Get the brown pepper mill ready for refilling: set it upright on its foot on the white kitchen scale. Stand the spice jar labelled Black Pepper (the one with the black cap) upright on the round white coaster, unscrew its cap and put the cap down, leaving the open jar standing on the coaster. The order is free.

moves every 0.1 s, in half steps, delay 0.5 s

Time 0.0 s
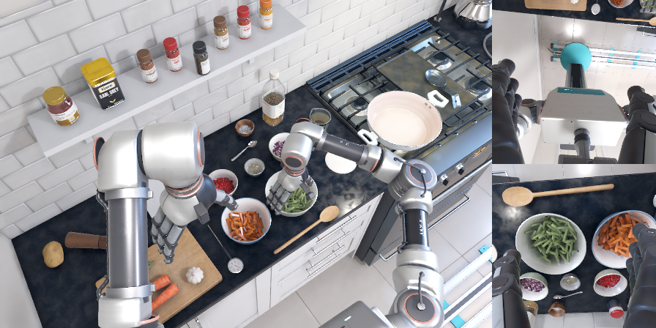C556 R524793412499600500418499442126t500425645i523574647m500574647r477574647e604752398 L470674329502600498581499558126t500576645i523426647m500426647r477426647e460658257

hold
B500500496
B500500487
B500500475
B500500462
B500500450
B500500441
B500500434
B500500429
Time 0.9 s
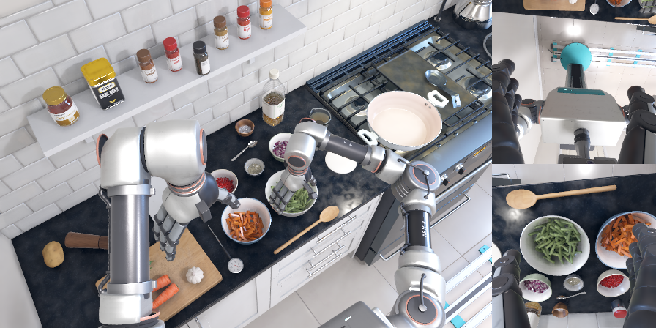C556 R528793413500600500417500445126t500425645i523574647m500574647r477574647e606752397 L472674331502600498583499556126t500576645i523426647m500426647r477426647e460658258

B500500427
B500500426
B500500427
B500500431
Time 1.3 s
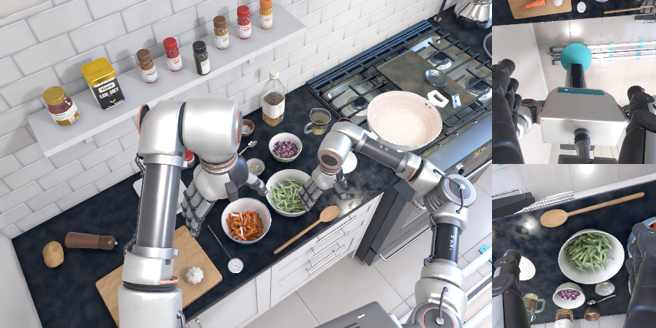C556 R554793413499600500409500459126t500425645i523574647m500574647r477574647e626752386 L485674341501600498591499542126t500576645i523426647m500426647r477426647e462658270

B500500438
B500500446
B500500455
B500500467
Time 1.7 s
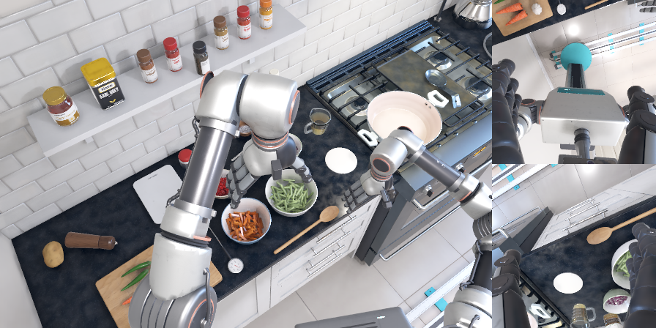C556 R589793406499600500402499480126t500425645i523574647m500574647r477574647e653752364 L506674352501600498598500520126t500576645i523426647m500426647r477426647e467658287

B500500480
B500500492
hold
hold
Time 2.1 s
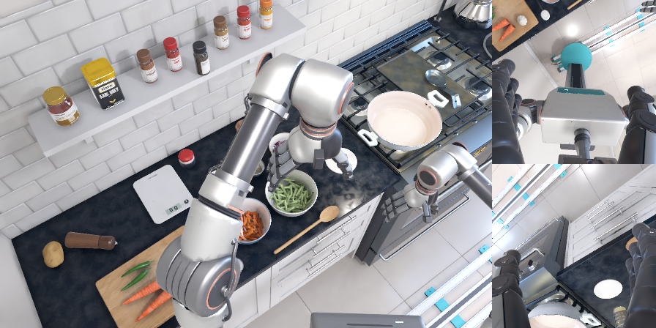C556 R616793395499600501400499499126t500425645i523574647m500574647r477574647e672752340 L525674356500600498600500502126t500576645i523426647m500426647r477426647e475658301

L491508503500498500500 B500500500
L482516505501496503500t500499500e476502504
L467528507500492504500t500496502i500502501m500502501r500502501e456504510
L450538511500488504500t500498500i500502500m500502500r500502500e436508514
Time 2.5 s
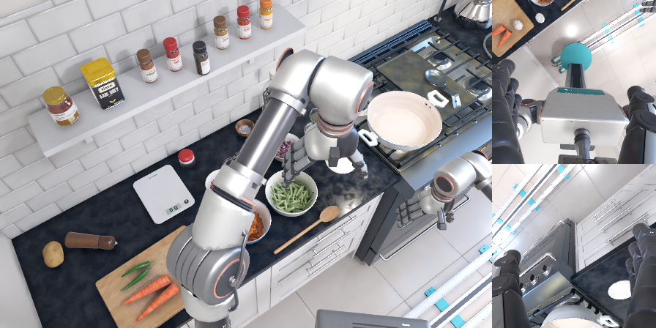C556 R623793390499600501400499504126t500425645i523574647m500574647r477574647e678752331 L530674357500600498600500497126t500576645i523426647m500426647r477426647e478658306

L430552517501482506500t500494502i500503501m500503501r500503501e418516521
L416562520500480507500t500500499i500501499m500501499r500501499e408528529
L412568519500480507500t500497501i500502500m500502500r500502500e402538537
L412570522502478508500t500489503i500506502m500506502r500506502e406542535
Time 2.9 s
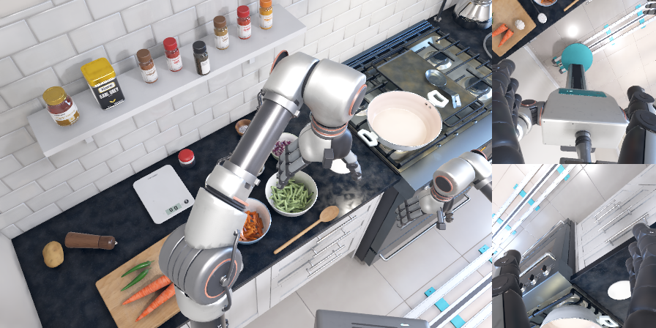C556 R623793390499600500400499504126t500425645i523574647m500574647r477574647e678752331 L527677358499600498600501499126t500575645i523426647m500426647r477426647e475658306

L412572522501478510500t500499500i500501500m500501500r500501500e417540523
L412572519501478510500t500493502i500504501m500504501r500504501e424542515
L412570519502478508500t500505498i500499499m500499499r500499499
L409570523503478509500t500501499
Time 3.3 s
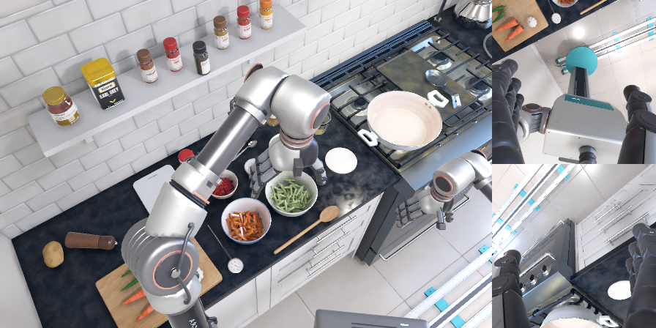C556 R623793390499600500400499504126t500425645i523574647m500574647r477574647e678752331 L511689361495600497599505512125t500572646i523429647m500429647r477429647e458662310

L409572523502478511500t500490501i500505501m500505501r500505501e436542504
L410572521502478511500t500499498i500503499m500503499r500503499e436548507
L412570522503478509500t500499498e443544497
L411570524503478509500t500501499i500499500m500499500r500499500e449540491
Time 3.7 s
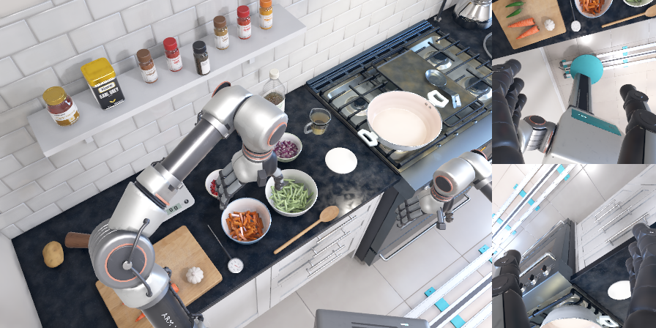C556 R623793391499600500400499504126t500425645i523574647m500574647r477574647e678752331 L491705366489599497595511529116t500566647i523433648m500433648r477433648e438671315

L410568521503480509500t500486502i500506502m500506502r500506502e447552497
L409570523505480510500t500499499i500503500m500503500r500503500e448558500
L409572523506478509500t500497500i500503500m500503500r500503500
L411572524506478509500t500491500i500505500m500505500r500505500
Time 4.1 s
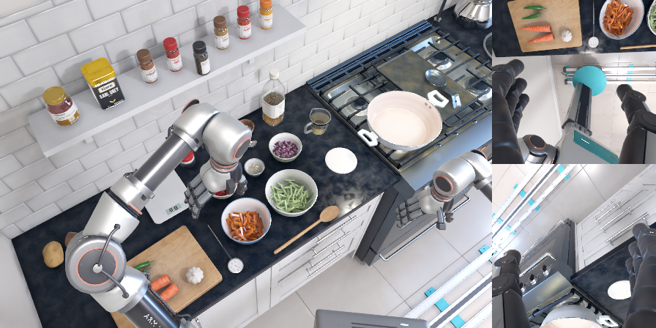C556 R623793391499600501400499504126t500425645i523574647m500574647r477574647e678751331 L471721370483598497588517545110t500563647i523436648m500436648r477436648e423681316

L412572522507480512500t500502499i500500499m500500499r500500499e458554495
L410570521507478512500t500498500i500501500m500501500r500501500e461556494
L408570522508478510500t500488500i500507500m500507500r500507500
L408572522508480510500t500501498i500502499m500502499r500502499
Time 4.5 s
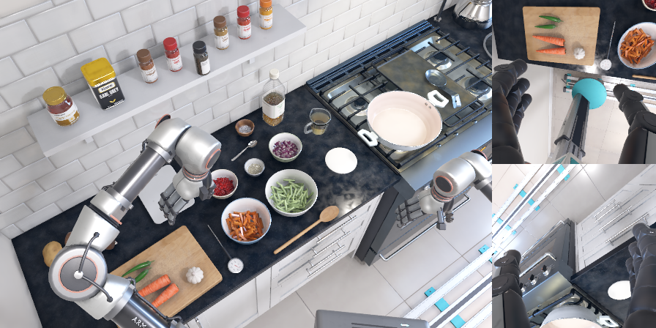C556 R623793390499600500400499504126t500425645i523574647m500574647r477574647e678752331 L450737375477597497578521560102t500559647i523439648m500439648r477439648e412693315

L409572523508480510500t500497500i500502500m500502500r500502500
L411576524508480510500t500506498i500499499m500499499r500499499e475558498
L411576524510480511500t500501500i500501500m500501500r500501500e473566497
L408576522510480511500t500493500i500505500m500505500r500505500e477562495
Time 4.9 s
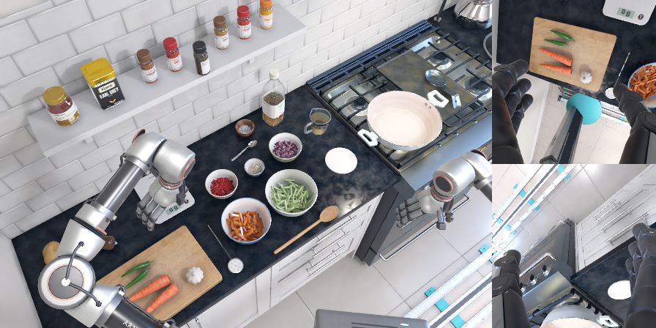C556 R623793390499600500400499504126t500425645i523574647m500574647r477574647e678751331 L430753380471596497565522573100t500558646i523440647m500440647r477440647e402704313

L408574522511480509500t500501500i500499500m500499500r500499500e483550494
L409572523511480509500t500493500i500503500m500503500r500503500e490540501
L411570524510480511500t500502499i500501499m500501499r500501499e495532504
L411568524512480510500t500496500i500503500m500503500r500503500e496536507
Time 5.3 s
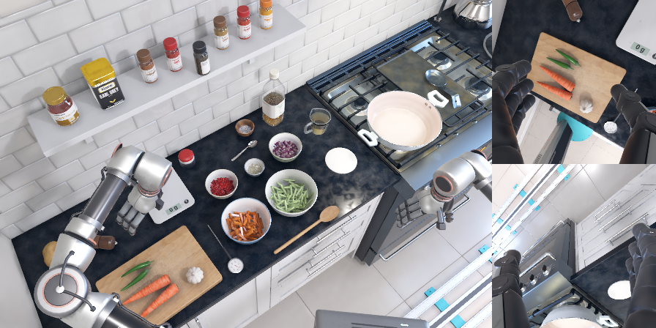C556 R623793390499600501400499504126t500425645i523574647m500574647r477574647e678752331 L410770385465593497551522583094t500555646i523444647m500444647r477444647e396716311

L410568525512480510500t500502500i500501500m500501500r500501500e498536511
L409570523512482510500t500497500i500503500m500503500r500503500
L415568521512482510500t500489500i500507500m500507500r500507500
L420564520511484509500t500500499i500500499m500500499r500500499
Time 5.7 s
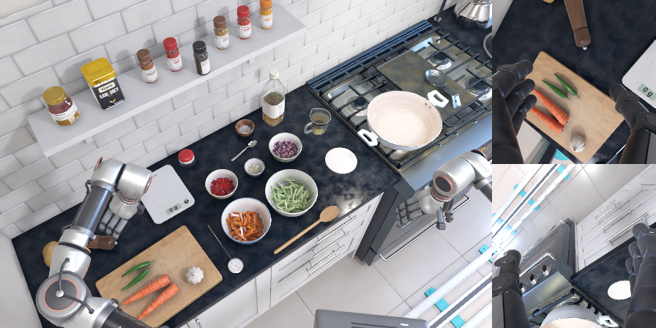C556 R623793390500600500400500504126t500425645i523574647m500574647r477574647e678752331 L389786389459591496536520591088t500552646i523446647m500446647r477446647e392727311

L430554520511486509500t500495500i500503500m500503500r500503500
L443544518510488506500t500504499i500499500m500499500r500499500
L460530515507492504500
L477518509505496503500
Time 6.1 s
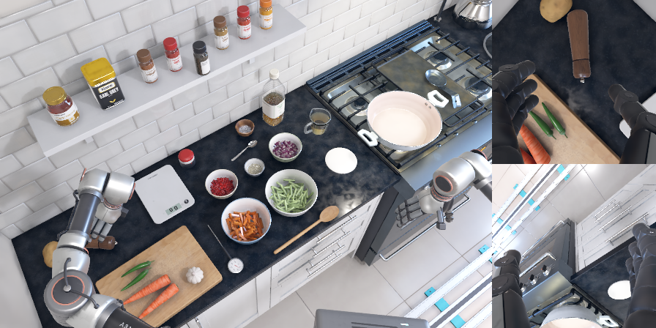C556 R623793391500600500400500504126t500425645i523574647m500574647r477574647e678751331 L369802394453588496520515597085t500551646i523449647m500449647r477449647e392734314

L491508506t500502500
hold
hold
hold
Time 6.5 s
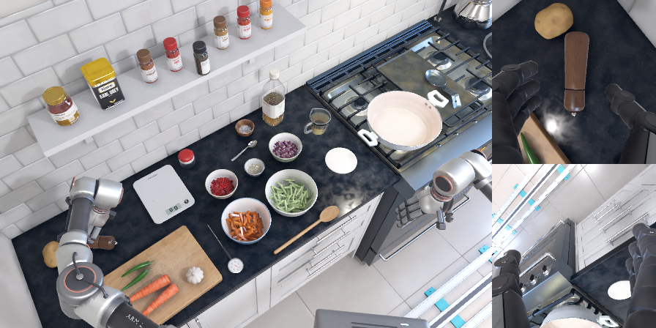C556 R623793391500600500400500504126t500425645i523574647m500574647r477574647e678751331 L354813397448586496508510599079t500548645i523451646m500451646r477451647e395739320

hold
hold
hold
L502500501
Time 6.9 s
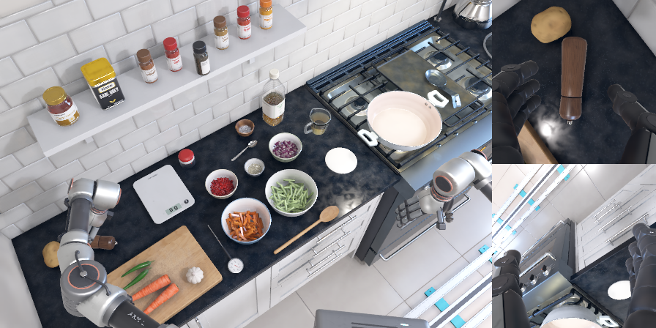C556 R623793390500600500400500504126t500425645i523574647m500574647r477574647e678751331 L352815398448585497507508599082t500551645i523451647m500451647r477451647e396741321

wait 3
L500510500t500499500
L501522498
L499538497t500495500i500502500m500502500r500502500
L498552496t500498500
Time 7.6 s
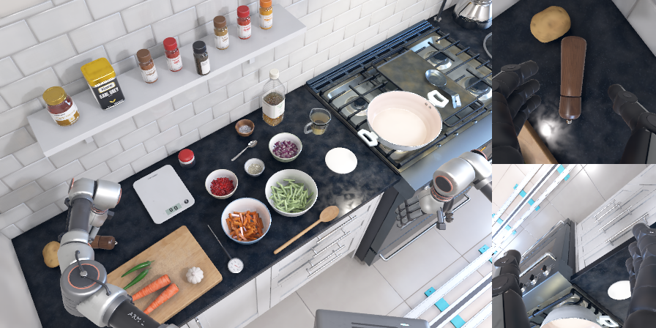C556 R623793390500600500400499504126t500425645i523574647m500574647r477574647e678752331 L352815398448585497507508599082t500551645i523451647m500451647r477451647e396741321

L494564494t500494500i500503500m500503500r500503500
L493568493t500499500
L489564495500500500500t500498500i500502500m500502500r500502500
L483554496t500492500i500505500m500505500r500505500
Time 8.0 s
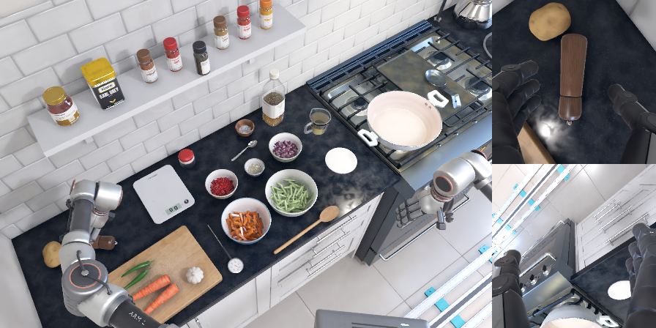C556 R623793390500600500400499504126t500425645i523574647m500574647r477574647e678752331 L353818398448585497507508599082t500551645i523451647m500451647r477451647e396741322

L481542497t500501500i500501500m500501500r500501500
L482530498t500494500i500504500m500504500r500504500
L487520499t500503500i500499500m500499500r500499500
L491512499
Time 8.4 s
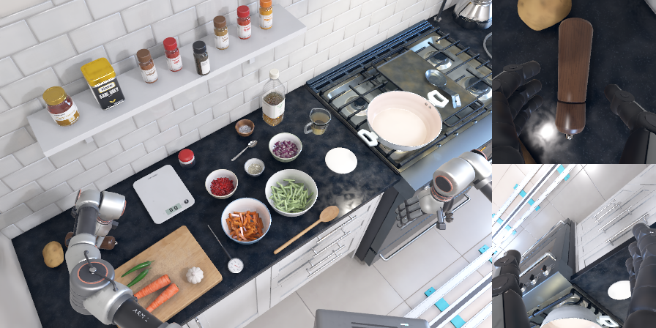C556 R623793391500600500400500504126t500425645i523574647m500574647r477574647e678751331 L351832397447585497507508599076t500547645i523453647m500453647r477453647e397747324

L496506500
hold
hold
Lt500497500i500503500m500503500r500503500
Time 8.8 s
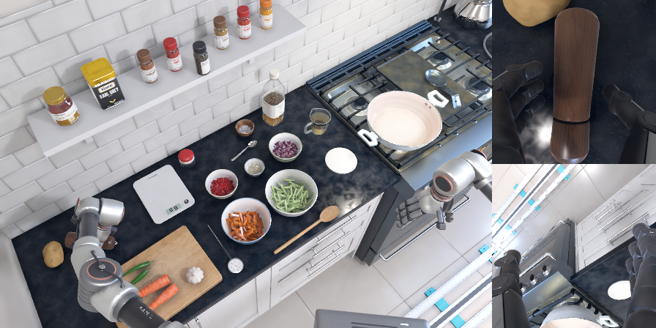C556 R623793391500600500400500504126t500425645i523574647m500574647r477574647e678751331 L347841396448585497507508599069t500544645i523456647m500456647r477456647e399753327

Lt500492500i500509500m500509500r500509500
Lt500488500i500512500m500512500r500512500
Lt500488500i500512500m500512500r500512500
Lt500488500i500512500m500512500r500512500
Lt500488500i500512500m500512500r500512500
Lt500488500i500511500m500511500r500511500
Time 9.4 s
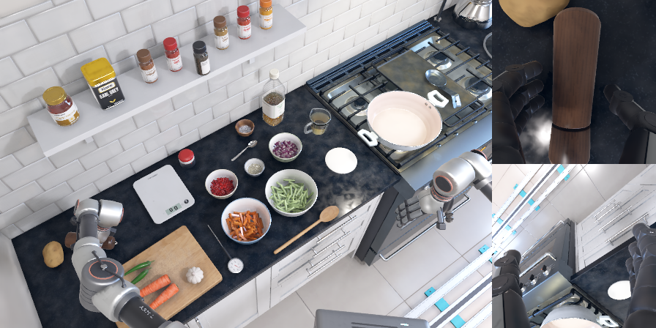C556 R623793391500600500400499504126t500425645i523574647m500574647r477574647e678752331 L346842396448585497507508599073t500546645i523456647m500456647r477456647e400754328

Lt500493498i500502499m500503499r500501499
Lt500484495i500506498m500506498r500502499
Lt500477491i500510496m500510496r500505497
Lt500479493r500507498
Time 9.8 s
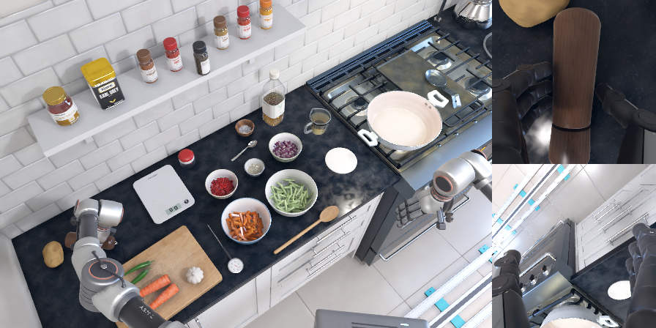C556 R623793390500600500400499504126t500425645i523574647m500574647r477574647e678752331 L346842396448585497507508599048t500534645i523469647m500468647r477469647e400754328

Lt500478493i500515496m500516496r500511497
hold
Lt500479494
Li500515497
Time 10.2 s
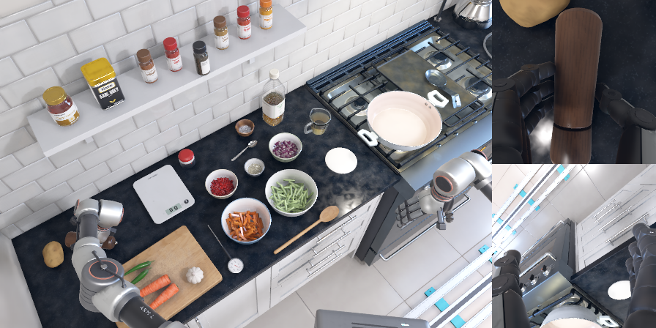C556 R623793390499600500400499504126t500425645i523574647m500574647r477574647e678752331 L346842396447585497507508599044t500531645i523470647m500470647r477474647e400754328

L500498500
L500492500
L500482500
L501470498
L503460499502498501500e492470490
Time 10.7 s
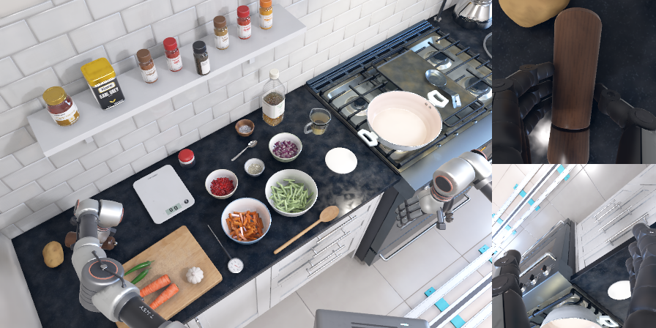C556 R623793391500600500400500504126t500425645i523574647m500574647r477574647e678751331 L346842396447585497507508599042t500530645i523470646m500470647r477474646e400754328

L508450505506496499500
L512446510511492498500
L519452515518488497500
L525460521525484497500
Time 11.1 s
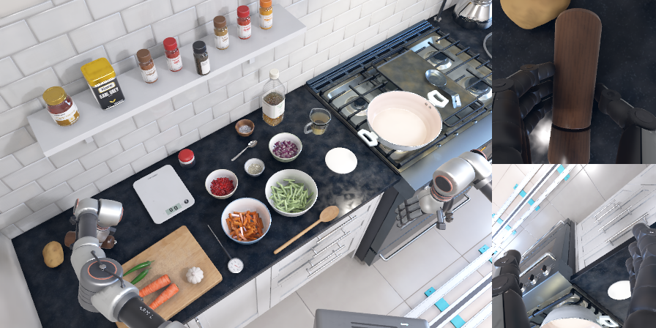C556 R623793391500600500400500504126t500425645i523574647m500574647r477574647e678752331 L346840396447585497507508599042t500530645i523471647m500470647r477475646e399753327

L532468528530478493500
L536474533536476492500
L539478535539476492500
L539480535538476489500
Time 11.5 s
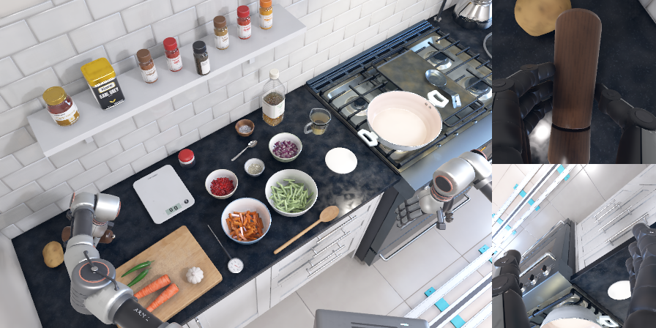C556 R623793391499600500400499504126t500425645i523574647m500574647r477574647e678752331 L348830397448585499504503600042t500530645i523471647m500470647r477475646e397747324

L541482533536474488500
L541484533537474486500
L538484534537476486500
L538484534537476483500
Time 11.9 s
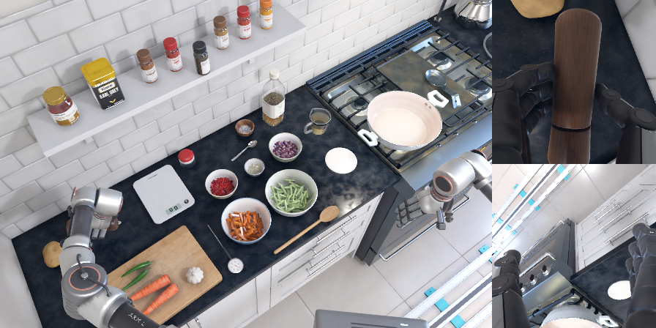C556 R623793391500600500400499504126t500425645i523574647m500574647r477574647e678752331 L354823403451586512488480597042t500530645i523471647m500470647r477475646e395744320

L538484534536476480500t500478493r500509498
L538488534536478480500
L538490534535478479500
L539490535534478477500
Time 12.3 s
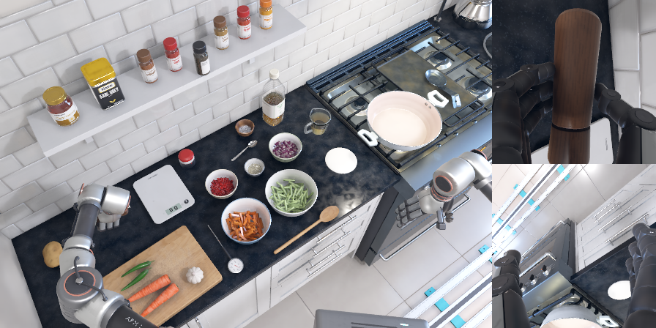C556 R623793391500600500400500504126t500425645i523574647m500574647r477574647e678752331 L363819411454585527467456583042t500530645i523471647m500470647r477475646e394743318

L539490535534478477500e503496507
L538492534532478476500
L539492535532480473500
L539494535531480470500
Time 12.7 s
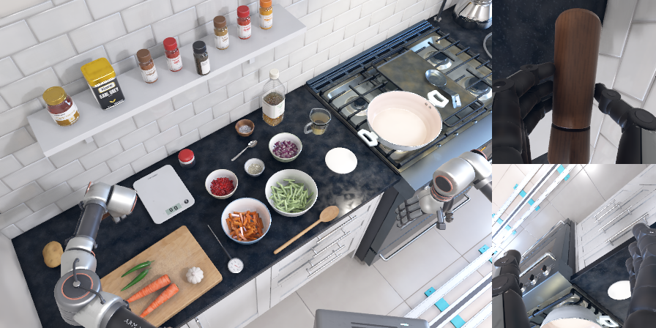C556 R623793391500600500400500504126t500425645i523574647m500574647r477574647e678752331 L372816419459581543447441561042t500530645i523471647m500470647r477475646e393743317

L537496535531480470500
L538498534531482470500
L538498534529482469500
L538498534529482466500
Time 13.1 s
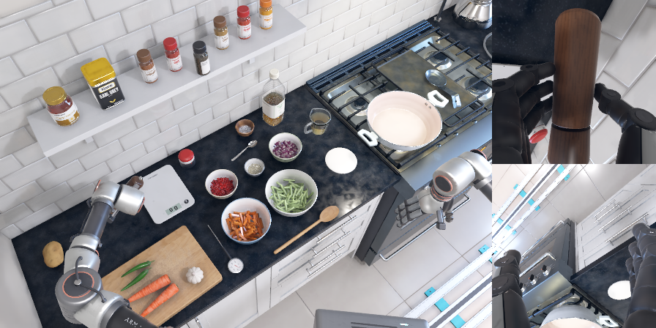C556 R623793391500600500400500504126t500425645i523574647m500574647r477574647e678752331 L380814428464575556428440534042t500530645i523471647m500470647r477475646e394743318

L538498534527484465500
L537500531527486465500
L534504529525488468500
L530510524521488471500
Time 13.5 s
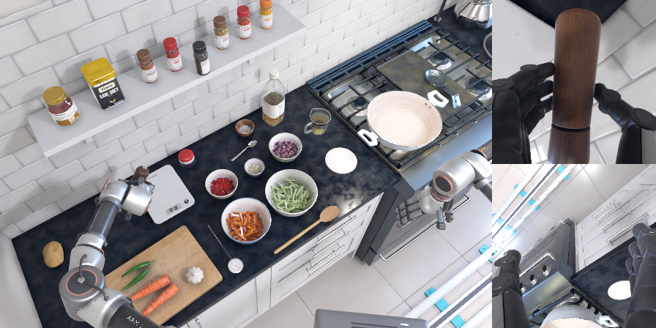C556 R623793391500600500400500504126t500425645i523574647m500574647r477574647e678752331 L389813436471567568412453509042t500530645i523471647m500470647r477475646e395745320

L523516520517490478500
L517522514512494484500
L512524508506498490500
L503524502503498495500e506508509
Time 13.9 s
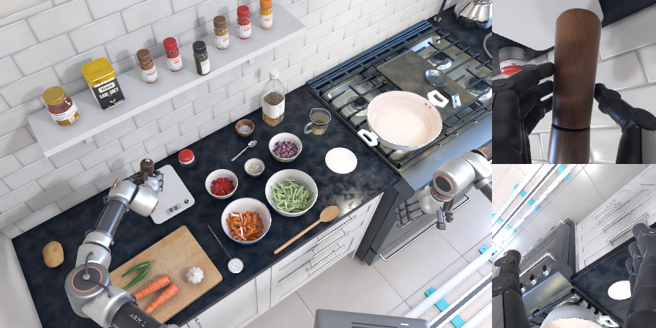C556 R623793391500600500400500504126t500425645i523574647m500574647r477574647e678752331 L397813444478558578403478489042t500530645i523471647m500470647r477475646e396748323

L500518500
L500510500
hold
hold
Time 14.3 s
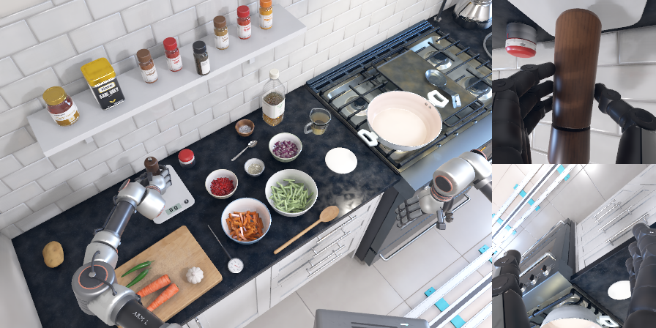C556 R623793391500600500400500504126t500425645i523574647m500574647r477574647e678752331 L403817449482551584402498480042t500530645i523471647m500470647r477475646e398753325

hold
hold
hold
L501498498
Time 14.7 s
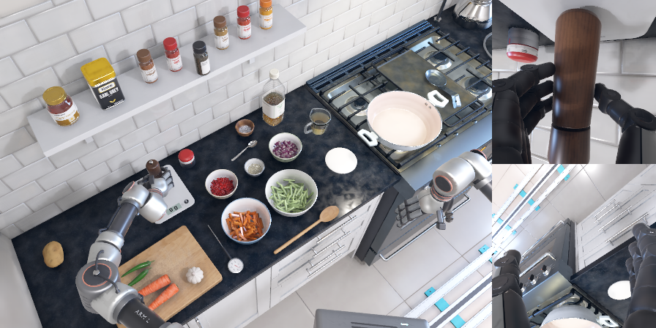C556 R623793391500600500400500504126t500425645i523574647m500574647r477574647e678752331 L403821449482550585402500479042t500530645i523471647m500470647r477475646e399755327

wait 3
L500502500
L502506501
L503508499
L501510498
L501510498
L500510500
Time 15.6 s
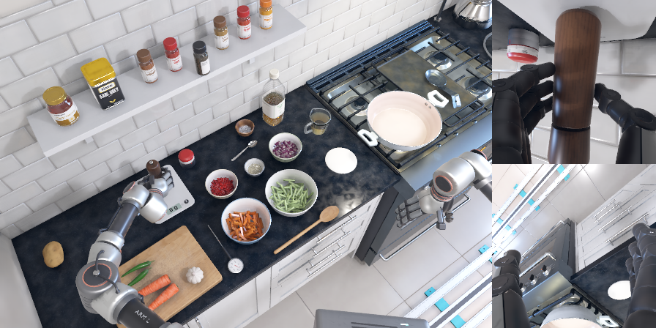C556 R623793391500600500400500504126t500425645i523574647m500574647r477574647e678752331 L403821449482550585402500479042t500530645i523471647m500470647r477475646e399755327

L500508500
L501498498
hold
Lr500508498
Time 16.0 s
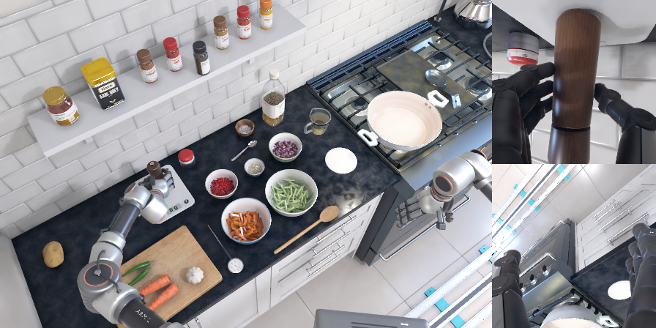C556 R623793391500600500400500504126t500425645i523574647m500574647r477574647e678752331 L404823449482550585402500479042t500530645i523471647m500470647r477475646e399756327

hold
hold
hold
L500500500t500481494i500512497m500513497r500507499
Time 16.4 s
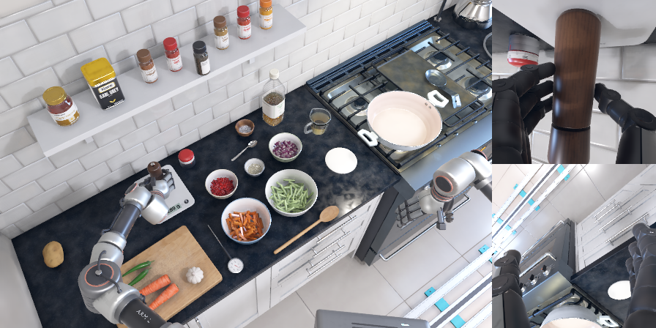C556 R623793390499600500400499504126t500425645i523574647m500574647r477574647e678751331 L404824449482550585402500479042t500530645i523471647m500470647r477475646e400756327

Lt500492498i500505499m500506499r500503500
Lt500501500i500499500m500499500r500499500
Lt500501500i500499500
Lt500501500i500498500m500498500r500498500
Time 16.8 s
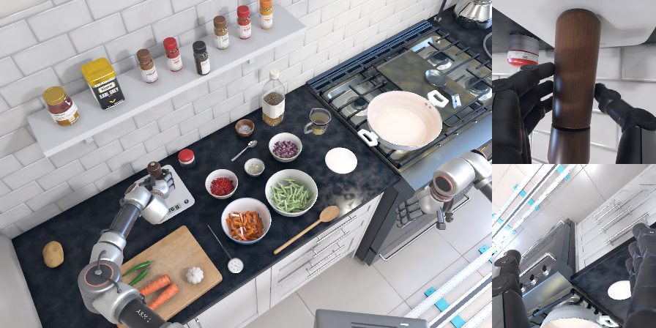C556 R623793391500600500400500504126t500425645i523574647m500574647r477574647e678752331 L404824449482550585402500479042t500530645i523471647m500470647r477475646e400756327

Lt500502500i500498500m500498500r500498500
Lt500504500i500495500m500495500r500495500
L502500501t500511500i500490500m500491500r500488500
Lt500518499i500486500m500486500r500483500
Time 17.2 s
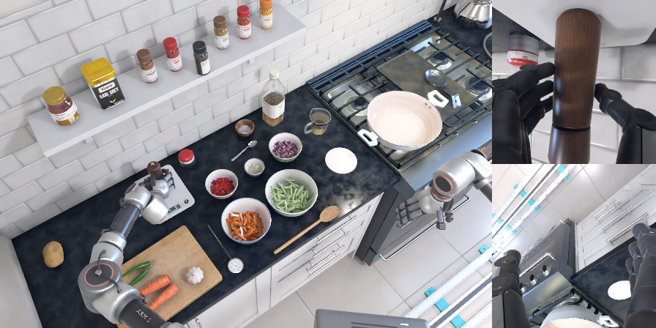C556 R623793391500600500400500504126t500425645i523574647m500574647r477574647e678752331 L404824449482550585402500479045t500532645i523470647m500469647r477474647e400756327

L500500500t500514500i500488500r500484500
Lt500508500r500490500
hold
hold
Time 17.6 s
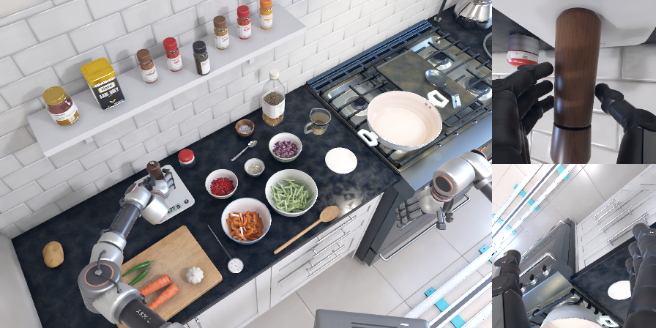C556 R623793391500600500400499504126t500425645i523574647m500574647r477574647e678752331 L404824449482550585402500479051t500535645i523467647m500466647r477470647e400756327

hold
hold
L500496496
L501490487
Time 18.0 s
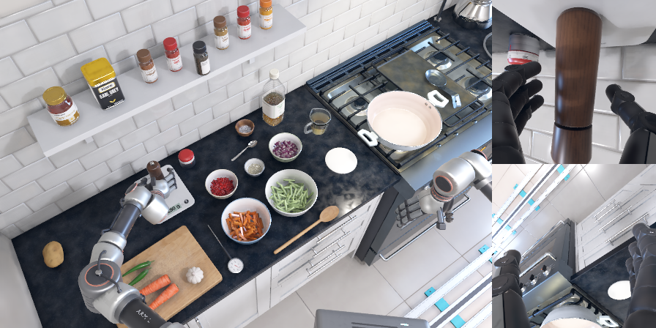C556 R623793390500600500400499504126t500425645i523574647m500574647r477574647e678752331 L404824449482550585402500479077t500549645i523453647m500453647r477454647e400756327

L503482476
L507476467
L509468456
L511458445
L513452439
L515450436
L523450439
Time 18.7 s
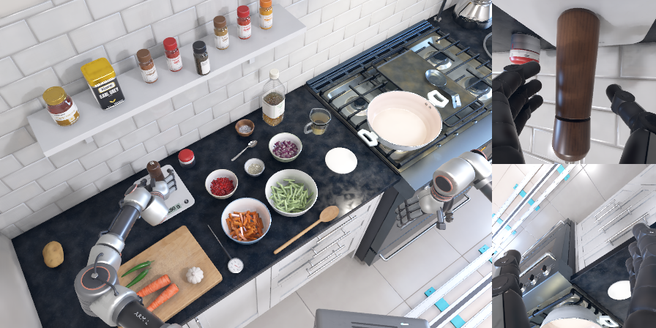C556 R623793391499600500400499504126t500425645i523574647m500574647r477574647e678752331 L404822446482550585402500479077t500549645i523453647m500453647r477454647e398755324

L529450443
L539446447
L547444449
L553442451
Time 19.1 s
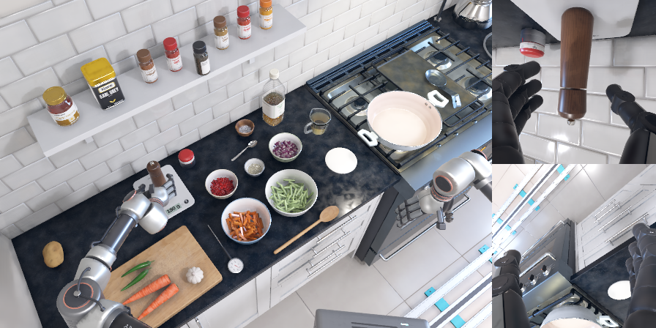C556 R623793391499600500400499504126t500425645i523574647m500574647r477574647e678752331 L407813435482550585402500479078t500549645i523453647m500453647r477454647e391752313

L557440451
L556442453
L554444456
L547452464
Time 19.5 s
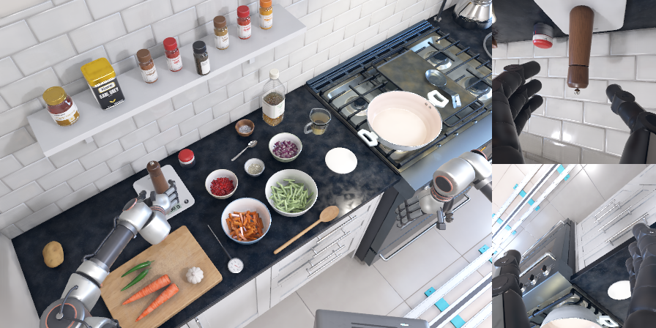C556 R623793390499600500400499504126t500425645i523574647m500574647r477574647e678752331 L413802422482550585402500479078t500549645i523453647m500453647r477454647e387749301

L540460471
L531470482
L519482489
L510490495
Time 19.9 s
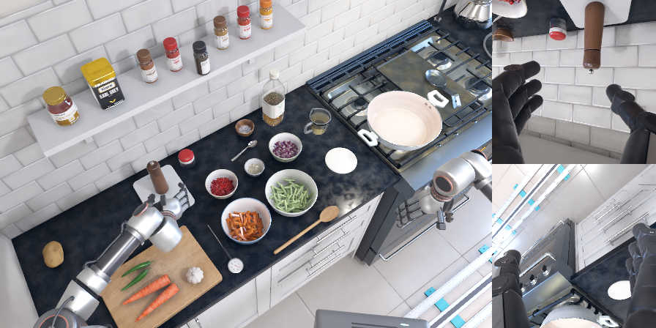C556 R623793390499600500400499504126t500425645i523574647m500574647r477574647e678752331 L425789411482550585402500479078t500549645i523453647m500453647r477454647e386747296

hold
L500500500
hold
hold
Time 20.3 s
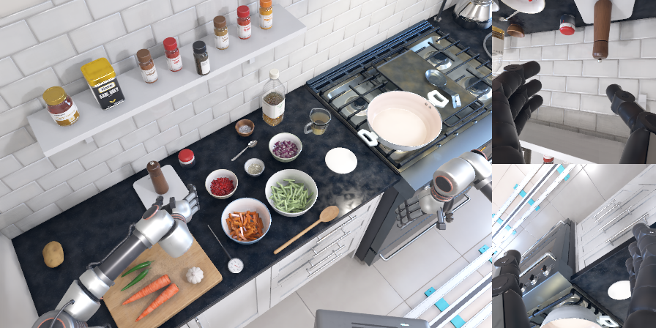C556 R623793390499600500400499504126t500425645i523574647m500574647r477574647e678752331 L434780404482550585402500479078t500549645i523453647m500453647r477454647e386746296

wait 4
B501499501
B503495504
B508489509
L502500501 B514482514
B518475519
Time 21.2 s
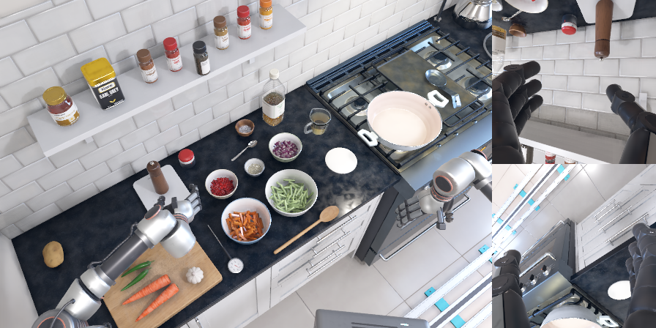C556 R623793391500600500400499504126t500425645i523574647m500574647r477574647e678752331 L435778403482550585402500479078t500549645i523453647m500453647r477454647e386745297

B521469524
B524463528
B528458532
B530453536
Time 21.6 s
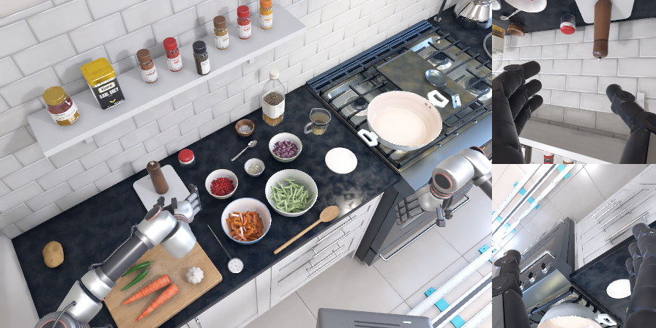C556 R623793394500600501400500502126t500425645i523574647m500574647r477574647e679752334 L435778403481550584403500478078t500549645i523453647m500453647r477454647e387745296

B530448539
B530444540
B530440542
B529437543
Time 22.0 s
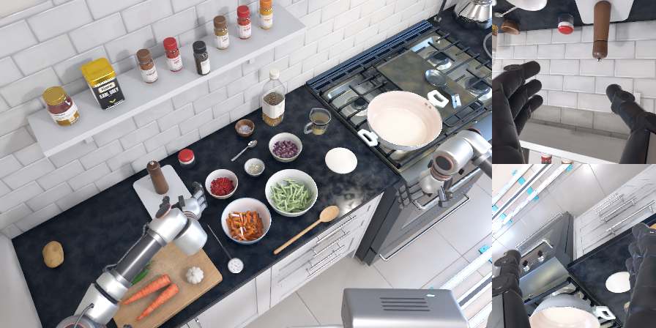C556 R627793410500600500400500494126t500425645i523574647m500574647r477574647e686752353 L439778404474550583405500470078t500549645i523453647m500453647r477454647e398746293

B527436544
B525436543
B522437542
B519439541
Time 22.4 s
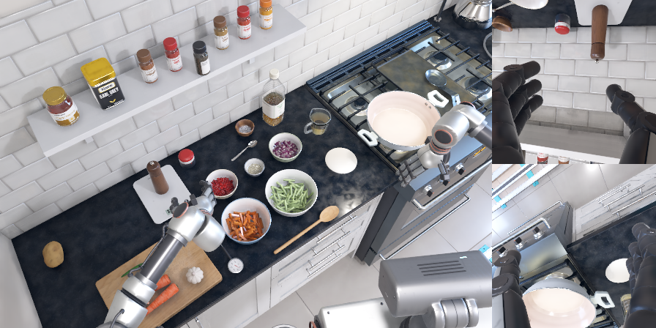C556 R632793432500600500402500482126t500425645i523574647m500574647r477574647e697752382 L446779404464550579409500459078t500549645i523453647m500453647r477454647e418746290

B516442539
B513446535
B510451532
B508457529
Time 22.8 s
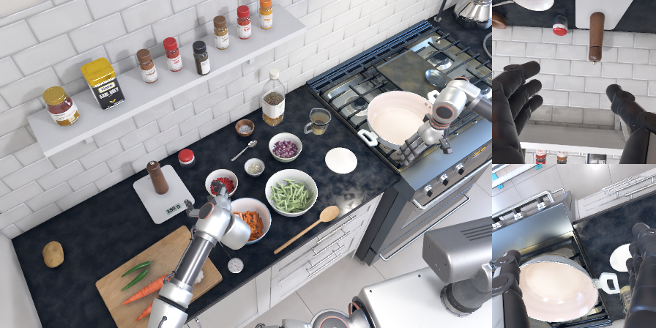C556 R637793455499600500405499469126t500425645i523574647m500574647r477574647e708752414 L457778402454550573415500447078t500549645i523453647m500453647r477454647e444746285

B506463524
B504470519
B503478515
B501486510
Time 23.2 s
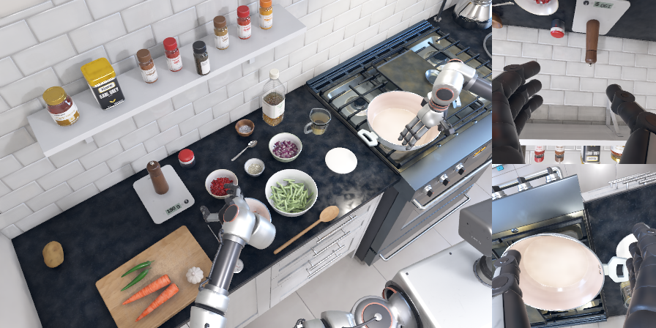C556 R641793472499600500409499458126t500425645i523574647m500574647r477574647e715752441 L468778399446550568422500437078t500549645i523453647m500453647r477454647e469746281

L497502498 B500494504
hold
hold
hold
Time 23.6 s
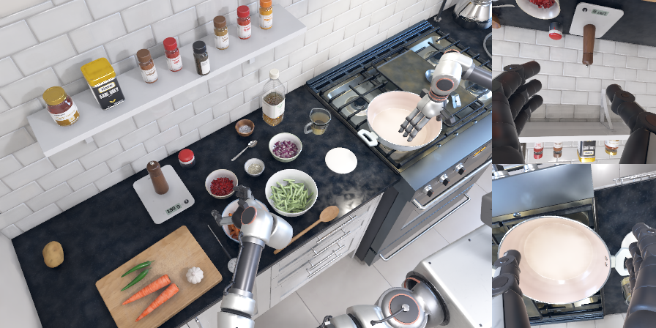C556 R643793482499600500412499452126t500425645i523574647m500574647r477574647e720752457 L475778396441550564427500432078t500549645i523453647m500453647r477454647e486746279

hold
hold
L502494504498502503500
L499490509495504508500t500499500
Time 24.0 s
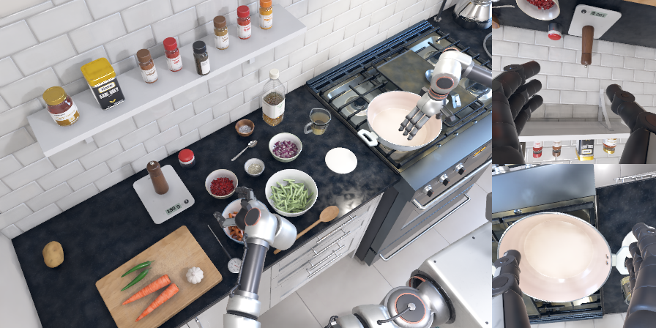C556 R643793483499600500413499451126t500425645i523574647m500574647r477574647e720752460 L476778395441550563427500431078t500549645i523453647m500453647r477454647e490746278

L498484518490508515500i500501500m500501500r500501500
L501476524484512521500t500497500i500502500m500502500r500502500
L504468531480516528500t500495500
L505464537476518534500t500499500i500502500r500502500
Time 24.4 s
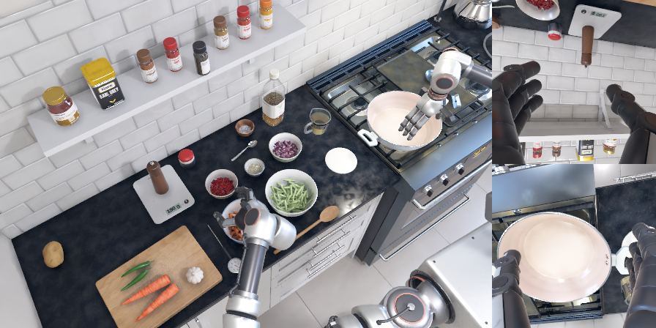C556 R643793483499600500413499451126t500425645i523574647m500574647r477574647e720752460 L476778395441550563427500431078t500549645i523453647m500453647r477454647e489746278

L503458540473520538500t500496500i500502500m500502500r500503500
L501454543473520538500t500489499i500507500m500507500r500507500
L500454545472520539500t500499500i500501500m500501500r500501500
L502456544471520538500m500501500e496474554
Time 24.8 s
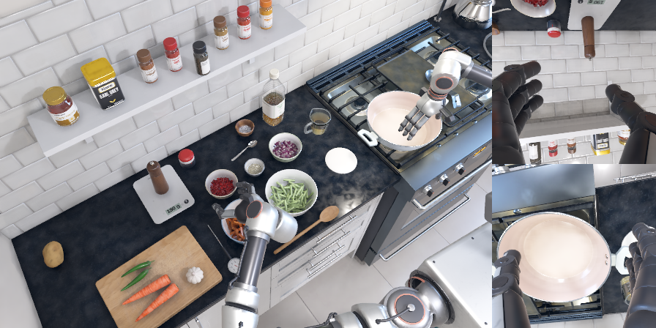C556 R642793483499600500413500451126t500425645i523574647m500574647r477574647e720752460 L476774400439548563423484438075t500547645i523454647m500454647r477454647e488745283

L504456543471518538500i500498500r500498500
L505454541471518538500m500499500
L505454541471516538500
L504454543471516538500
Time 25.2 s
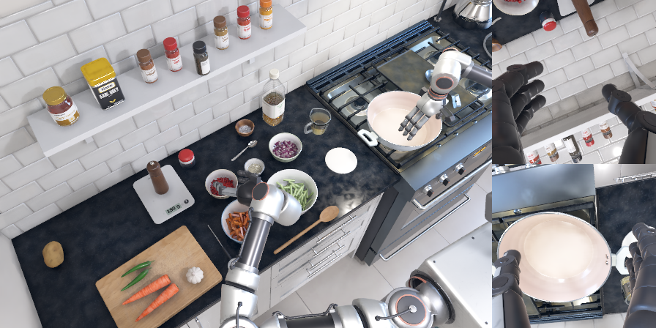C556 R643793483499600500413500451126t500425645i523574647m500574647r477574647e720751460 L476764409436543563424451457065t500541645i523458647m500458647r477459647e486743293

L504456543469516537500
L504456543469514537500
L504456543468514539500
L504456543468514539500e512462544
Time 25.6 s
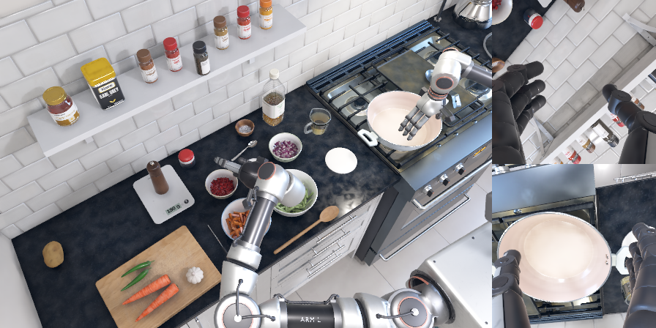C556 R643793483499600500413500451126t500425645i523574647m500574647r477574647e720751460 L477754418433539563439423482069t500544645i523457647m500458647r477457647e485738304

L504456543469514537500
L502454544467512536500
L501456543466512538500
L501458543466512538500
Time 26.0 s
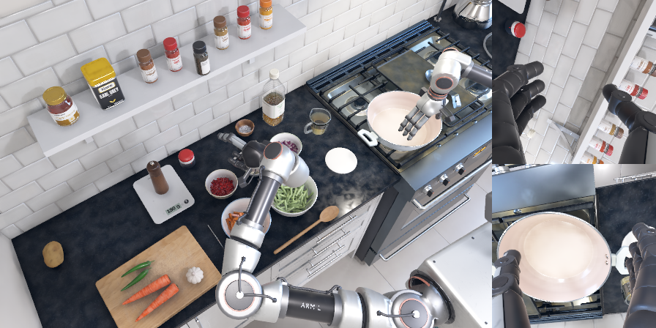C556 R643793483499600500413500451126t500425645i523574647m500574647r477574647e720751460 L477744428430534562463408509069t500544645i523457647m500457647r477457647e486732315

L501456543466510538500
L502454542465510537500
L505456541465508537500e527458536
L504454543466508535500
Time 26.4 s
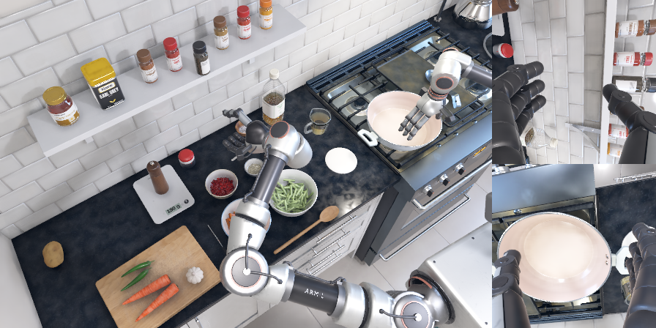C556 R643793483499600500413500451126t500425645i523574647m500574647r477574647e720752460 L478734437427530561492407536069t500544645i523457647m500457647r477457647e489724325

L502454544466508535500
L502456544465508537500
L504456543465506537500
L504456543463506536500
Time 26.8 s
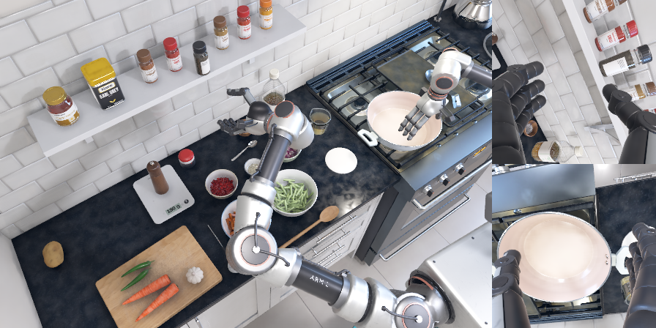C556 R643793483499600500413500451126t500425645i523574647m500574647r477574647e720752460 L478724447424525560521422559069t500544645i523457647m500457647r477457647e493717334

L504456543464504534500
L503458540467504533500
L503466533472504529500
L501474524476502523500
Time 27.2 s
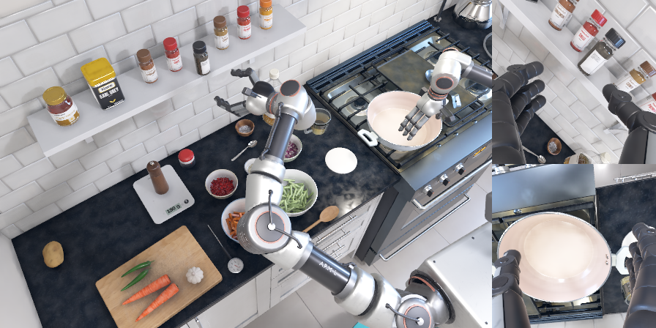C556 R643793483499600500413500451126t500425645i523574647m500574647r477574647e720752460 L478714457421520558542450575069t500544645i523457647m500457647r477457647e500709343

L501482517483502515500
L500488512492502509500
L500494504497500505500
L500498500499500502500
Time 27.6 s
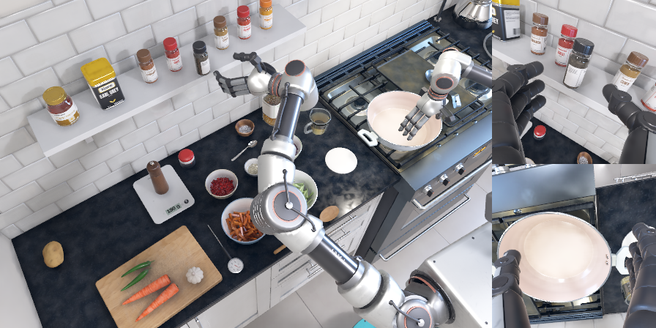C556 R643793483499600500413500451126t500425645i523574647m500574647r477574647e720752460 L479704466418515555553484583069t500544645i523457647m500457647r477457647e508703352

hold
hold
L494508506
L485516512t500499500
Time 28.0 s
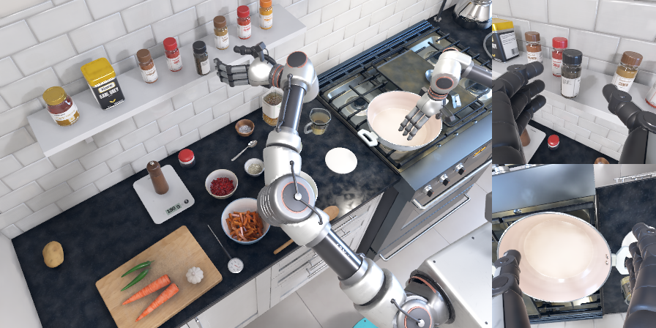C556 R643793483499600500413500451126t500425645i523574647m500574647r477574647e720752460 L479700470417512555555499583069t500544645i523457647m500457647r477457647e512700356

L474526519t500499500i500501500m500501500
L462534526t500500499i500500499m500500499
L453536532t500496500i500502500m500502500r500502500
L450536534t500499500
L448528533t500496500i500502500m500502500
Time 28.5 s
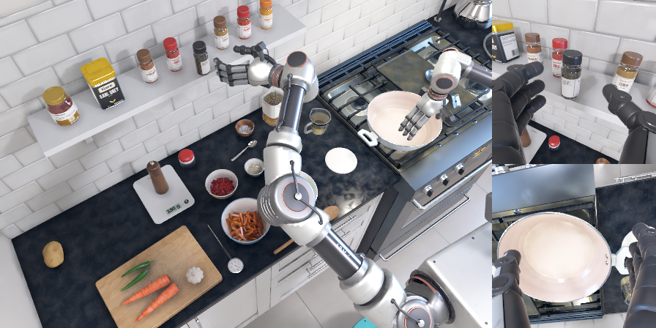C556 R643793483499600500413499451126t500425645i523574647m500574647r477574647e720752460 L478701470417512555555499583069t500544645i523457647m500457647r477457647e513701356

L452518531t500499500
L459512526i500501500r500501500
L467508522t500501500
L476504515
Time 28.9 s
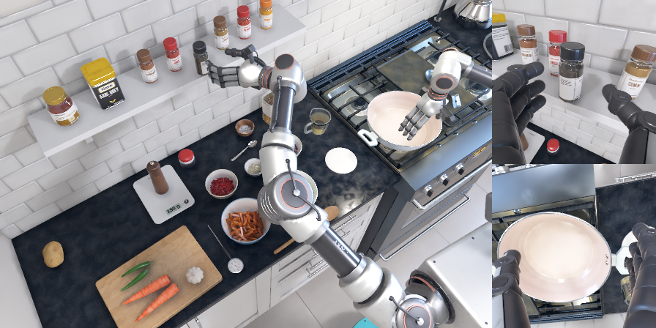C556 R643793483499600500413500451126t500425645i523574647m500574647r477574647e720752460 L470708475417512555555499584068t500543645i523458646m500458646r477458647e513705360

L484504511
hold
hold
hold
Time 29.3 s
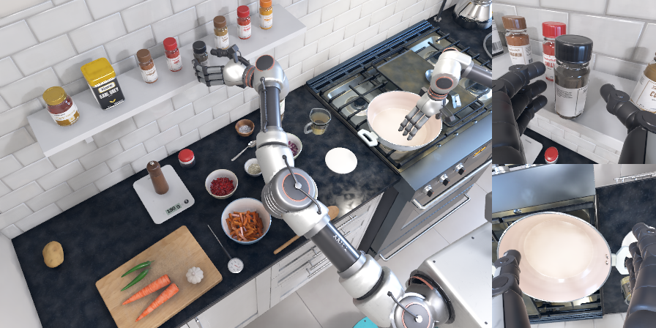C556 R643793483499600500413500451126t500425645i523574647m500574647r477574647e720752460 L460712482417513555555499584064t500541645i523459646m500460646r477459647e515711367

hold
hold
Lt500496502i500502501m500502501r500502501
Lt500477505i500509505m500509505r500508505
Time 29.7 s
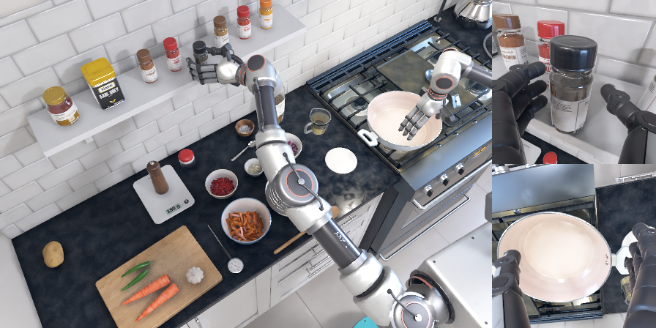C556 R643793483499600500413500451126t500425645i523574647m500574647r477574647e720752460 L456713485417512555555499583064t500542645i523460646m500460646r477459647e517714370

Lt500454502i500519508m500519508r500519508
Lt500436492i500526508m500526508r500526507
Lt500434480i500525504m500525504r500526504
Lt500449480
Lt500448476m500526498r500527498
Lt500446473i500531498m500531498
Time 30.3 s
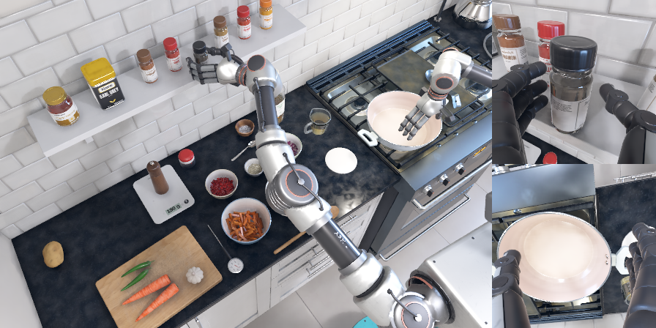C556 R643793483499600500413499451126t500425645i523574647m500574647r477574647e720752460 L456713485417512555555499583059t500538647i523461648m500461648r477461648e517713370

Lt500444469i500535497m500535497r500536497
L500498500t500439463i500539497m500539496r500538496
L500494500t500438463i500542496m500544495r500543495
L505488496t500436461i500548494m500547494r500547493
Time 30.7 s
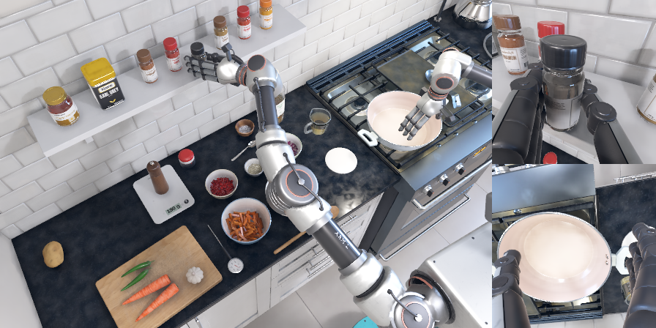C556 R643793483499600500413499451126t500425645i523574647m500574647r477574647e720752460 L456713485417512555555499583032t500512655i523462657m500463657r477462657e517713370

L516482489i500553492m500550492
L533480478t500436460i500555490m500553491r500553490
L550482466i500558489m500556489r500556489e483466460
L567488455t500435458i500557488m500558487r500556488
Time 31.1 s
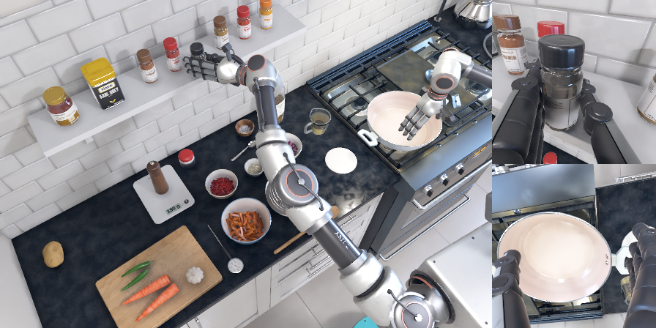C556 R643793483499600500413499451126t500425645i523574647m500574647r477574647e720752460 L456713485417512555555499583034t500511655i523458657m500459657r477460657e517713370

L579494446i500562485m500559487r500561485
L579498446t500432456i500564483m500560485r500563483
L572496451m500562483r500561484
L556498460t500428454i500559483m500559484r500562482
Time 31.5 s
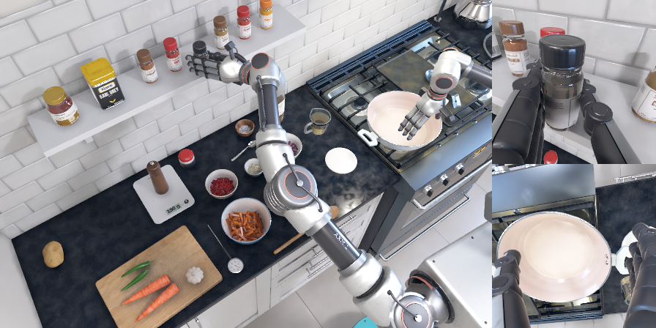C556 R643793483499600500413499451126t500425645i523574647m500574647r477574647e720752460 L460710482417512555555499583033t500511655i523460657m500461657r477461657e516711367

L538498474i500560481m500560482r500561481
L520500487t500425452i500558482m500559481
L508500495i500558481m500559481r500561480
Lt500424450i500558480m500560480
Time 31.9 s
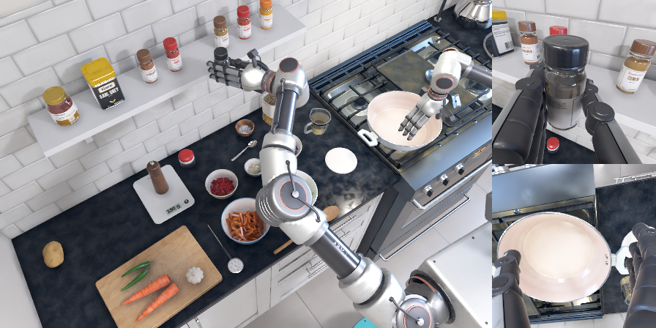C556 R643793483499600500413499451126t500425645i523574647m500574647r477574647e720751460 L476708471417512555555499583032t500516655i523466658m500466658r477465658e511703357

Lm500558481r500561479
Lt500423449i500558480m500559480r500561478
R500504500e500506500 L500504500i500558479r500562478e503502499
R500518500e500520500 L500518500t500423448m500559479r500560479e501516498
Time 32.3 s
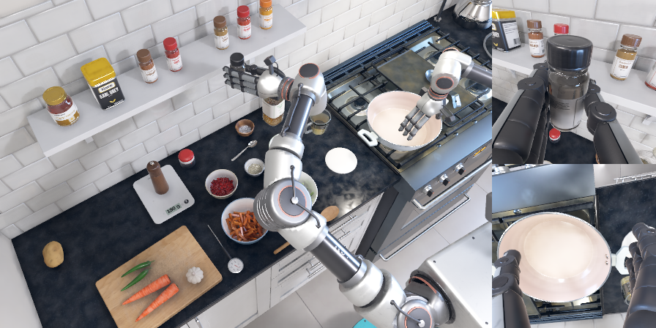C556 R643793483499600500413499451126t500425645i523574647m500574647r477574647e720751460 L485708465417512555555499583032t500519656i523471657m500469658r477469658e510700353

R500534500e500534500 L500534500t500423449i500558479m500559479r500561478e501532498
R500544500e500542500 L500544500t500423448r500560479e500542500
R500546500e500544500 L502544501m500559478e498544499
R500538500e500540500 L500538500e500540500
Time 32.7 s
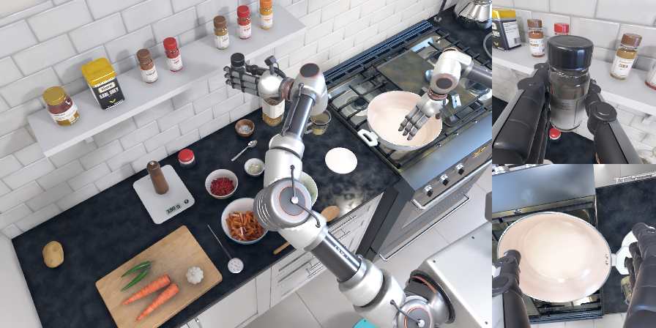C556 R643793483499600500413499451126t500425645i523574647m500574647r477574647e720751460 L485708465417512555555499583031t500519656i523472657m500471658r477470658e510700353

R500524500e500528500 L500524500e501528498
Lt500425447
R501500498 Lt500425449
Lt500425448
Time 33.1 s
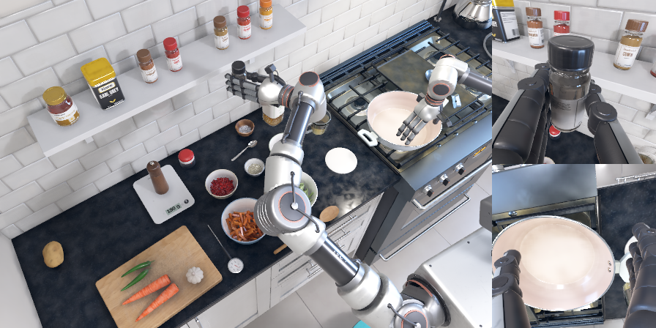C556 R643801483499600500413500451126t500425645i523574647m500574647r477574647e720758460 L485716465417512555555499583027t500517655i523473657m500472657r477471658e511706353

Lt500425449
Lt500425448
L503504499t500425450
R500498500 L512512500500502500500t500425448
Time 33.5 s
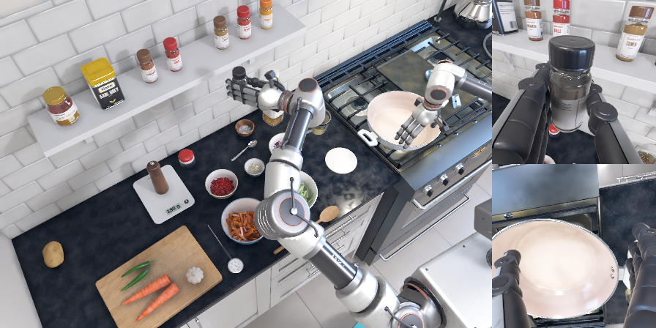C556 R642806483499600500413499451126t500425645i523574647m500574647r477574647e720764460 L485720465417512555555499583026t500516655i523474657m500473657r477472658e511712353

R498494499t500501500i500499500m500499500r500499500 L522522502500504500500t500426450
R497488501t500505502i500497501m500497501r500497501 L534536505500504500500t500425449
R497484501t500502500i500499500m500499500r500499500 L547552509500506500500t500426451
R497482501t500507502i500497501m500497501r500497501 L562570511500510500500t500425449
R497478501t500499499i500500499m500500499r500500499 L572584513498510499500t500426451
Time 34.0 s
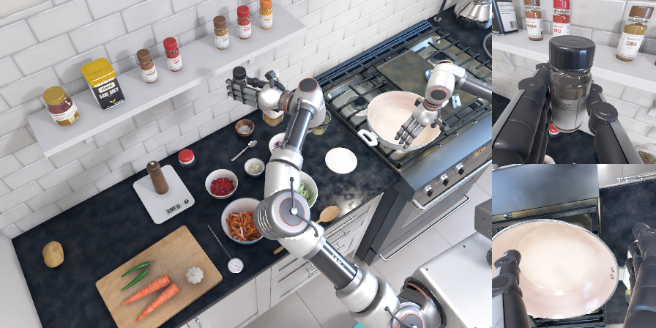C556 R643806483499600500413500451126t500425645i523574647m500574647r477574647e720764460 L485721465417512555555499583025t500517655i523474657m500473657r477472658e511712353

R496476500t500502500i500499500m500499500r500499500 L577588514500510500500t500425450
R496476500t500511503i500494502m500494502r500494502e496480502 L577588514500510500500t500426452i500556478
R496476502t500501499i500497500m500497500r500497500e497470501 L577590514500510500500t500426451
R497476501t500504501i500498501m500498501r500498501e497474501 L575590513500512500500t500426452e524530544
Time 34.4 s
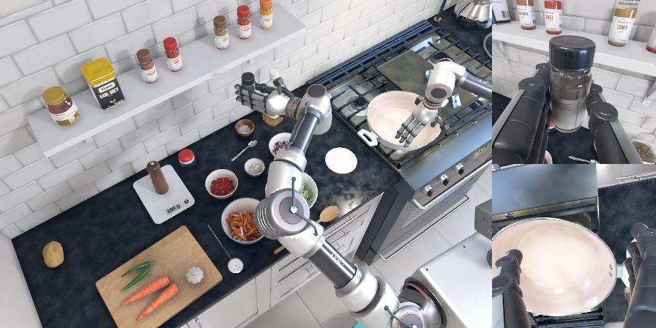C556 R642803483499600500413500451126t500427646i523572647m500572647r477572647e720763461 L493729466419512558558499581025t500517655i523474657m500473657r477472658e511714355

R496476500t500495497i500503498m500503498r500503498e494480501 L577590514498512499500t500426451i500555479
R493476500t500500498i500498499m500498499r500498499e492480502 L580590516498510499500t500426453
R490476501t500501498i500498499m500498499r500498499e489476502 L580592516500510500500t500426452e548526555
R483478504500502500500t500503499i500496499m500496499r500496499e483478504 L578590515500512500500t500426453e552526552
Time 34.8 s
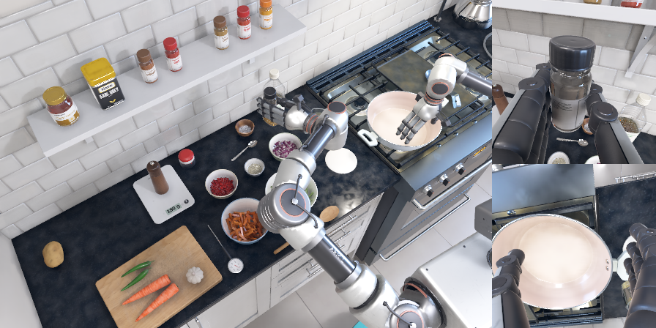C556 R641798483499600500413499451122t500431646i523570647m500570647r477570647e718760461 L509748470424512564565499576026t500517655i523475657m500473657r477472658e513720362

R470480502500504500500t500504500i500496500m500496500r500496500e471480505 L577588516500512500500t500426452i500554480e559524552
R452482500500506500500t500503500i500496500m500496500r500496500e457478508 L576590515498512499500t500427454e564530553
R436488499500510500500i500495500m500495500r500495500 L576588511498510499500t500426453e557546548
R422494500500512500500t500506500i500492500m500492500r500492500 L578590507498510499500t500427454i500554480e564546545
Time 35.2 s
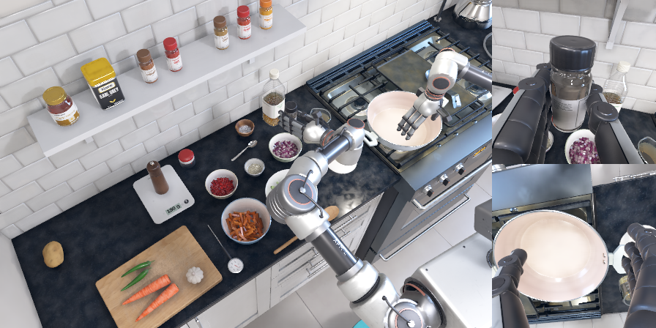C556 R640793483499600500413500451119t500432646i523568647m500568647r477568647e717755461 L526768473430513570571499571025t500517655i523476657m500474657r477472658e519728373

R413500502502512501500t500509500i500496500m500496500r500496500 L579592510500512500500t500426453e570546543
R410508504502514501500t500509500i500493500m500493500r500493500 L578590512500512500500t500427455e566556538
R409514506502514501500t500508500 L575584513500510500500t500427454
R409522506502514501500t500507500i500491500m500491500r500491500 L566580512500508500500t500427455i500554481
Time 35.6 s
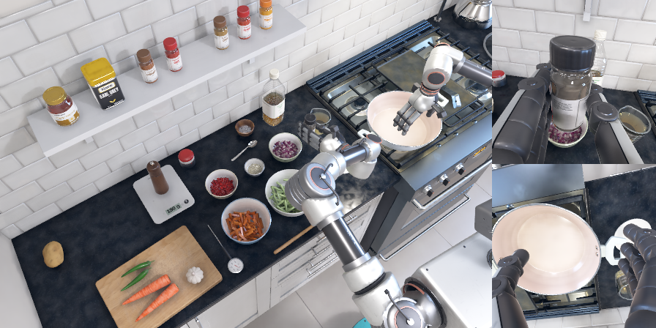C556 R633788483500600500411500454110t500436645i523563647m500563647r477563647e710750463 L544788477437512576577499564025t500517655i523475657m500474657r477472658e532734385

R412530503502514501500t500506500i500495500m500495500r500495500 L555574511498508499500t500427454
R416534501502512501500t500507500i500492500m500492500r500492500 L545566512498506499500t500428456
R421538501502512501500t500506500i500495500m500495500r500495500 L535554513500504500500t500427455e546538510
R429540504502510501500t500507500i500495500m500495500r500495500 L526544512t500428456e545528508
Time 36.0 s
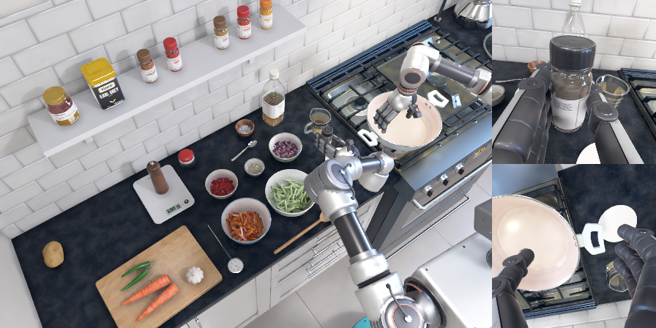C556 R615788483500600500407500463096t500443645i523557647m500557647r477557647e693748464 L561808480443512581582499558026t500517655i523475657m500474657r477472658e546746395

R441536503501508503500t500507500i500495500m500495500r500495500 L519534512t500427455i500555480e533528504
R454528501501508503500t500506500i500495500m500495500r500495500 L515526510t500428456e521520501
R468522501t500500499i500495500m500495500r500495500 L511516505t500427455e518512502
R481512500502502501500t500501500 L505508503t500428456i500556479
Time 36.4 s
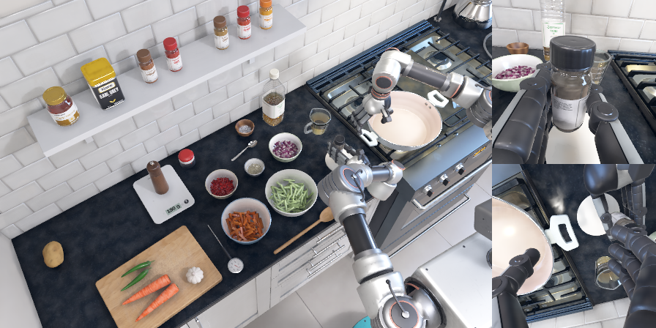C556 R595794484500600500404500472082t500450645i523549647m500549647r477549647e673749463 L574825483447513584585499553026t500517655i523474657m500474657r477472658e557760399

Rt500504500 Lt500427455
Rt500501500 Lt500428456
Rt500504500i500498500m500498500r500498500 Lt500427455i500556478
Rt500501500i500499500m500499500r500499500 L500500500t500428456
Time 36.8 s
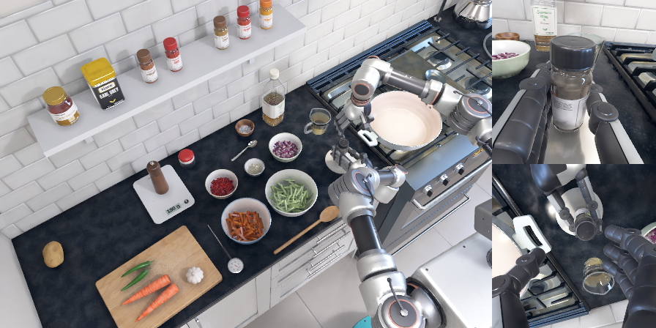C556 R582802485500600499402500480069t500457645i523543647m500543647r477543647e660753459 L579833485448512584585499553026t500517655i523474657m500474657r477472658e565766400

L500502500t500427455
L500506500t500428456
R500500500 L500508500t500427455r500558478
L500510500t500428456r500558479
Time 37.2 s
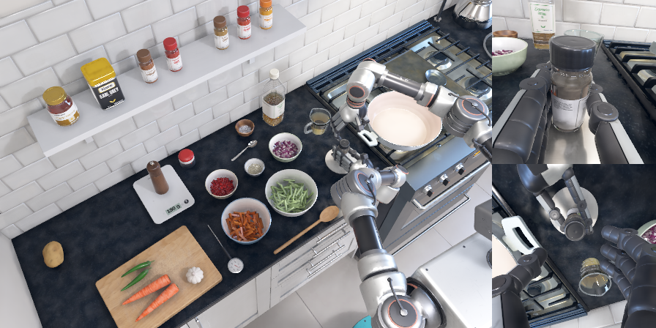C556 R579803485499600500402499480064t500459645i523540647m500540647r477540647e657753458 L580834486448512584585499553026t500517655i523475657m500474657r477472658e566767400

L500510500t500427455
L500510500t500428456
L500500500t500427455
Lt500428456
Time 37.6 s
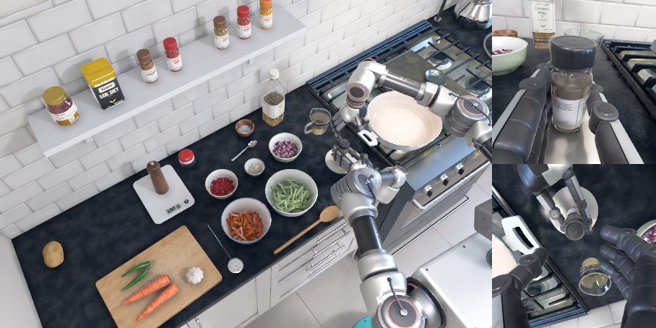C556 R579803485499600500402499480062t500460645i523539647m500539647r477539647e657753458 L579835486448513584585499553026t500518656i523476657m500474657r477472658e567768400

Lt500427455
L498500499t500428456
Lt500427455
Lt500428456
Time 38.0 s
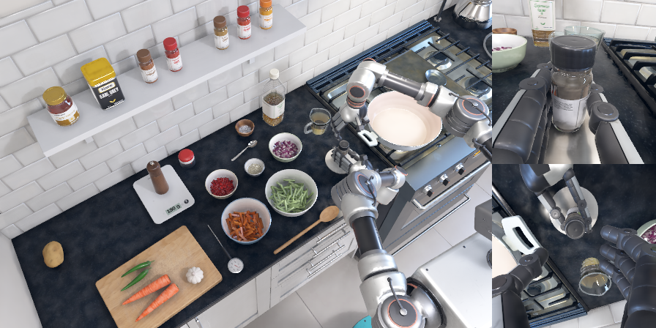C556 R579803484499600500402499480062t500460645i523539647m500539647r477539647e657753458 L579837486448512584585499553025t500518655i523476657m500474657r477473658e567769400

Lt500427455
R500508500 Lt500428456
R501518498 Lt500427455
R503532499t500504500i500498500m500498500r500498500 Lt500428456i500554479
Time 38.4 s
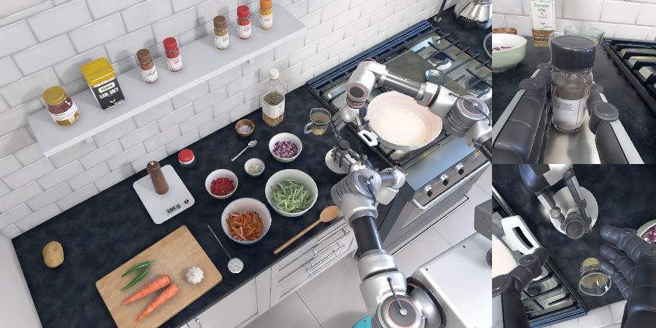C556 R579804485499600500402499480062t500460645i523539647m500539647r477539647e657753458 L579837486448513584585499553025t500518655i523476657m500475657r477473658e567769400

R502544501t500502500 Lt500427455
R501550498t500504500i500498500m500498500r500498500 Lt500428456
R500550496t500501500 Lt500427455
R500546496i500499500m500499500r500499500 Lt500428456
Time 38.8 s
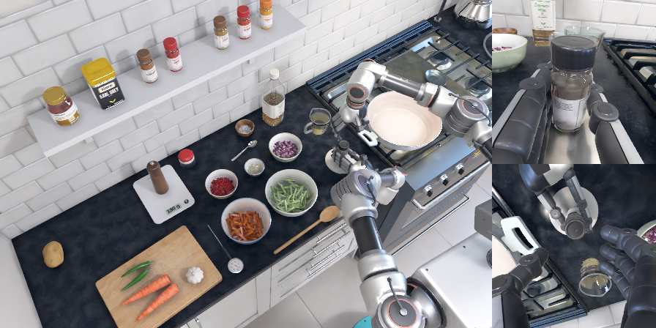C556 R579805484499600500402499480062t500460645i523539647m500539647r477539647e657754458 L579837486448513584585499553025t500518655i523476657m500475657r477473658e567769400

R501540498 Lt500427455
R501530498i500499500m500499500r500499500 Lt500428456
R500518500 Lt500427455
R500508500 Lt500428456
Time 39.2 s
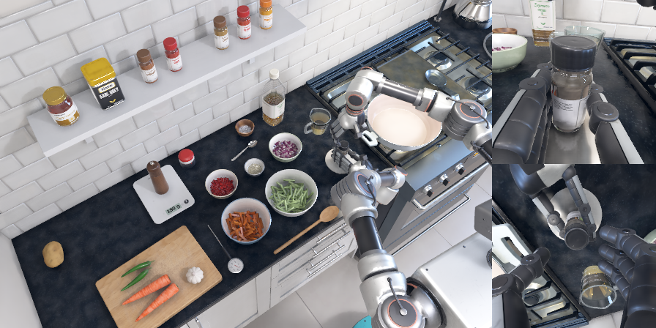C556 R580814484499600500402499480058t500462645i523537647m500537647r477537647e658758459 L579837486448513584585499553025t500518655i523476657m500474657r477473658e567769400

Lt500427455
Lt500428456
Rt500503500i500498500m500498500r500498500 Lt500427455
Rt500508500i500492500m500492500r500492500 Lt500428456
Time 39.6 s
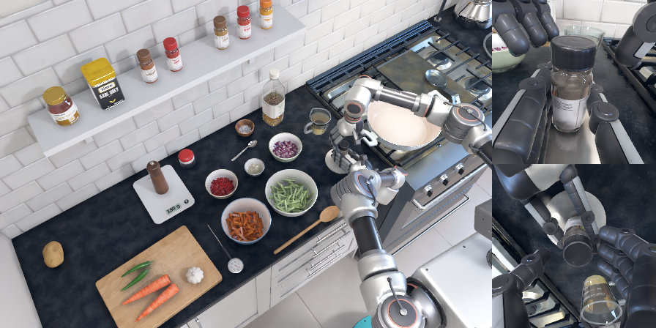C556 R580822484499600500402499480057t500462645i523537647m500537647r477537647e659763459 L579837486448513584585499553025t500518655i523476657m500474657r477473658e567769400

Rt500512500i500488500m500488500r500488500 Lt500427455
Rt500512500i500488500m500488500r500488500 Lt500428456i500554480
Rt500513500i500487500r500487500 Lt500427455
Rt500505499i500498499m500498499r500498499 Lt500428456
Rt500509496i500497498m500494497r500497498 Lt500427455
Rt500519491i500493496m500486495r500493496 Lt500428456
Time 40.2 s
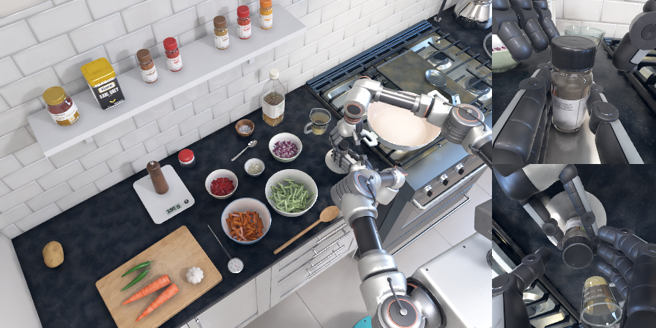C556 R580823484499600500402499480053t500464645i523535647m500535647r477535647e659763459 L579837486448513584585499553025t500518655i523476657m500474657r477473658e567769400

Rt500528486i500487495m500480494r500487495 Lt500427455
Rt500525487m500479494 Lt500428456i500555479
Rt500526488i500491498m500475493r500485496 Lt500427455
Rt500521491i500498500m500477494r500487497 Lt500428456
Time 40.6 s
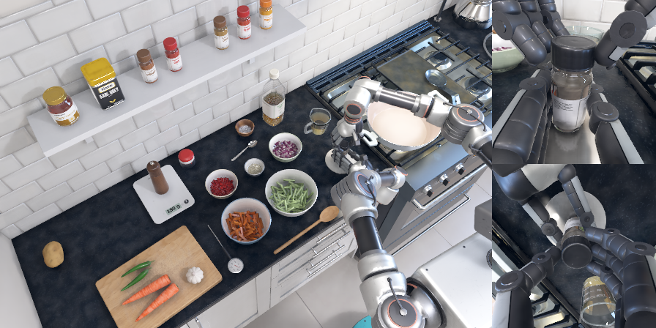C556 R580823484499600500402499480035t500476646i523521647m500529648r477521647e659763459 L579837486448512584585500553025t500518655i523475657m500475657r477473658e567769400

Rt500517494i500502502m500479495r500490498 Lt500427455
Lt500428456
Lt500427455
Lt500428456
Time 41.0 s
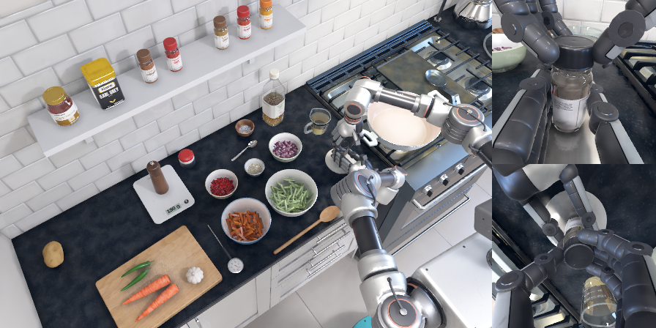C556 R580823484499600500402499480032t500480643i523512642m500530647r477521645e659764459 L579837486448513584585499553025t500518655i523475657m500474657r477473658e567769400

R500496500 Lt500427455i500555478
Lt500428456
Lt500427455i500555478
Lt500428456
Lt500427455
R500498500501492498500 Lt500428456i500554479
R500498500501478498500 Lt500427455
R500498500500460500500 Lt500428456
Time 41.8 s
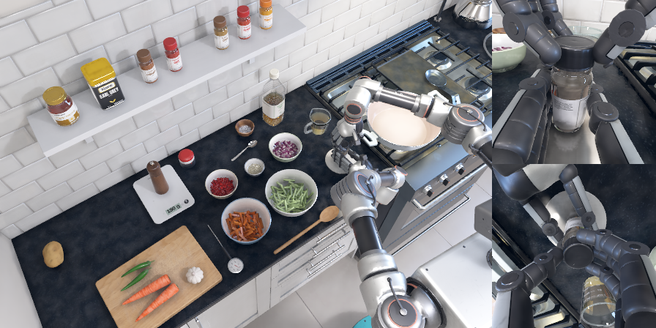C556 R580823484499600500402499480032t500479644i523512644m500529647r477520646e659763459 L579836486448513584585499552025t500518655i523476657m500475657r477473658e567769400

R502498501500446500500t500521491i500498499m500479494r500490496 Lt500427455
R501498503500434500500t500524489i500495498m500477493r500489496 Lt500428456
R499498502500424500500t500527487i500492496m500474492 Lt500427455
R499500502500418500500i500491496r500493497 L499500502t500427456i500553480
R497498501500408500500t500528487i500488496m500473492r500494498 Lt500427455
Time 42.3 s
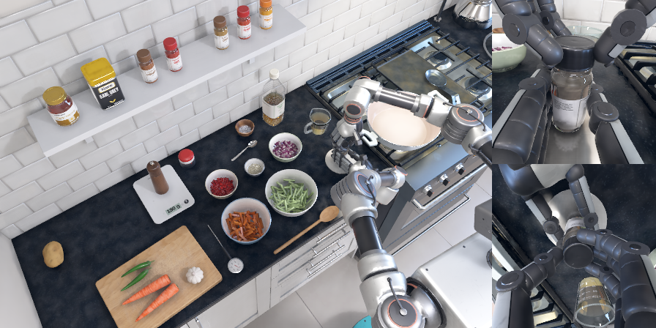C556 R580823484500600500405500469032t500479644i523513644m500529647r477519646e659763459 L579837486448513584585499553025t500518655i523476657m500475657r477473658e567769400

R497498501500402500500i500485494r500498499 Lt500427456
R498498499501400498500i500483493m500472491r500502501 Lt500426455
R498496499501400498500i500480492 Lt500427456
R498496499500400500500 Lt500426455
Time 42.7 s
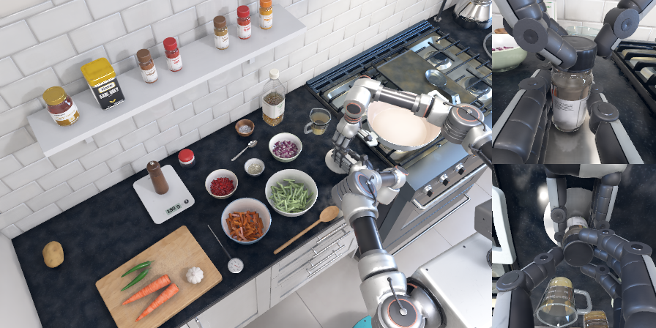C556 R580823485499600500432500427032t500479644i523516644m500529647r477513644e659763459 L580836486447512584584499554025t500518655i523476657m500475657r477473658e567769400

R498496499500400500500 Lt500427456i500552481
R498496499502402501500 Lt500426455
R498496499502404501500 Lt500427456
R498496499500404500500 Lt500426455
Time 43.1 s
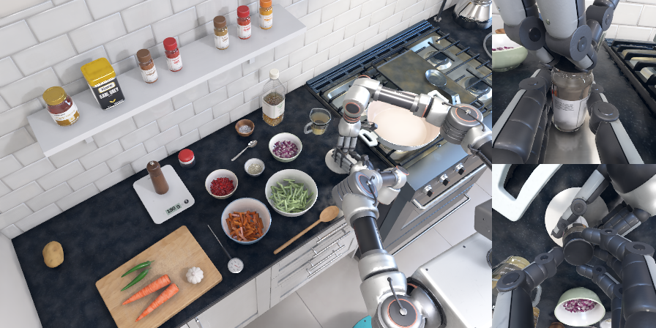C556 R580823485500600500496500400032t500480644i523518645m500529647r477510643e658763458 L580836486446512584584499554025t500518656i523477657m500475657r477473658e568769400

R498496499500404500500 Lt500427456
R498496499500404500500 Lt500426455
R498496499500404500500 Lt500427456
R499496497502404501500 Lt500426455
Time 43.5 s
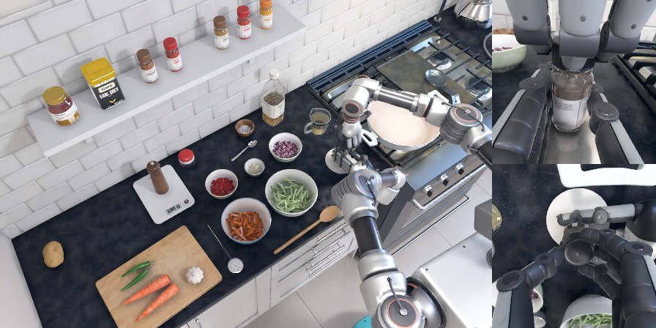C556 R579822486499600500565500424032t500480644i523517645m500529647r477511644e657763458 L580836486448512584585500553025t500518656i523476657m500475657r477473658e567769400

R499496497502404501500 Lt500427456
R499494497500404500500 Lt500426455
R499496497500404500500 Lt500427456
R499496497500404500500 Lt500426455
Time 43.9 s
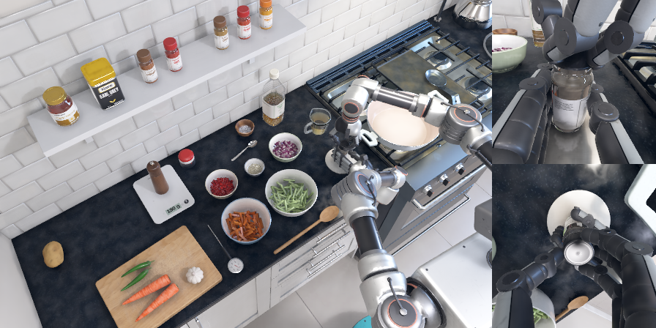C556 R578822485500600499599500487032t500480644i523517645m500529647r477512644e657762458 L579836486448512584585500553025t500518656i523476657m500475657r477473658e567769400

R499496497499406502500 Lt500427456
R502496497499406502500 Lt500426455
R502496497499404502500 Lt500427456
R501494498500404500500 Lt500426455
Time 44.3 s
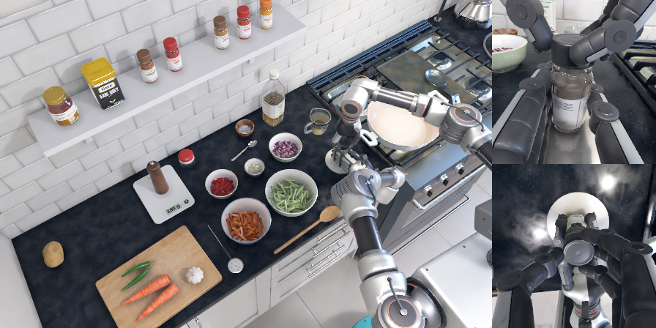C556 R577822485500600499582500557032t500480644i523517645m500530647r477512644e656762458 L579836486448513584585500553025t500518656i523476657m500475657r477473658e567768400

R501494498500404500500t500526488i500482492m500471491 Lt500427456
R501496498499404502500 Lt500426455
R502496497499410502500 Lt500427456
R500496496499422502500 Lt500426455
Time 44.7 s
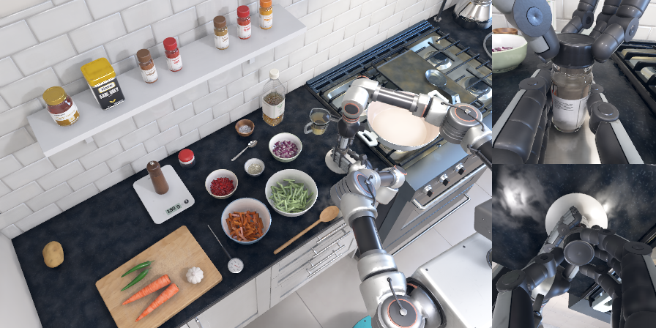C556 R578822484501600500523500597032t500480644i523516645m500530647r477512644e657762458 L579836486448513584585499553025t500518656i523476657m500475657r477473658e566768400

R499496497500442500500 Lt500427456
R498496496500472500500 Lt500426455
Ri500482491r500500501 Lt500427456
Lt500426455
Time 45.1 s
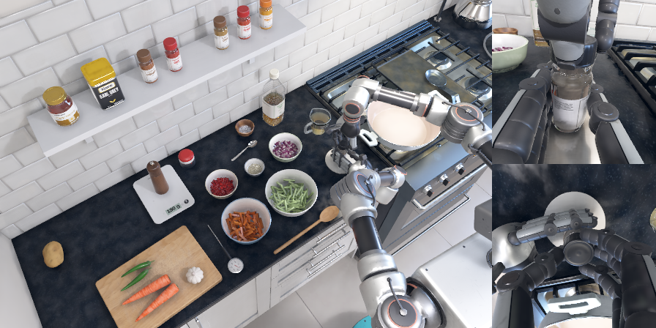C556 R578822483500600500453500588032t500480644i523516645m500530647r477512644e658762458 L579836486448513584585499553025t500518656i523476657m500475657r477473658e566768400

Lt500427456
R500500500500500500500 Lt500426455
Lt500427456
Lt500426455
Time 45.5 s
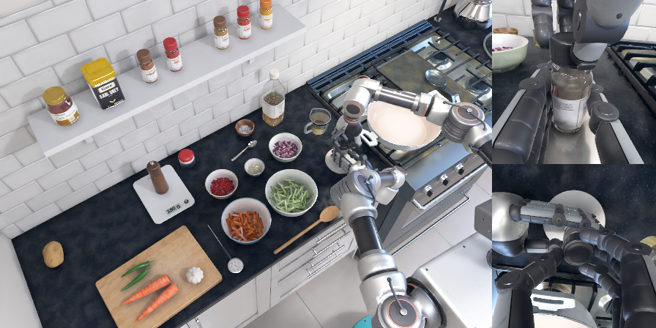C556 R579822483500600501426500567032t500480644i523516645m500529647r477512644e658761459 L579836486448513584585499553025t500518656i523476657m500475657r477473658e566768400

Lt500427456
R500500500 Lt500426455
Lt500427456
Lt500426455
Lt500427456
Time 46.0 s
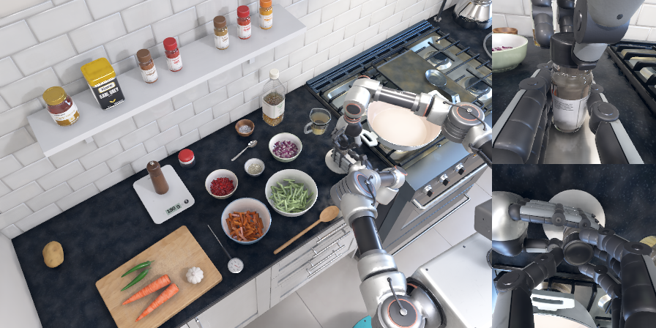C556 R579822484500600501426500567032t500479644i523515644m500529647r477512645e658762459 L579836486448513584585499553025t500518656i523476657m500475657r477473658e567769400

R500500500 Lt500426455
Lt500427456
Lt500426455
Lt500427456
Rt500523490i500484492m500477493r500501500 Lt500426455
Rt500510497i500493497m500489498 Lt500427456
Rt500499500i500501500m500501500 Lt500426455
Rt500499500 Lt500427456
Rt500499500i500501500m500502500r500503501 Lt500426455
Rt500499500i500502500m500502500r500504501 Lt500427456
Rt500496500i500505500m500504500r500507501 Lt500426455
Rt500488499i500515501m500509499r500519501 Lt500427456
Rt500484500i500524501m500512499r500528501 Lt500426455
Rt500487500i500524501m500508499r500533500 Lt500427456
Ri500511501m500503500r500515501 Lt500426455
Ri500501501m500498500r500503501 Lt500427456
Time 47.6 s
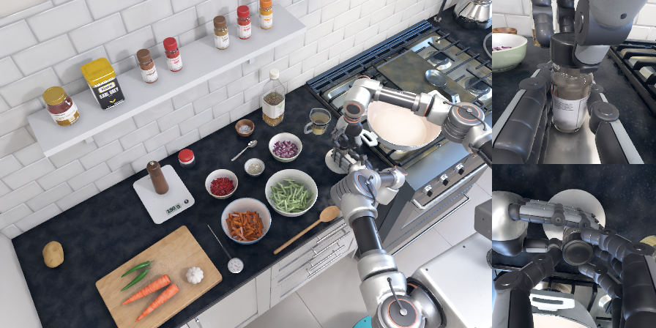C556 R579822484500600501426500567037t500476645i523517644m500532648r477512644e658762459 L579837486448513584585499553025t500518656i523476657m500475657r477473658e567769400

R500500500500502500500m500496500r500495501 Lt500426455m500555479
R498498496500522500500 Lt500427456
R495496492500550500500 Lt500426455
R495496492500574500500 Lt500427456
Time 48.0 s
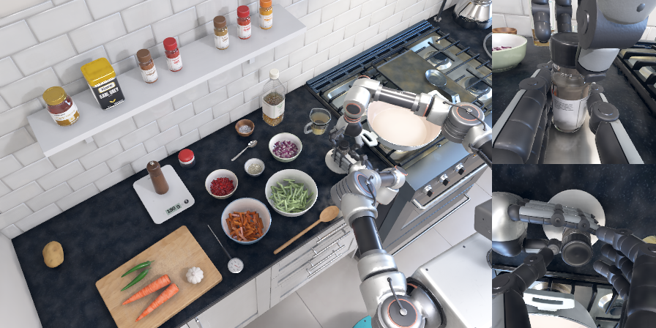C556 R579822484500600501426500567060t500464644i523537646m500542647r477536646e658762459 L579837486448513584585499552025t500518656i523476657m500475657r477473658e567769400

R498500496499592502500 Lt500426455
R497502498499600502500 Lt500427456
R496502500500602500500 Lt500426455
R496502500500602500500 Lt500427456
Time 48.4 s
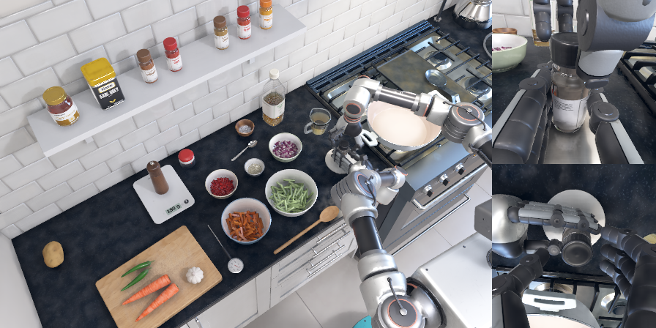C556 R579822484500600501431500572061t500461645i523539647m500539647r477539646e658762459 L579837486448513584585499553025t500518656i523476657m500475657r477473658e567769400

R497502501500600500500 Lt500426455
R496502502500600500500 Lt500427456
R496500502501602498500 Lt500426455
R498500503501602498500 Lt500427456
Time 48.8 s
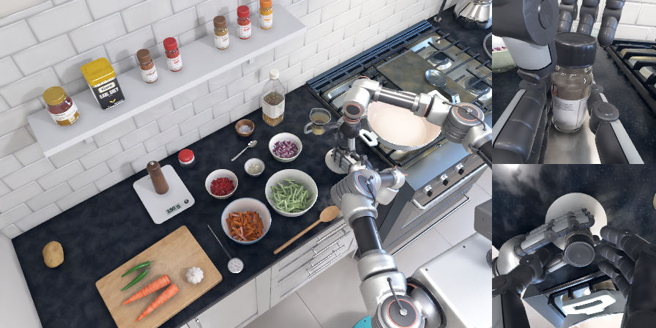C556 R578822483500600500490500599060t500461645i523538647m500539647r477538646e658762458 L579837486448513584585499553025t500518656i523476657m500475657r477473658e567769400

R498500503502602501500 Lt500426455
R499500502502602501500 Lt500427456
R501500503500602500500 Lt500426455
R500500504500594500500 Lt500427456
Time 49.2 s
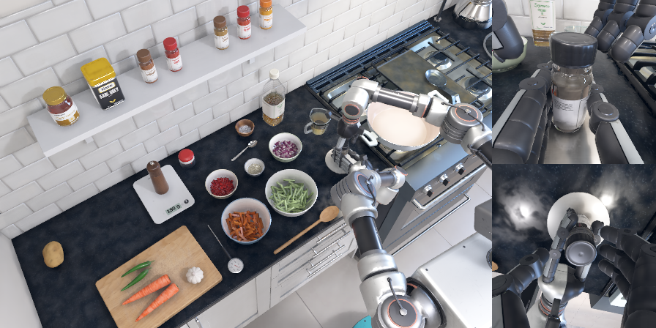C556 R577822483500600500562500578060t500461645i523538647m500539647r477538646e657762458 L579837486448513584585499553025t500518656i523476657m500475657r477473658e567769400

R501500503500580500500 Lt500426455
R501500503500560500500 Lt500427456
R502500501500540500500 Lt500426455
R500498500500522500500 Lt500427456
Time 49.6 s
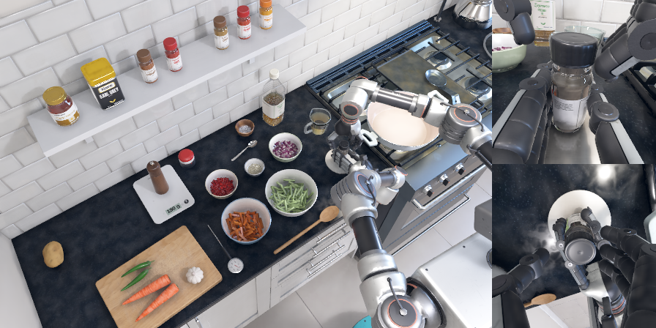C556 R577822484500600500599500511060t500461645i523538647m500538647r477538646e656762458 L579837486448513584585499553025t500518656i523476657m500475657r477473658e567769400

Lt500426455
Lt500427456
Rt500501500i500498500m500498500r500498500 Lt500426455
Rt500507500i500493500m500493500r500493500 Lt500427456
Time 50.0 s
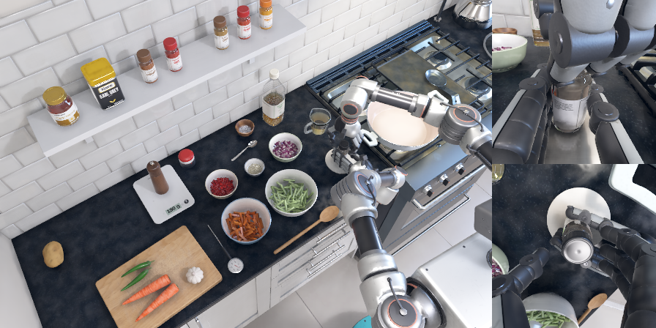C556 R578822485500600500588500452060t500461645i523538647m500538647r477538646e656762458 L579837486448513584585499553025t500518656i523476657m500475657r477473658e567769400

Rt500512500i500488500m500488500r500488500 Lt500426455
Rt500512500i500488500m500488500r500488500 Lt500427456
Rt500512500i500488500m500488500r500488500 Lt500426455
Rt500511500i500488500m500500499r500488500 Lt500427456
Ri500493500m500498499r500493500 Lt500426455
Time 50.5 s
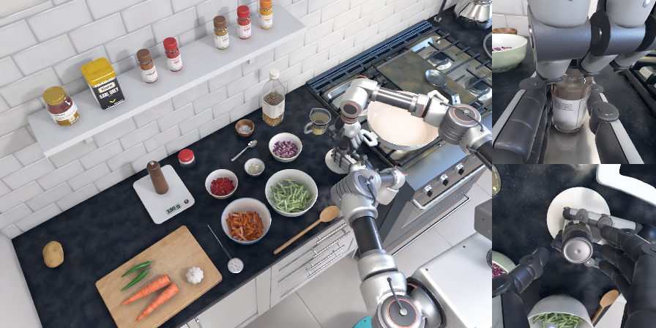C556 R578822485500600500583500444060t500461645i523538647m500538647r477538646e656762457 L579837486448513584585499553025t500518656i523476657m500475657r477473658e567769400

Rt500504498i500499499m500495498r500500499 Lt500427456
Rt500513494i500495497m500487497r500497497 Lt500426455
Rt500518492i500491496m500484496r500494497 Lt500427456
R500500500500498500500 Lt500426455
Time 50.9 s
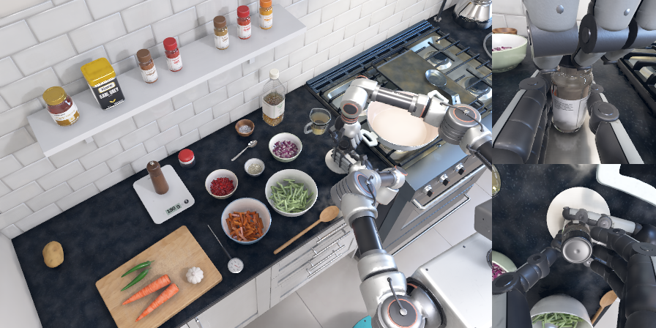C556 R578822485500600500583500444039t500472645i523526647m500528647r477525647e656762457 L579837486448513584585499553025t500518656i523476657m500475657r477473658e567769400

R500500500500482500500t500520492i500487496m500481495r500492498 Lt500427456
R499500497500460500500t500518493i500488497m500481496r500496499 Lt500426455
R499498497500436500500 Lt500427456
R499498497500416500500t500520492i500486496m500479495r500497500 Lt500426455
R499498497500408500500t500523490i500484495m500477494r500496499 Lt500427456
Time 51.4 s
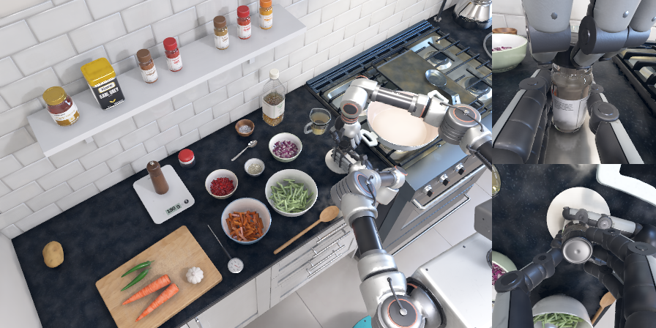C556 R578822485500600500583500444033t500478643i523521646m500528647r477517644e656762457 L579837486448513584585499553025t500518656i523476657m500475657r477473658e567769400

R499498497500404500500t500525488i500482494m500475492r500495498 Lt500426455
R499498497500404500500m500474492 Lt500427456
R500498496500404500500 Lt500426455
R502498497499404502500i500481493 Lt500427456
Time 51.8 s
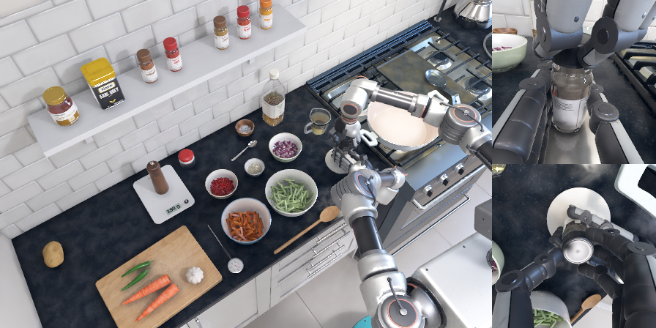C556 R577822485501600500595499470032t500480643i523521646m500529647r477511643e656762457 L579837486448513584585499553025t500518656i523476657m500475657r477473658e567769400

R502498497499404502500 Lt500426455
R501498498500404500500 Lt500427456
R501498498500402500500 Lt500426455
R501498498499402502500 Lt500427456
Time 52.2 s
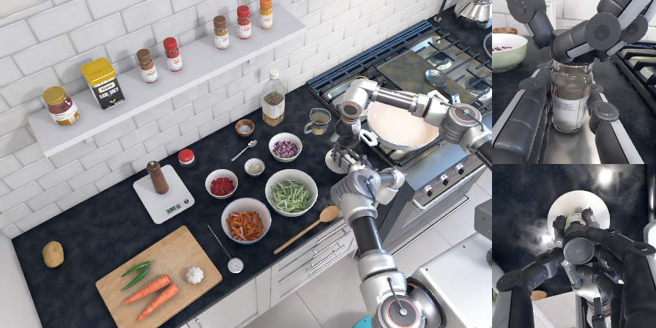C556 R577822484501600500591499541031t500481643i523522647m500530647r477507642e656762458 L579837486448513584585499553025t500518656i523476657m500475657r477473658e566769400

R501498498499404502500 Lt500426455i500554480
R501498498498404499500 Lt500427456
R501498498498404499500 Lt500426455
R499500497499416502500 Lt500427456
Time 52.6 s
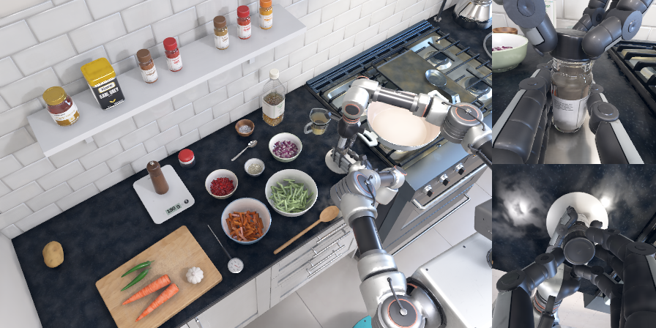C556 R578821483501600501540499591031t500481643i523522647m500530647r477506641e657761458 L579837486448513584585499553025t500518656i523475657m500475657r477473658e566769400

R499500497499434502500 Lt500426455
R498500496500460500500 Lt500427456
R497500498500484500500 Lt500426455
Lt500427456
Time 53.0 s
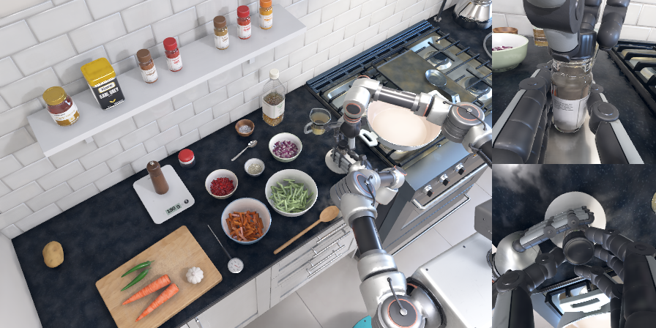C556 R578821483501600500468500595031t500481643i523522647m500530647r477506641e658761458 L579837486448513584585498553025t500518656i523475657m500475657r477473658e566769400

R496500495t500523489m500473491 Lt500426455
Rt500522490i500482493m500476493r500501501 Lt500427456
R498498496t500518493i500484494m500479494r500503501 Lt500426455
R498494496t500515495i500486495m500480495r500504502 Lt500427456
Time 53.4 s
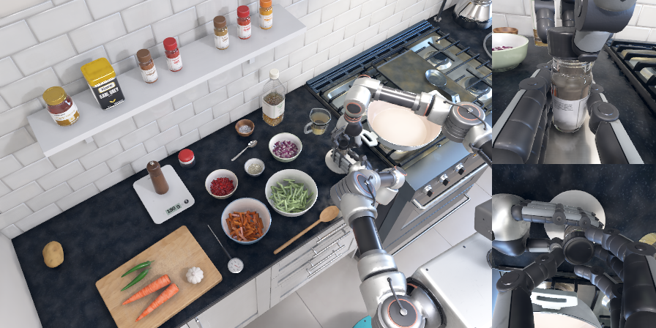C556 R579821483500600501427500568031t500481643i523522647m500530647r477506641e658761459 L579837486448512584585498553025t500518656i523475657m500475657r477473658e566769400

R497488493t500513495i500487495m500479494r500505502 Lt500426455
R498480489t500513496i500488496 Lt500427456
R492478476t500512495i500489496m500480494r500503501 Lt500426455
R488480464t500512496i500490497m500482495r500502501 Lt500427456
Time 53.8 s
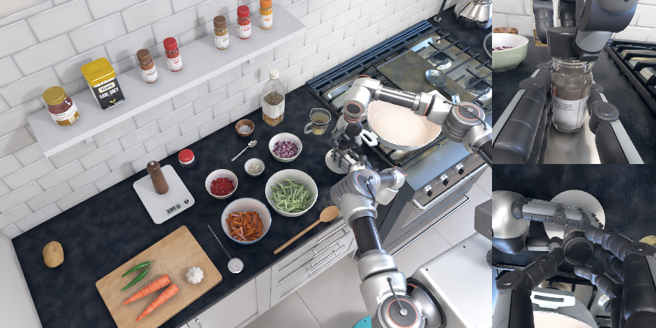C556 R579821483500600501426500567031t500481643i523521647m500530647r477506641e658761459 L579837486448512584585498553025t500518656i523475657m500475657r477473658e566769400

R482482446498498499500t500507498i500494498m500486497r500504502 Lt500426455
R476484430498496499500 Lt500427456
R472488418500496500500m500487497r500503501 Lt500426455
R470494414499496502500i500495499 Lt500427456
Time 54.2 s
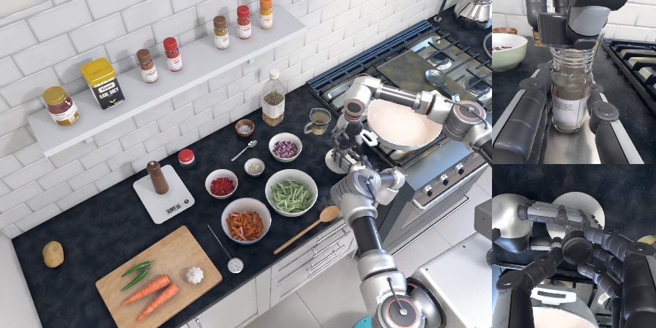C556 R579818482500600501426500567032t500479644i523521646m500528647r477511643e659760459 L579837486448512585585499552025t500518656i523476657m500475657r477473658e567769400

R474502422 Lt500426455
R478512434498496499500 Lt500427456
R485526453 Lt500426455
R492538469 Lt500427456
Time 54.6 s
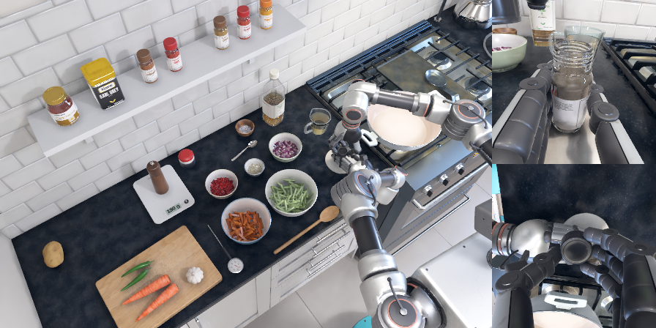C556 R574814469500600500424500565033t500477645i523520646m500527647r477514645e657758458 L579837486448513584585499553025t500518656i523476657m500475657r477473658e567769400

R498548485 Lt500426455
R499554497499500502500 Lt500427456
R500558500 Lt500426455
R502558501 Lt500427456
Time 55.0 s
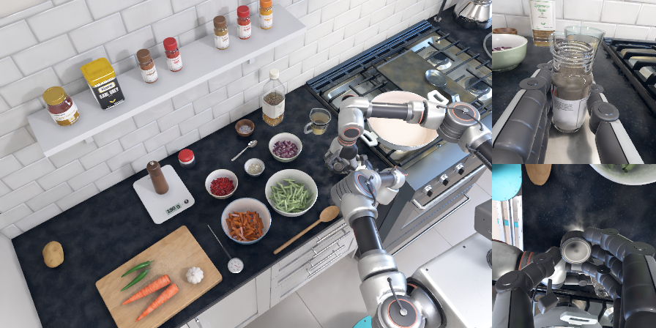C556 R569815452500600500422500563033t500477645i523520646m500527647r477515645e653758456 L579837486448513584585499553025t500518656i523476657m500475657r477473658e567769400

R502558501 Lt500426455
R500556500 Lt500427456
R500548500 Lt500426455
R498538499 Lt500427456i500554479
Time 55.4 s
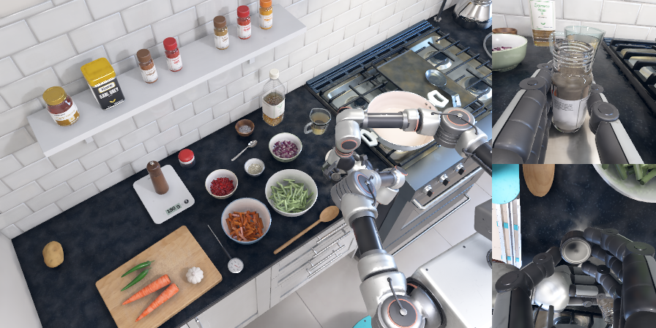C556 R568826449500600500422500563033t500477645i523520646m500527647r477515645e651764455 L579837486448513584585499553025t500518656i523476657m500475657r477473658e567769400

R498526499 Lt500426455m500554480
R498516499 Lt500427456
R499508497 Lt500426455
Lt500427456
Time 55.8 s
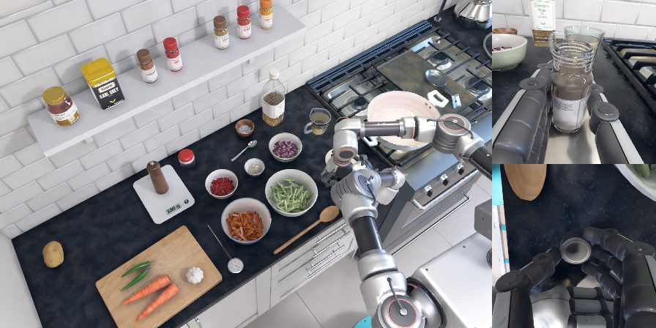C556 R568839449500600499423500563033t500477645i523520646m500527647r477515645e651771455 L579837486448513584585499553025t500518656i523476657m500475657r477473658e567769400

R500500500 Lt500426455i500553480
Lt500427456
Rt500509497i500496499m500488497 Lt500426455
Lt500427456
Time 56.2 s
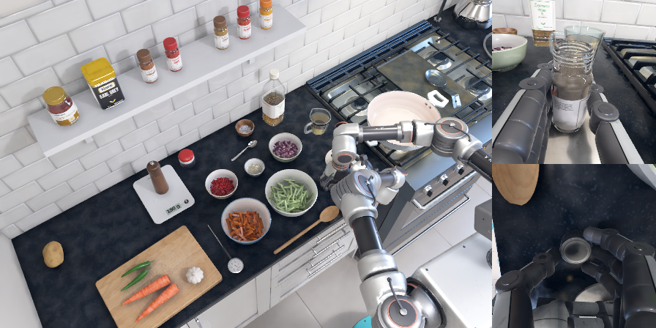C556 R568844449500600499422500563033t500477645i523520646m500527647r477515645e651774454 L579837486448513584585499553025t500518656i523476657m500475657r477473658e567769400

R500502500 Lt500426455
R500506500 Lt500427456
R500510500 Lt500426455i500553481
R500510500 Lt500427456
R500510500 Lt500426455i500553481
R500500500t500512496m500487497r500499499 Lt500427456
Ri500496499 Lt500426455
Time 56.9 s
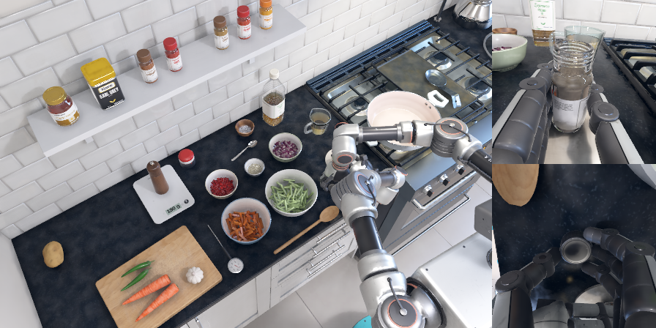C556 R568845449500600500422500563033t500477645i523520646m500527647r477515645e651774454 L579837486448513584585499553025t500518656i523476657m500475657r477473658e567769400

Lt500427456i500554480
Lt500426455
Lt500427456i500555479
Lt500426455
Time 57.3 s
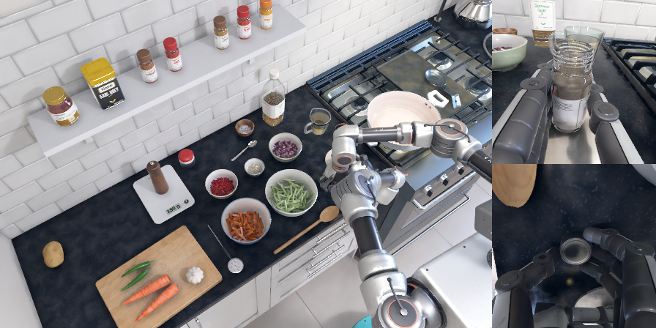C556 R568846449499600500422500563032t500477645i523520646m500527647r477515645e651775454 L579836486448512584585499553025t500518656i523475657m500475657r477473658e567769400

Rt500509497i500497499m500488497r500502501 Lt500447478i500508500m500508500r500509500
Lt500464489i500496500m500497500r500498500
Lt500498499i500481498m500484499r500480498
Lt500536499i500470493m500468493r500473494
Lt500558493i500468490m500467492r500468491
Lt500557490i500471490m500476493r500476493
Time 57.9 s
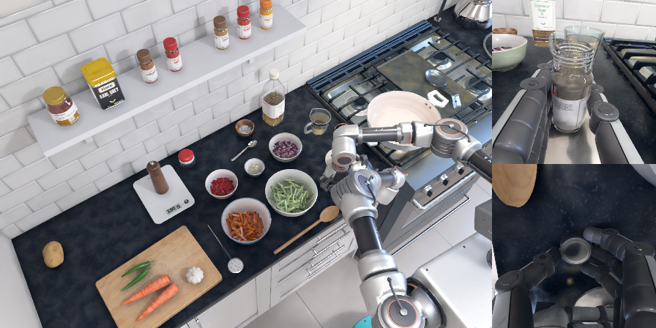C556 R568846449499600500422500563032t500477645i523520646m500527647r477514644e651775454 L579837486448513584585499553025t500518656i523476657m500475657r477473658e567769400

Li500481492r500488496
Lt500520492m500490496r500490496
Lm500492496
R500500500t500506498i500498500m500492498 Li500497498
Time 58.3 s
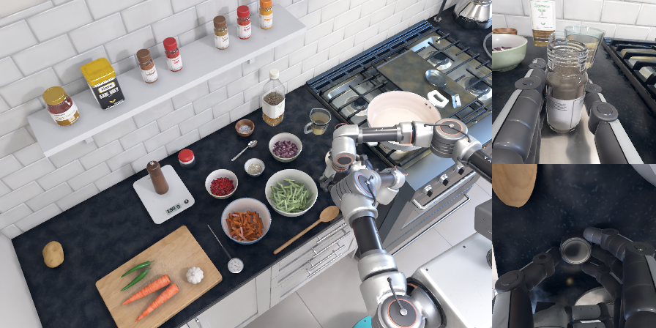C556 R568846449499600500422500563033t500477645i523520646m500527647r477516645e651775454 L579836486448512584585499553043t500518655i523456657m500457657r477455656e567769400

Rt500501500i500499500m500498500
Rt500499500i500501500m500501500r500501500 Lt500501499
Rt500499500i500502500m500501500r500502500
Rt500498500i500503500m500502500r500503500
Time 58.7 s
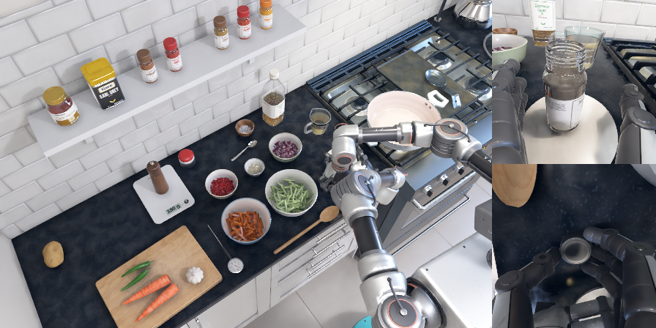C556 R568846449499600500422500563033t500477645i523520646m500527647r477516645e651775454 L579836486448512584585499553121t500572647i523429648m500432650r477432650e567769400

Rt500498500i500503500m500502500r500503500
Rt500493500i500508500m500507500r500510501
Rt500488500i500513500m500511499r500516501
Rm500508499r500515501
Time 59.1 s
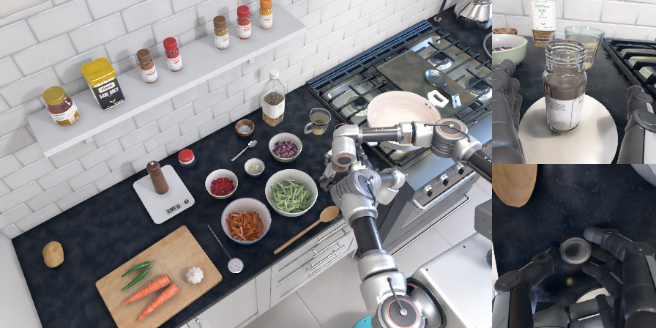C556 R568846449499600500422500563035t500476645i523520646m500528647r477516645e651775454 L579836486448513584585499553126t500575645i523426647m500427647r477426647e567769400

Rm500503500
Rm500498500r500505500
hold
hold
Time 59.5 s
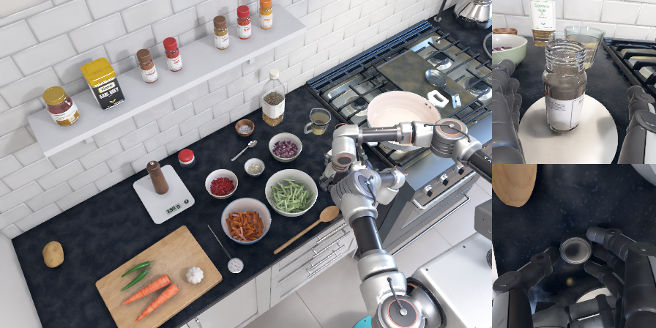C556 R568846449500600500422500563040t500473645i523524646m500531647r477520645e651775454 L579837486448513584585499553126t500576645i523426646m500426646r477426647e567769400

hold
R502496501 L502500497t500499500i500501500r500501499
R502488501 L505498492
R500476500 L511496483t500497500i500503500m500503500r500503499
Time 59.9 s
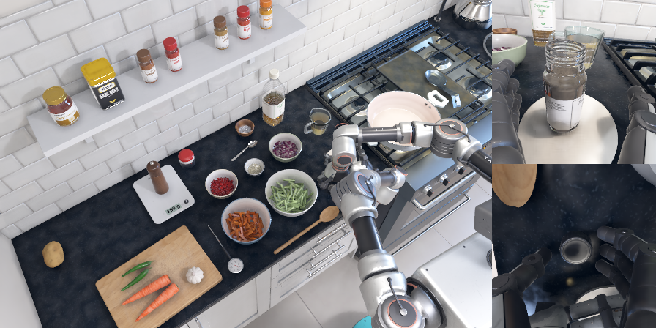C556 R568846449500600500422500563057t500463645i523535646m500537647r477535646e651775454 L579837486448513584585499553126t500576645i523426646m500426646r477426647e567769400

R500458500 L518492471t500495502i500503501m500503501r500502501
R501442498 L524488459t500499500i500501500m500501500r500501500
R501428498 L529486447t500496500i500505500m500505500r500505500
R501420498 L535480442t500493500i500508500m500508500r500509500
R498414496 L537470446t500489500i500511500m500511500r500511500
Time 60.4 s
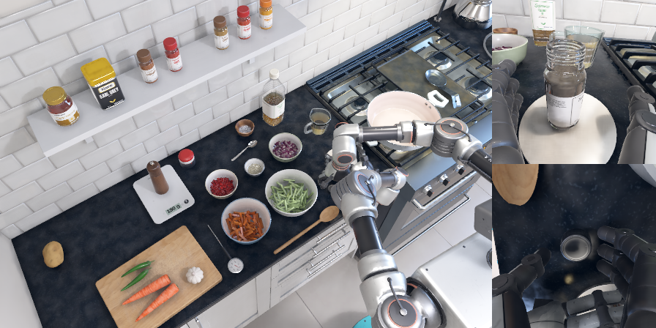C556 R568844449500600500422500563056t500463645i523535646m500536647r477535646e651774454 L580836484448513585585499552126t500575645i523427647m500426646r477427647e567768400

R495410492 L539462451t500490500i500511500m500511500r500511500
R494406487 L544448454t500492499i500511499m500511499r500511499
R495408485 L546440454t500494499i500511499m500511499r500511499
R496416483 L546440458t500495499i500511500m500511500r500511500
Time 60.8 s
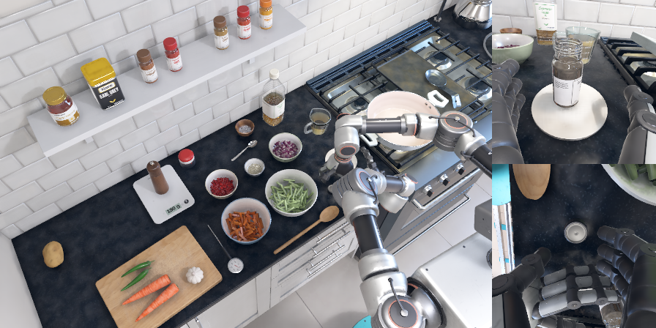C556 R568830449499600500422500563056t500463645i523535646m500536647r477535646e652768455 L586834475448513585585499552122t500571645i523432647m500431647r477432647e567765400

R497432486 L538446467t500494499i500506500m500506500r500506500
R498454489 L526460478t500492499i500506500m500506500r500506500
R497474493 L515478488t500491500i500505500m500505500r500505500
R499490497 L506490494i500501500m500501500r500501500
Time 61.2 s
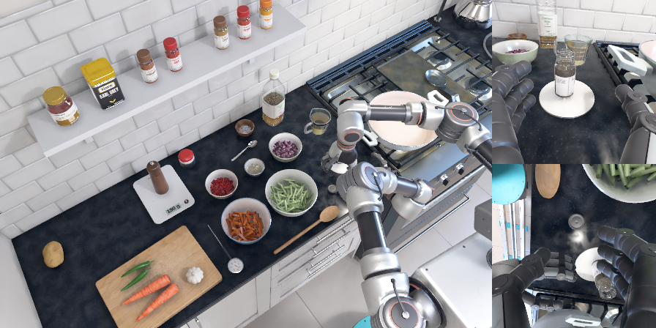C556 R567810447499600500422500563056t500463645i523536646m500536647r477535646e651757455 L595824464448513585585499552097t500560646i523445647m500445647r477445647e569758401

R500498500 Lt500492501i500506500m500506500r500506500
Lt500499500i500501500m500502500r500501500
Lt500497500
Lt500494500i500503500m500503500r500503500
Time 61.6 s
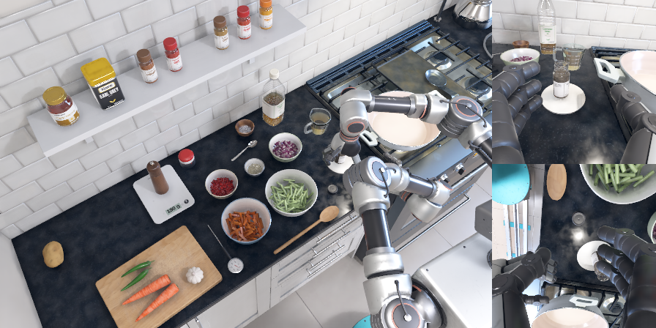C556 R567797444499600500423500563056t500463645i523536646m500536647r477535646e649749454 L603814457448513585585499552081t500553645i523454646m500454646r477454646e573750401

Lt500501500i500499500m500499500r500499500
R499502502 Lt500499500
hold
Li500499500
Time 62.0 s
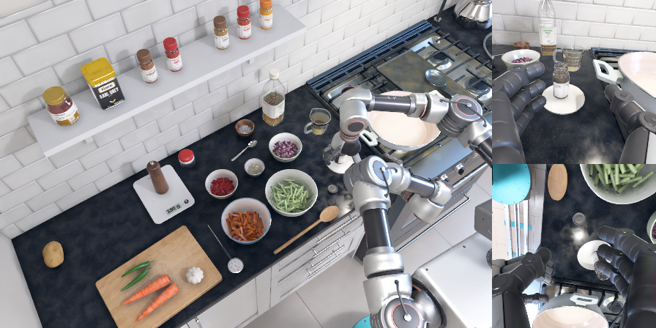C556 R567796444500600500423500563056t500463645i523536646m500536647r477535646e649748454 L603813456448513584585499553072t500547645i523458646m500458646r477458646e573749401

hold
hold
hold
hold
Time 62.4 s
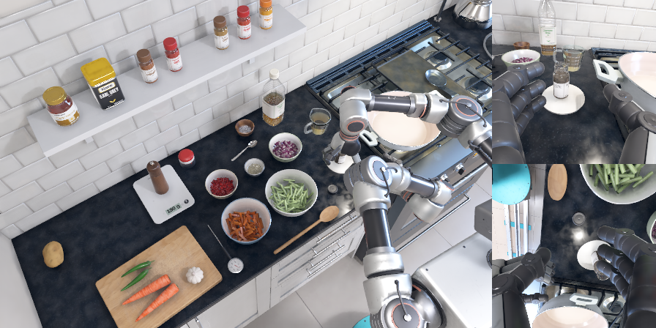C556 R567796444500600500422500563056t500463645i523536646m500536647r477535646e649749454 L603813456448513584585499553070t500545645i523457646m500458646r477458646e573749401

hold
hold
hold
hold
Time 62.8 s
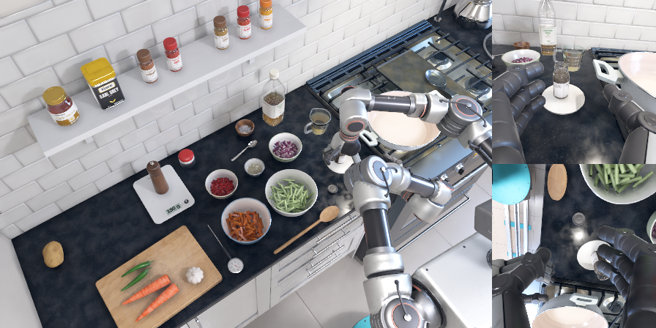C556 R567796444500600500422500563056t500463645i523536646m500536647r477535646e649749454 L603813456448513584585499553070t500545645i523457646m500457646r477457646e573749401

hold
hold
hold
hold
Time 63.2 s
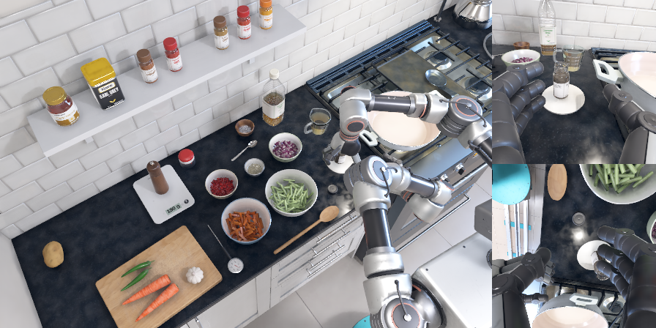C556 R567796444500600500422500563056t500463645i523536646m500536647r477535646e649749454 L603813456448513584585499553070t500545645i523457646m500457646r477457646e573749401

done
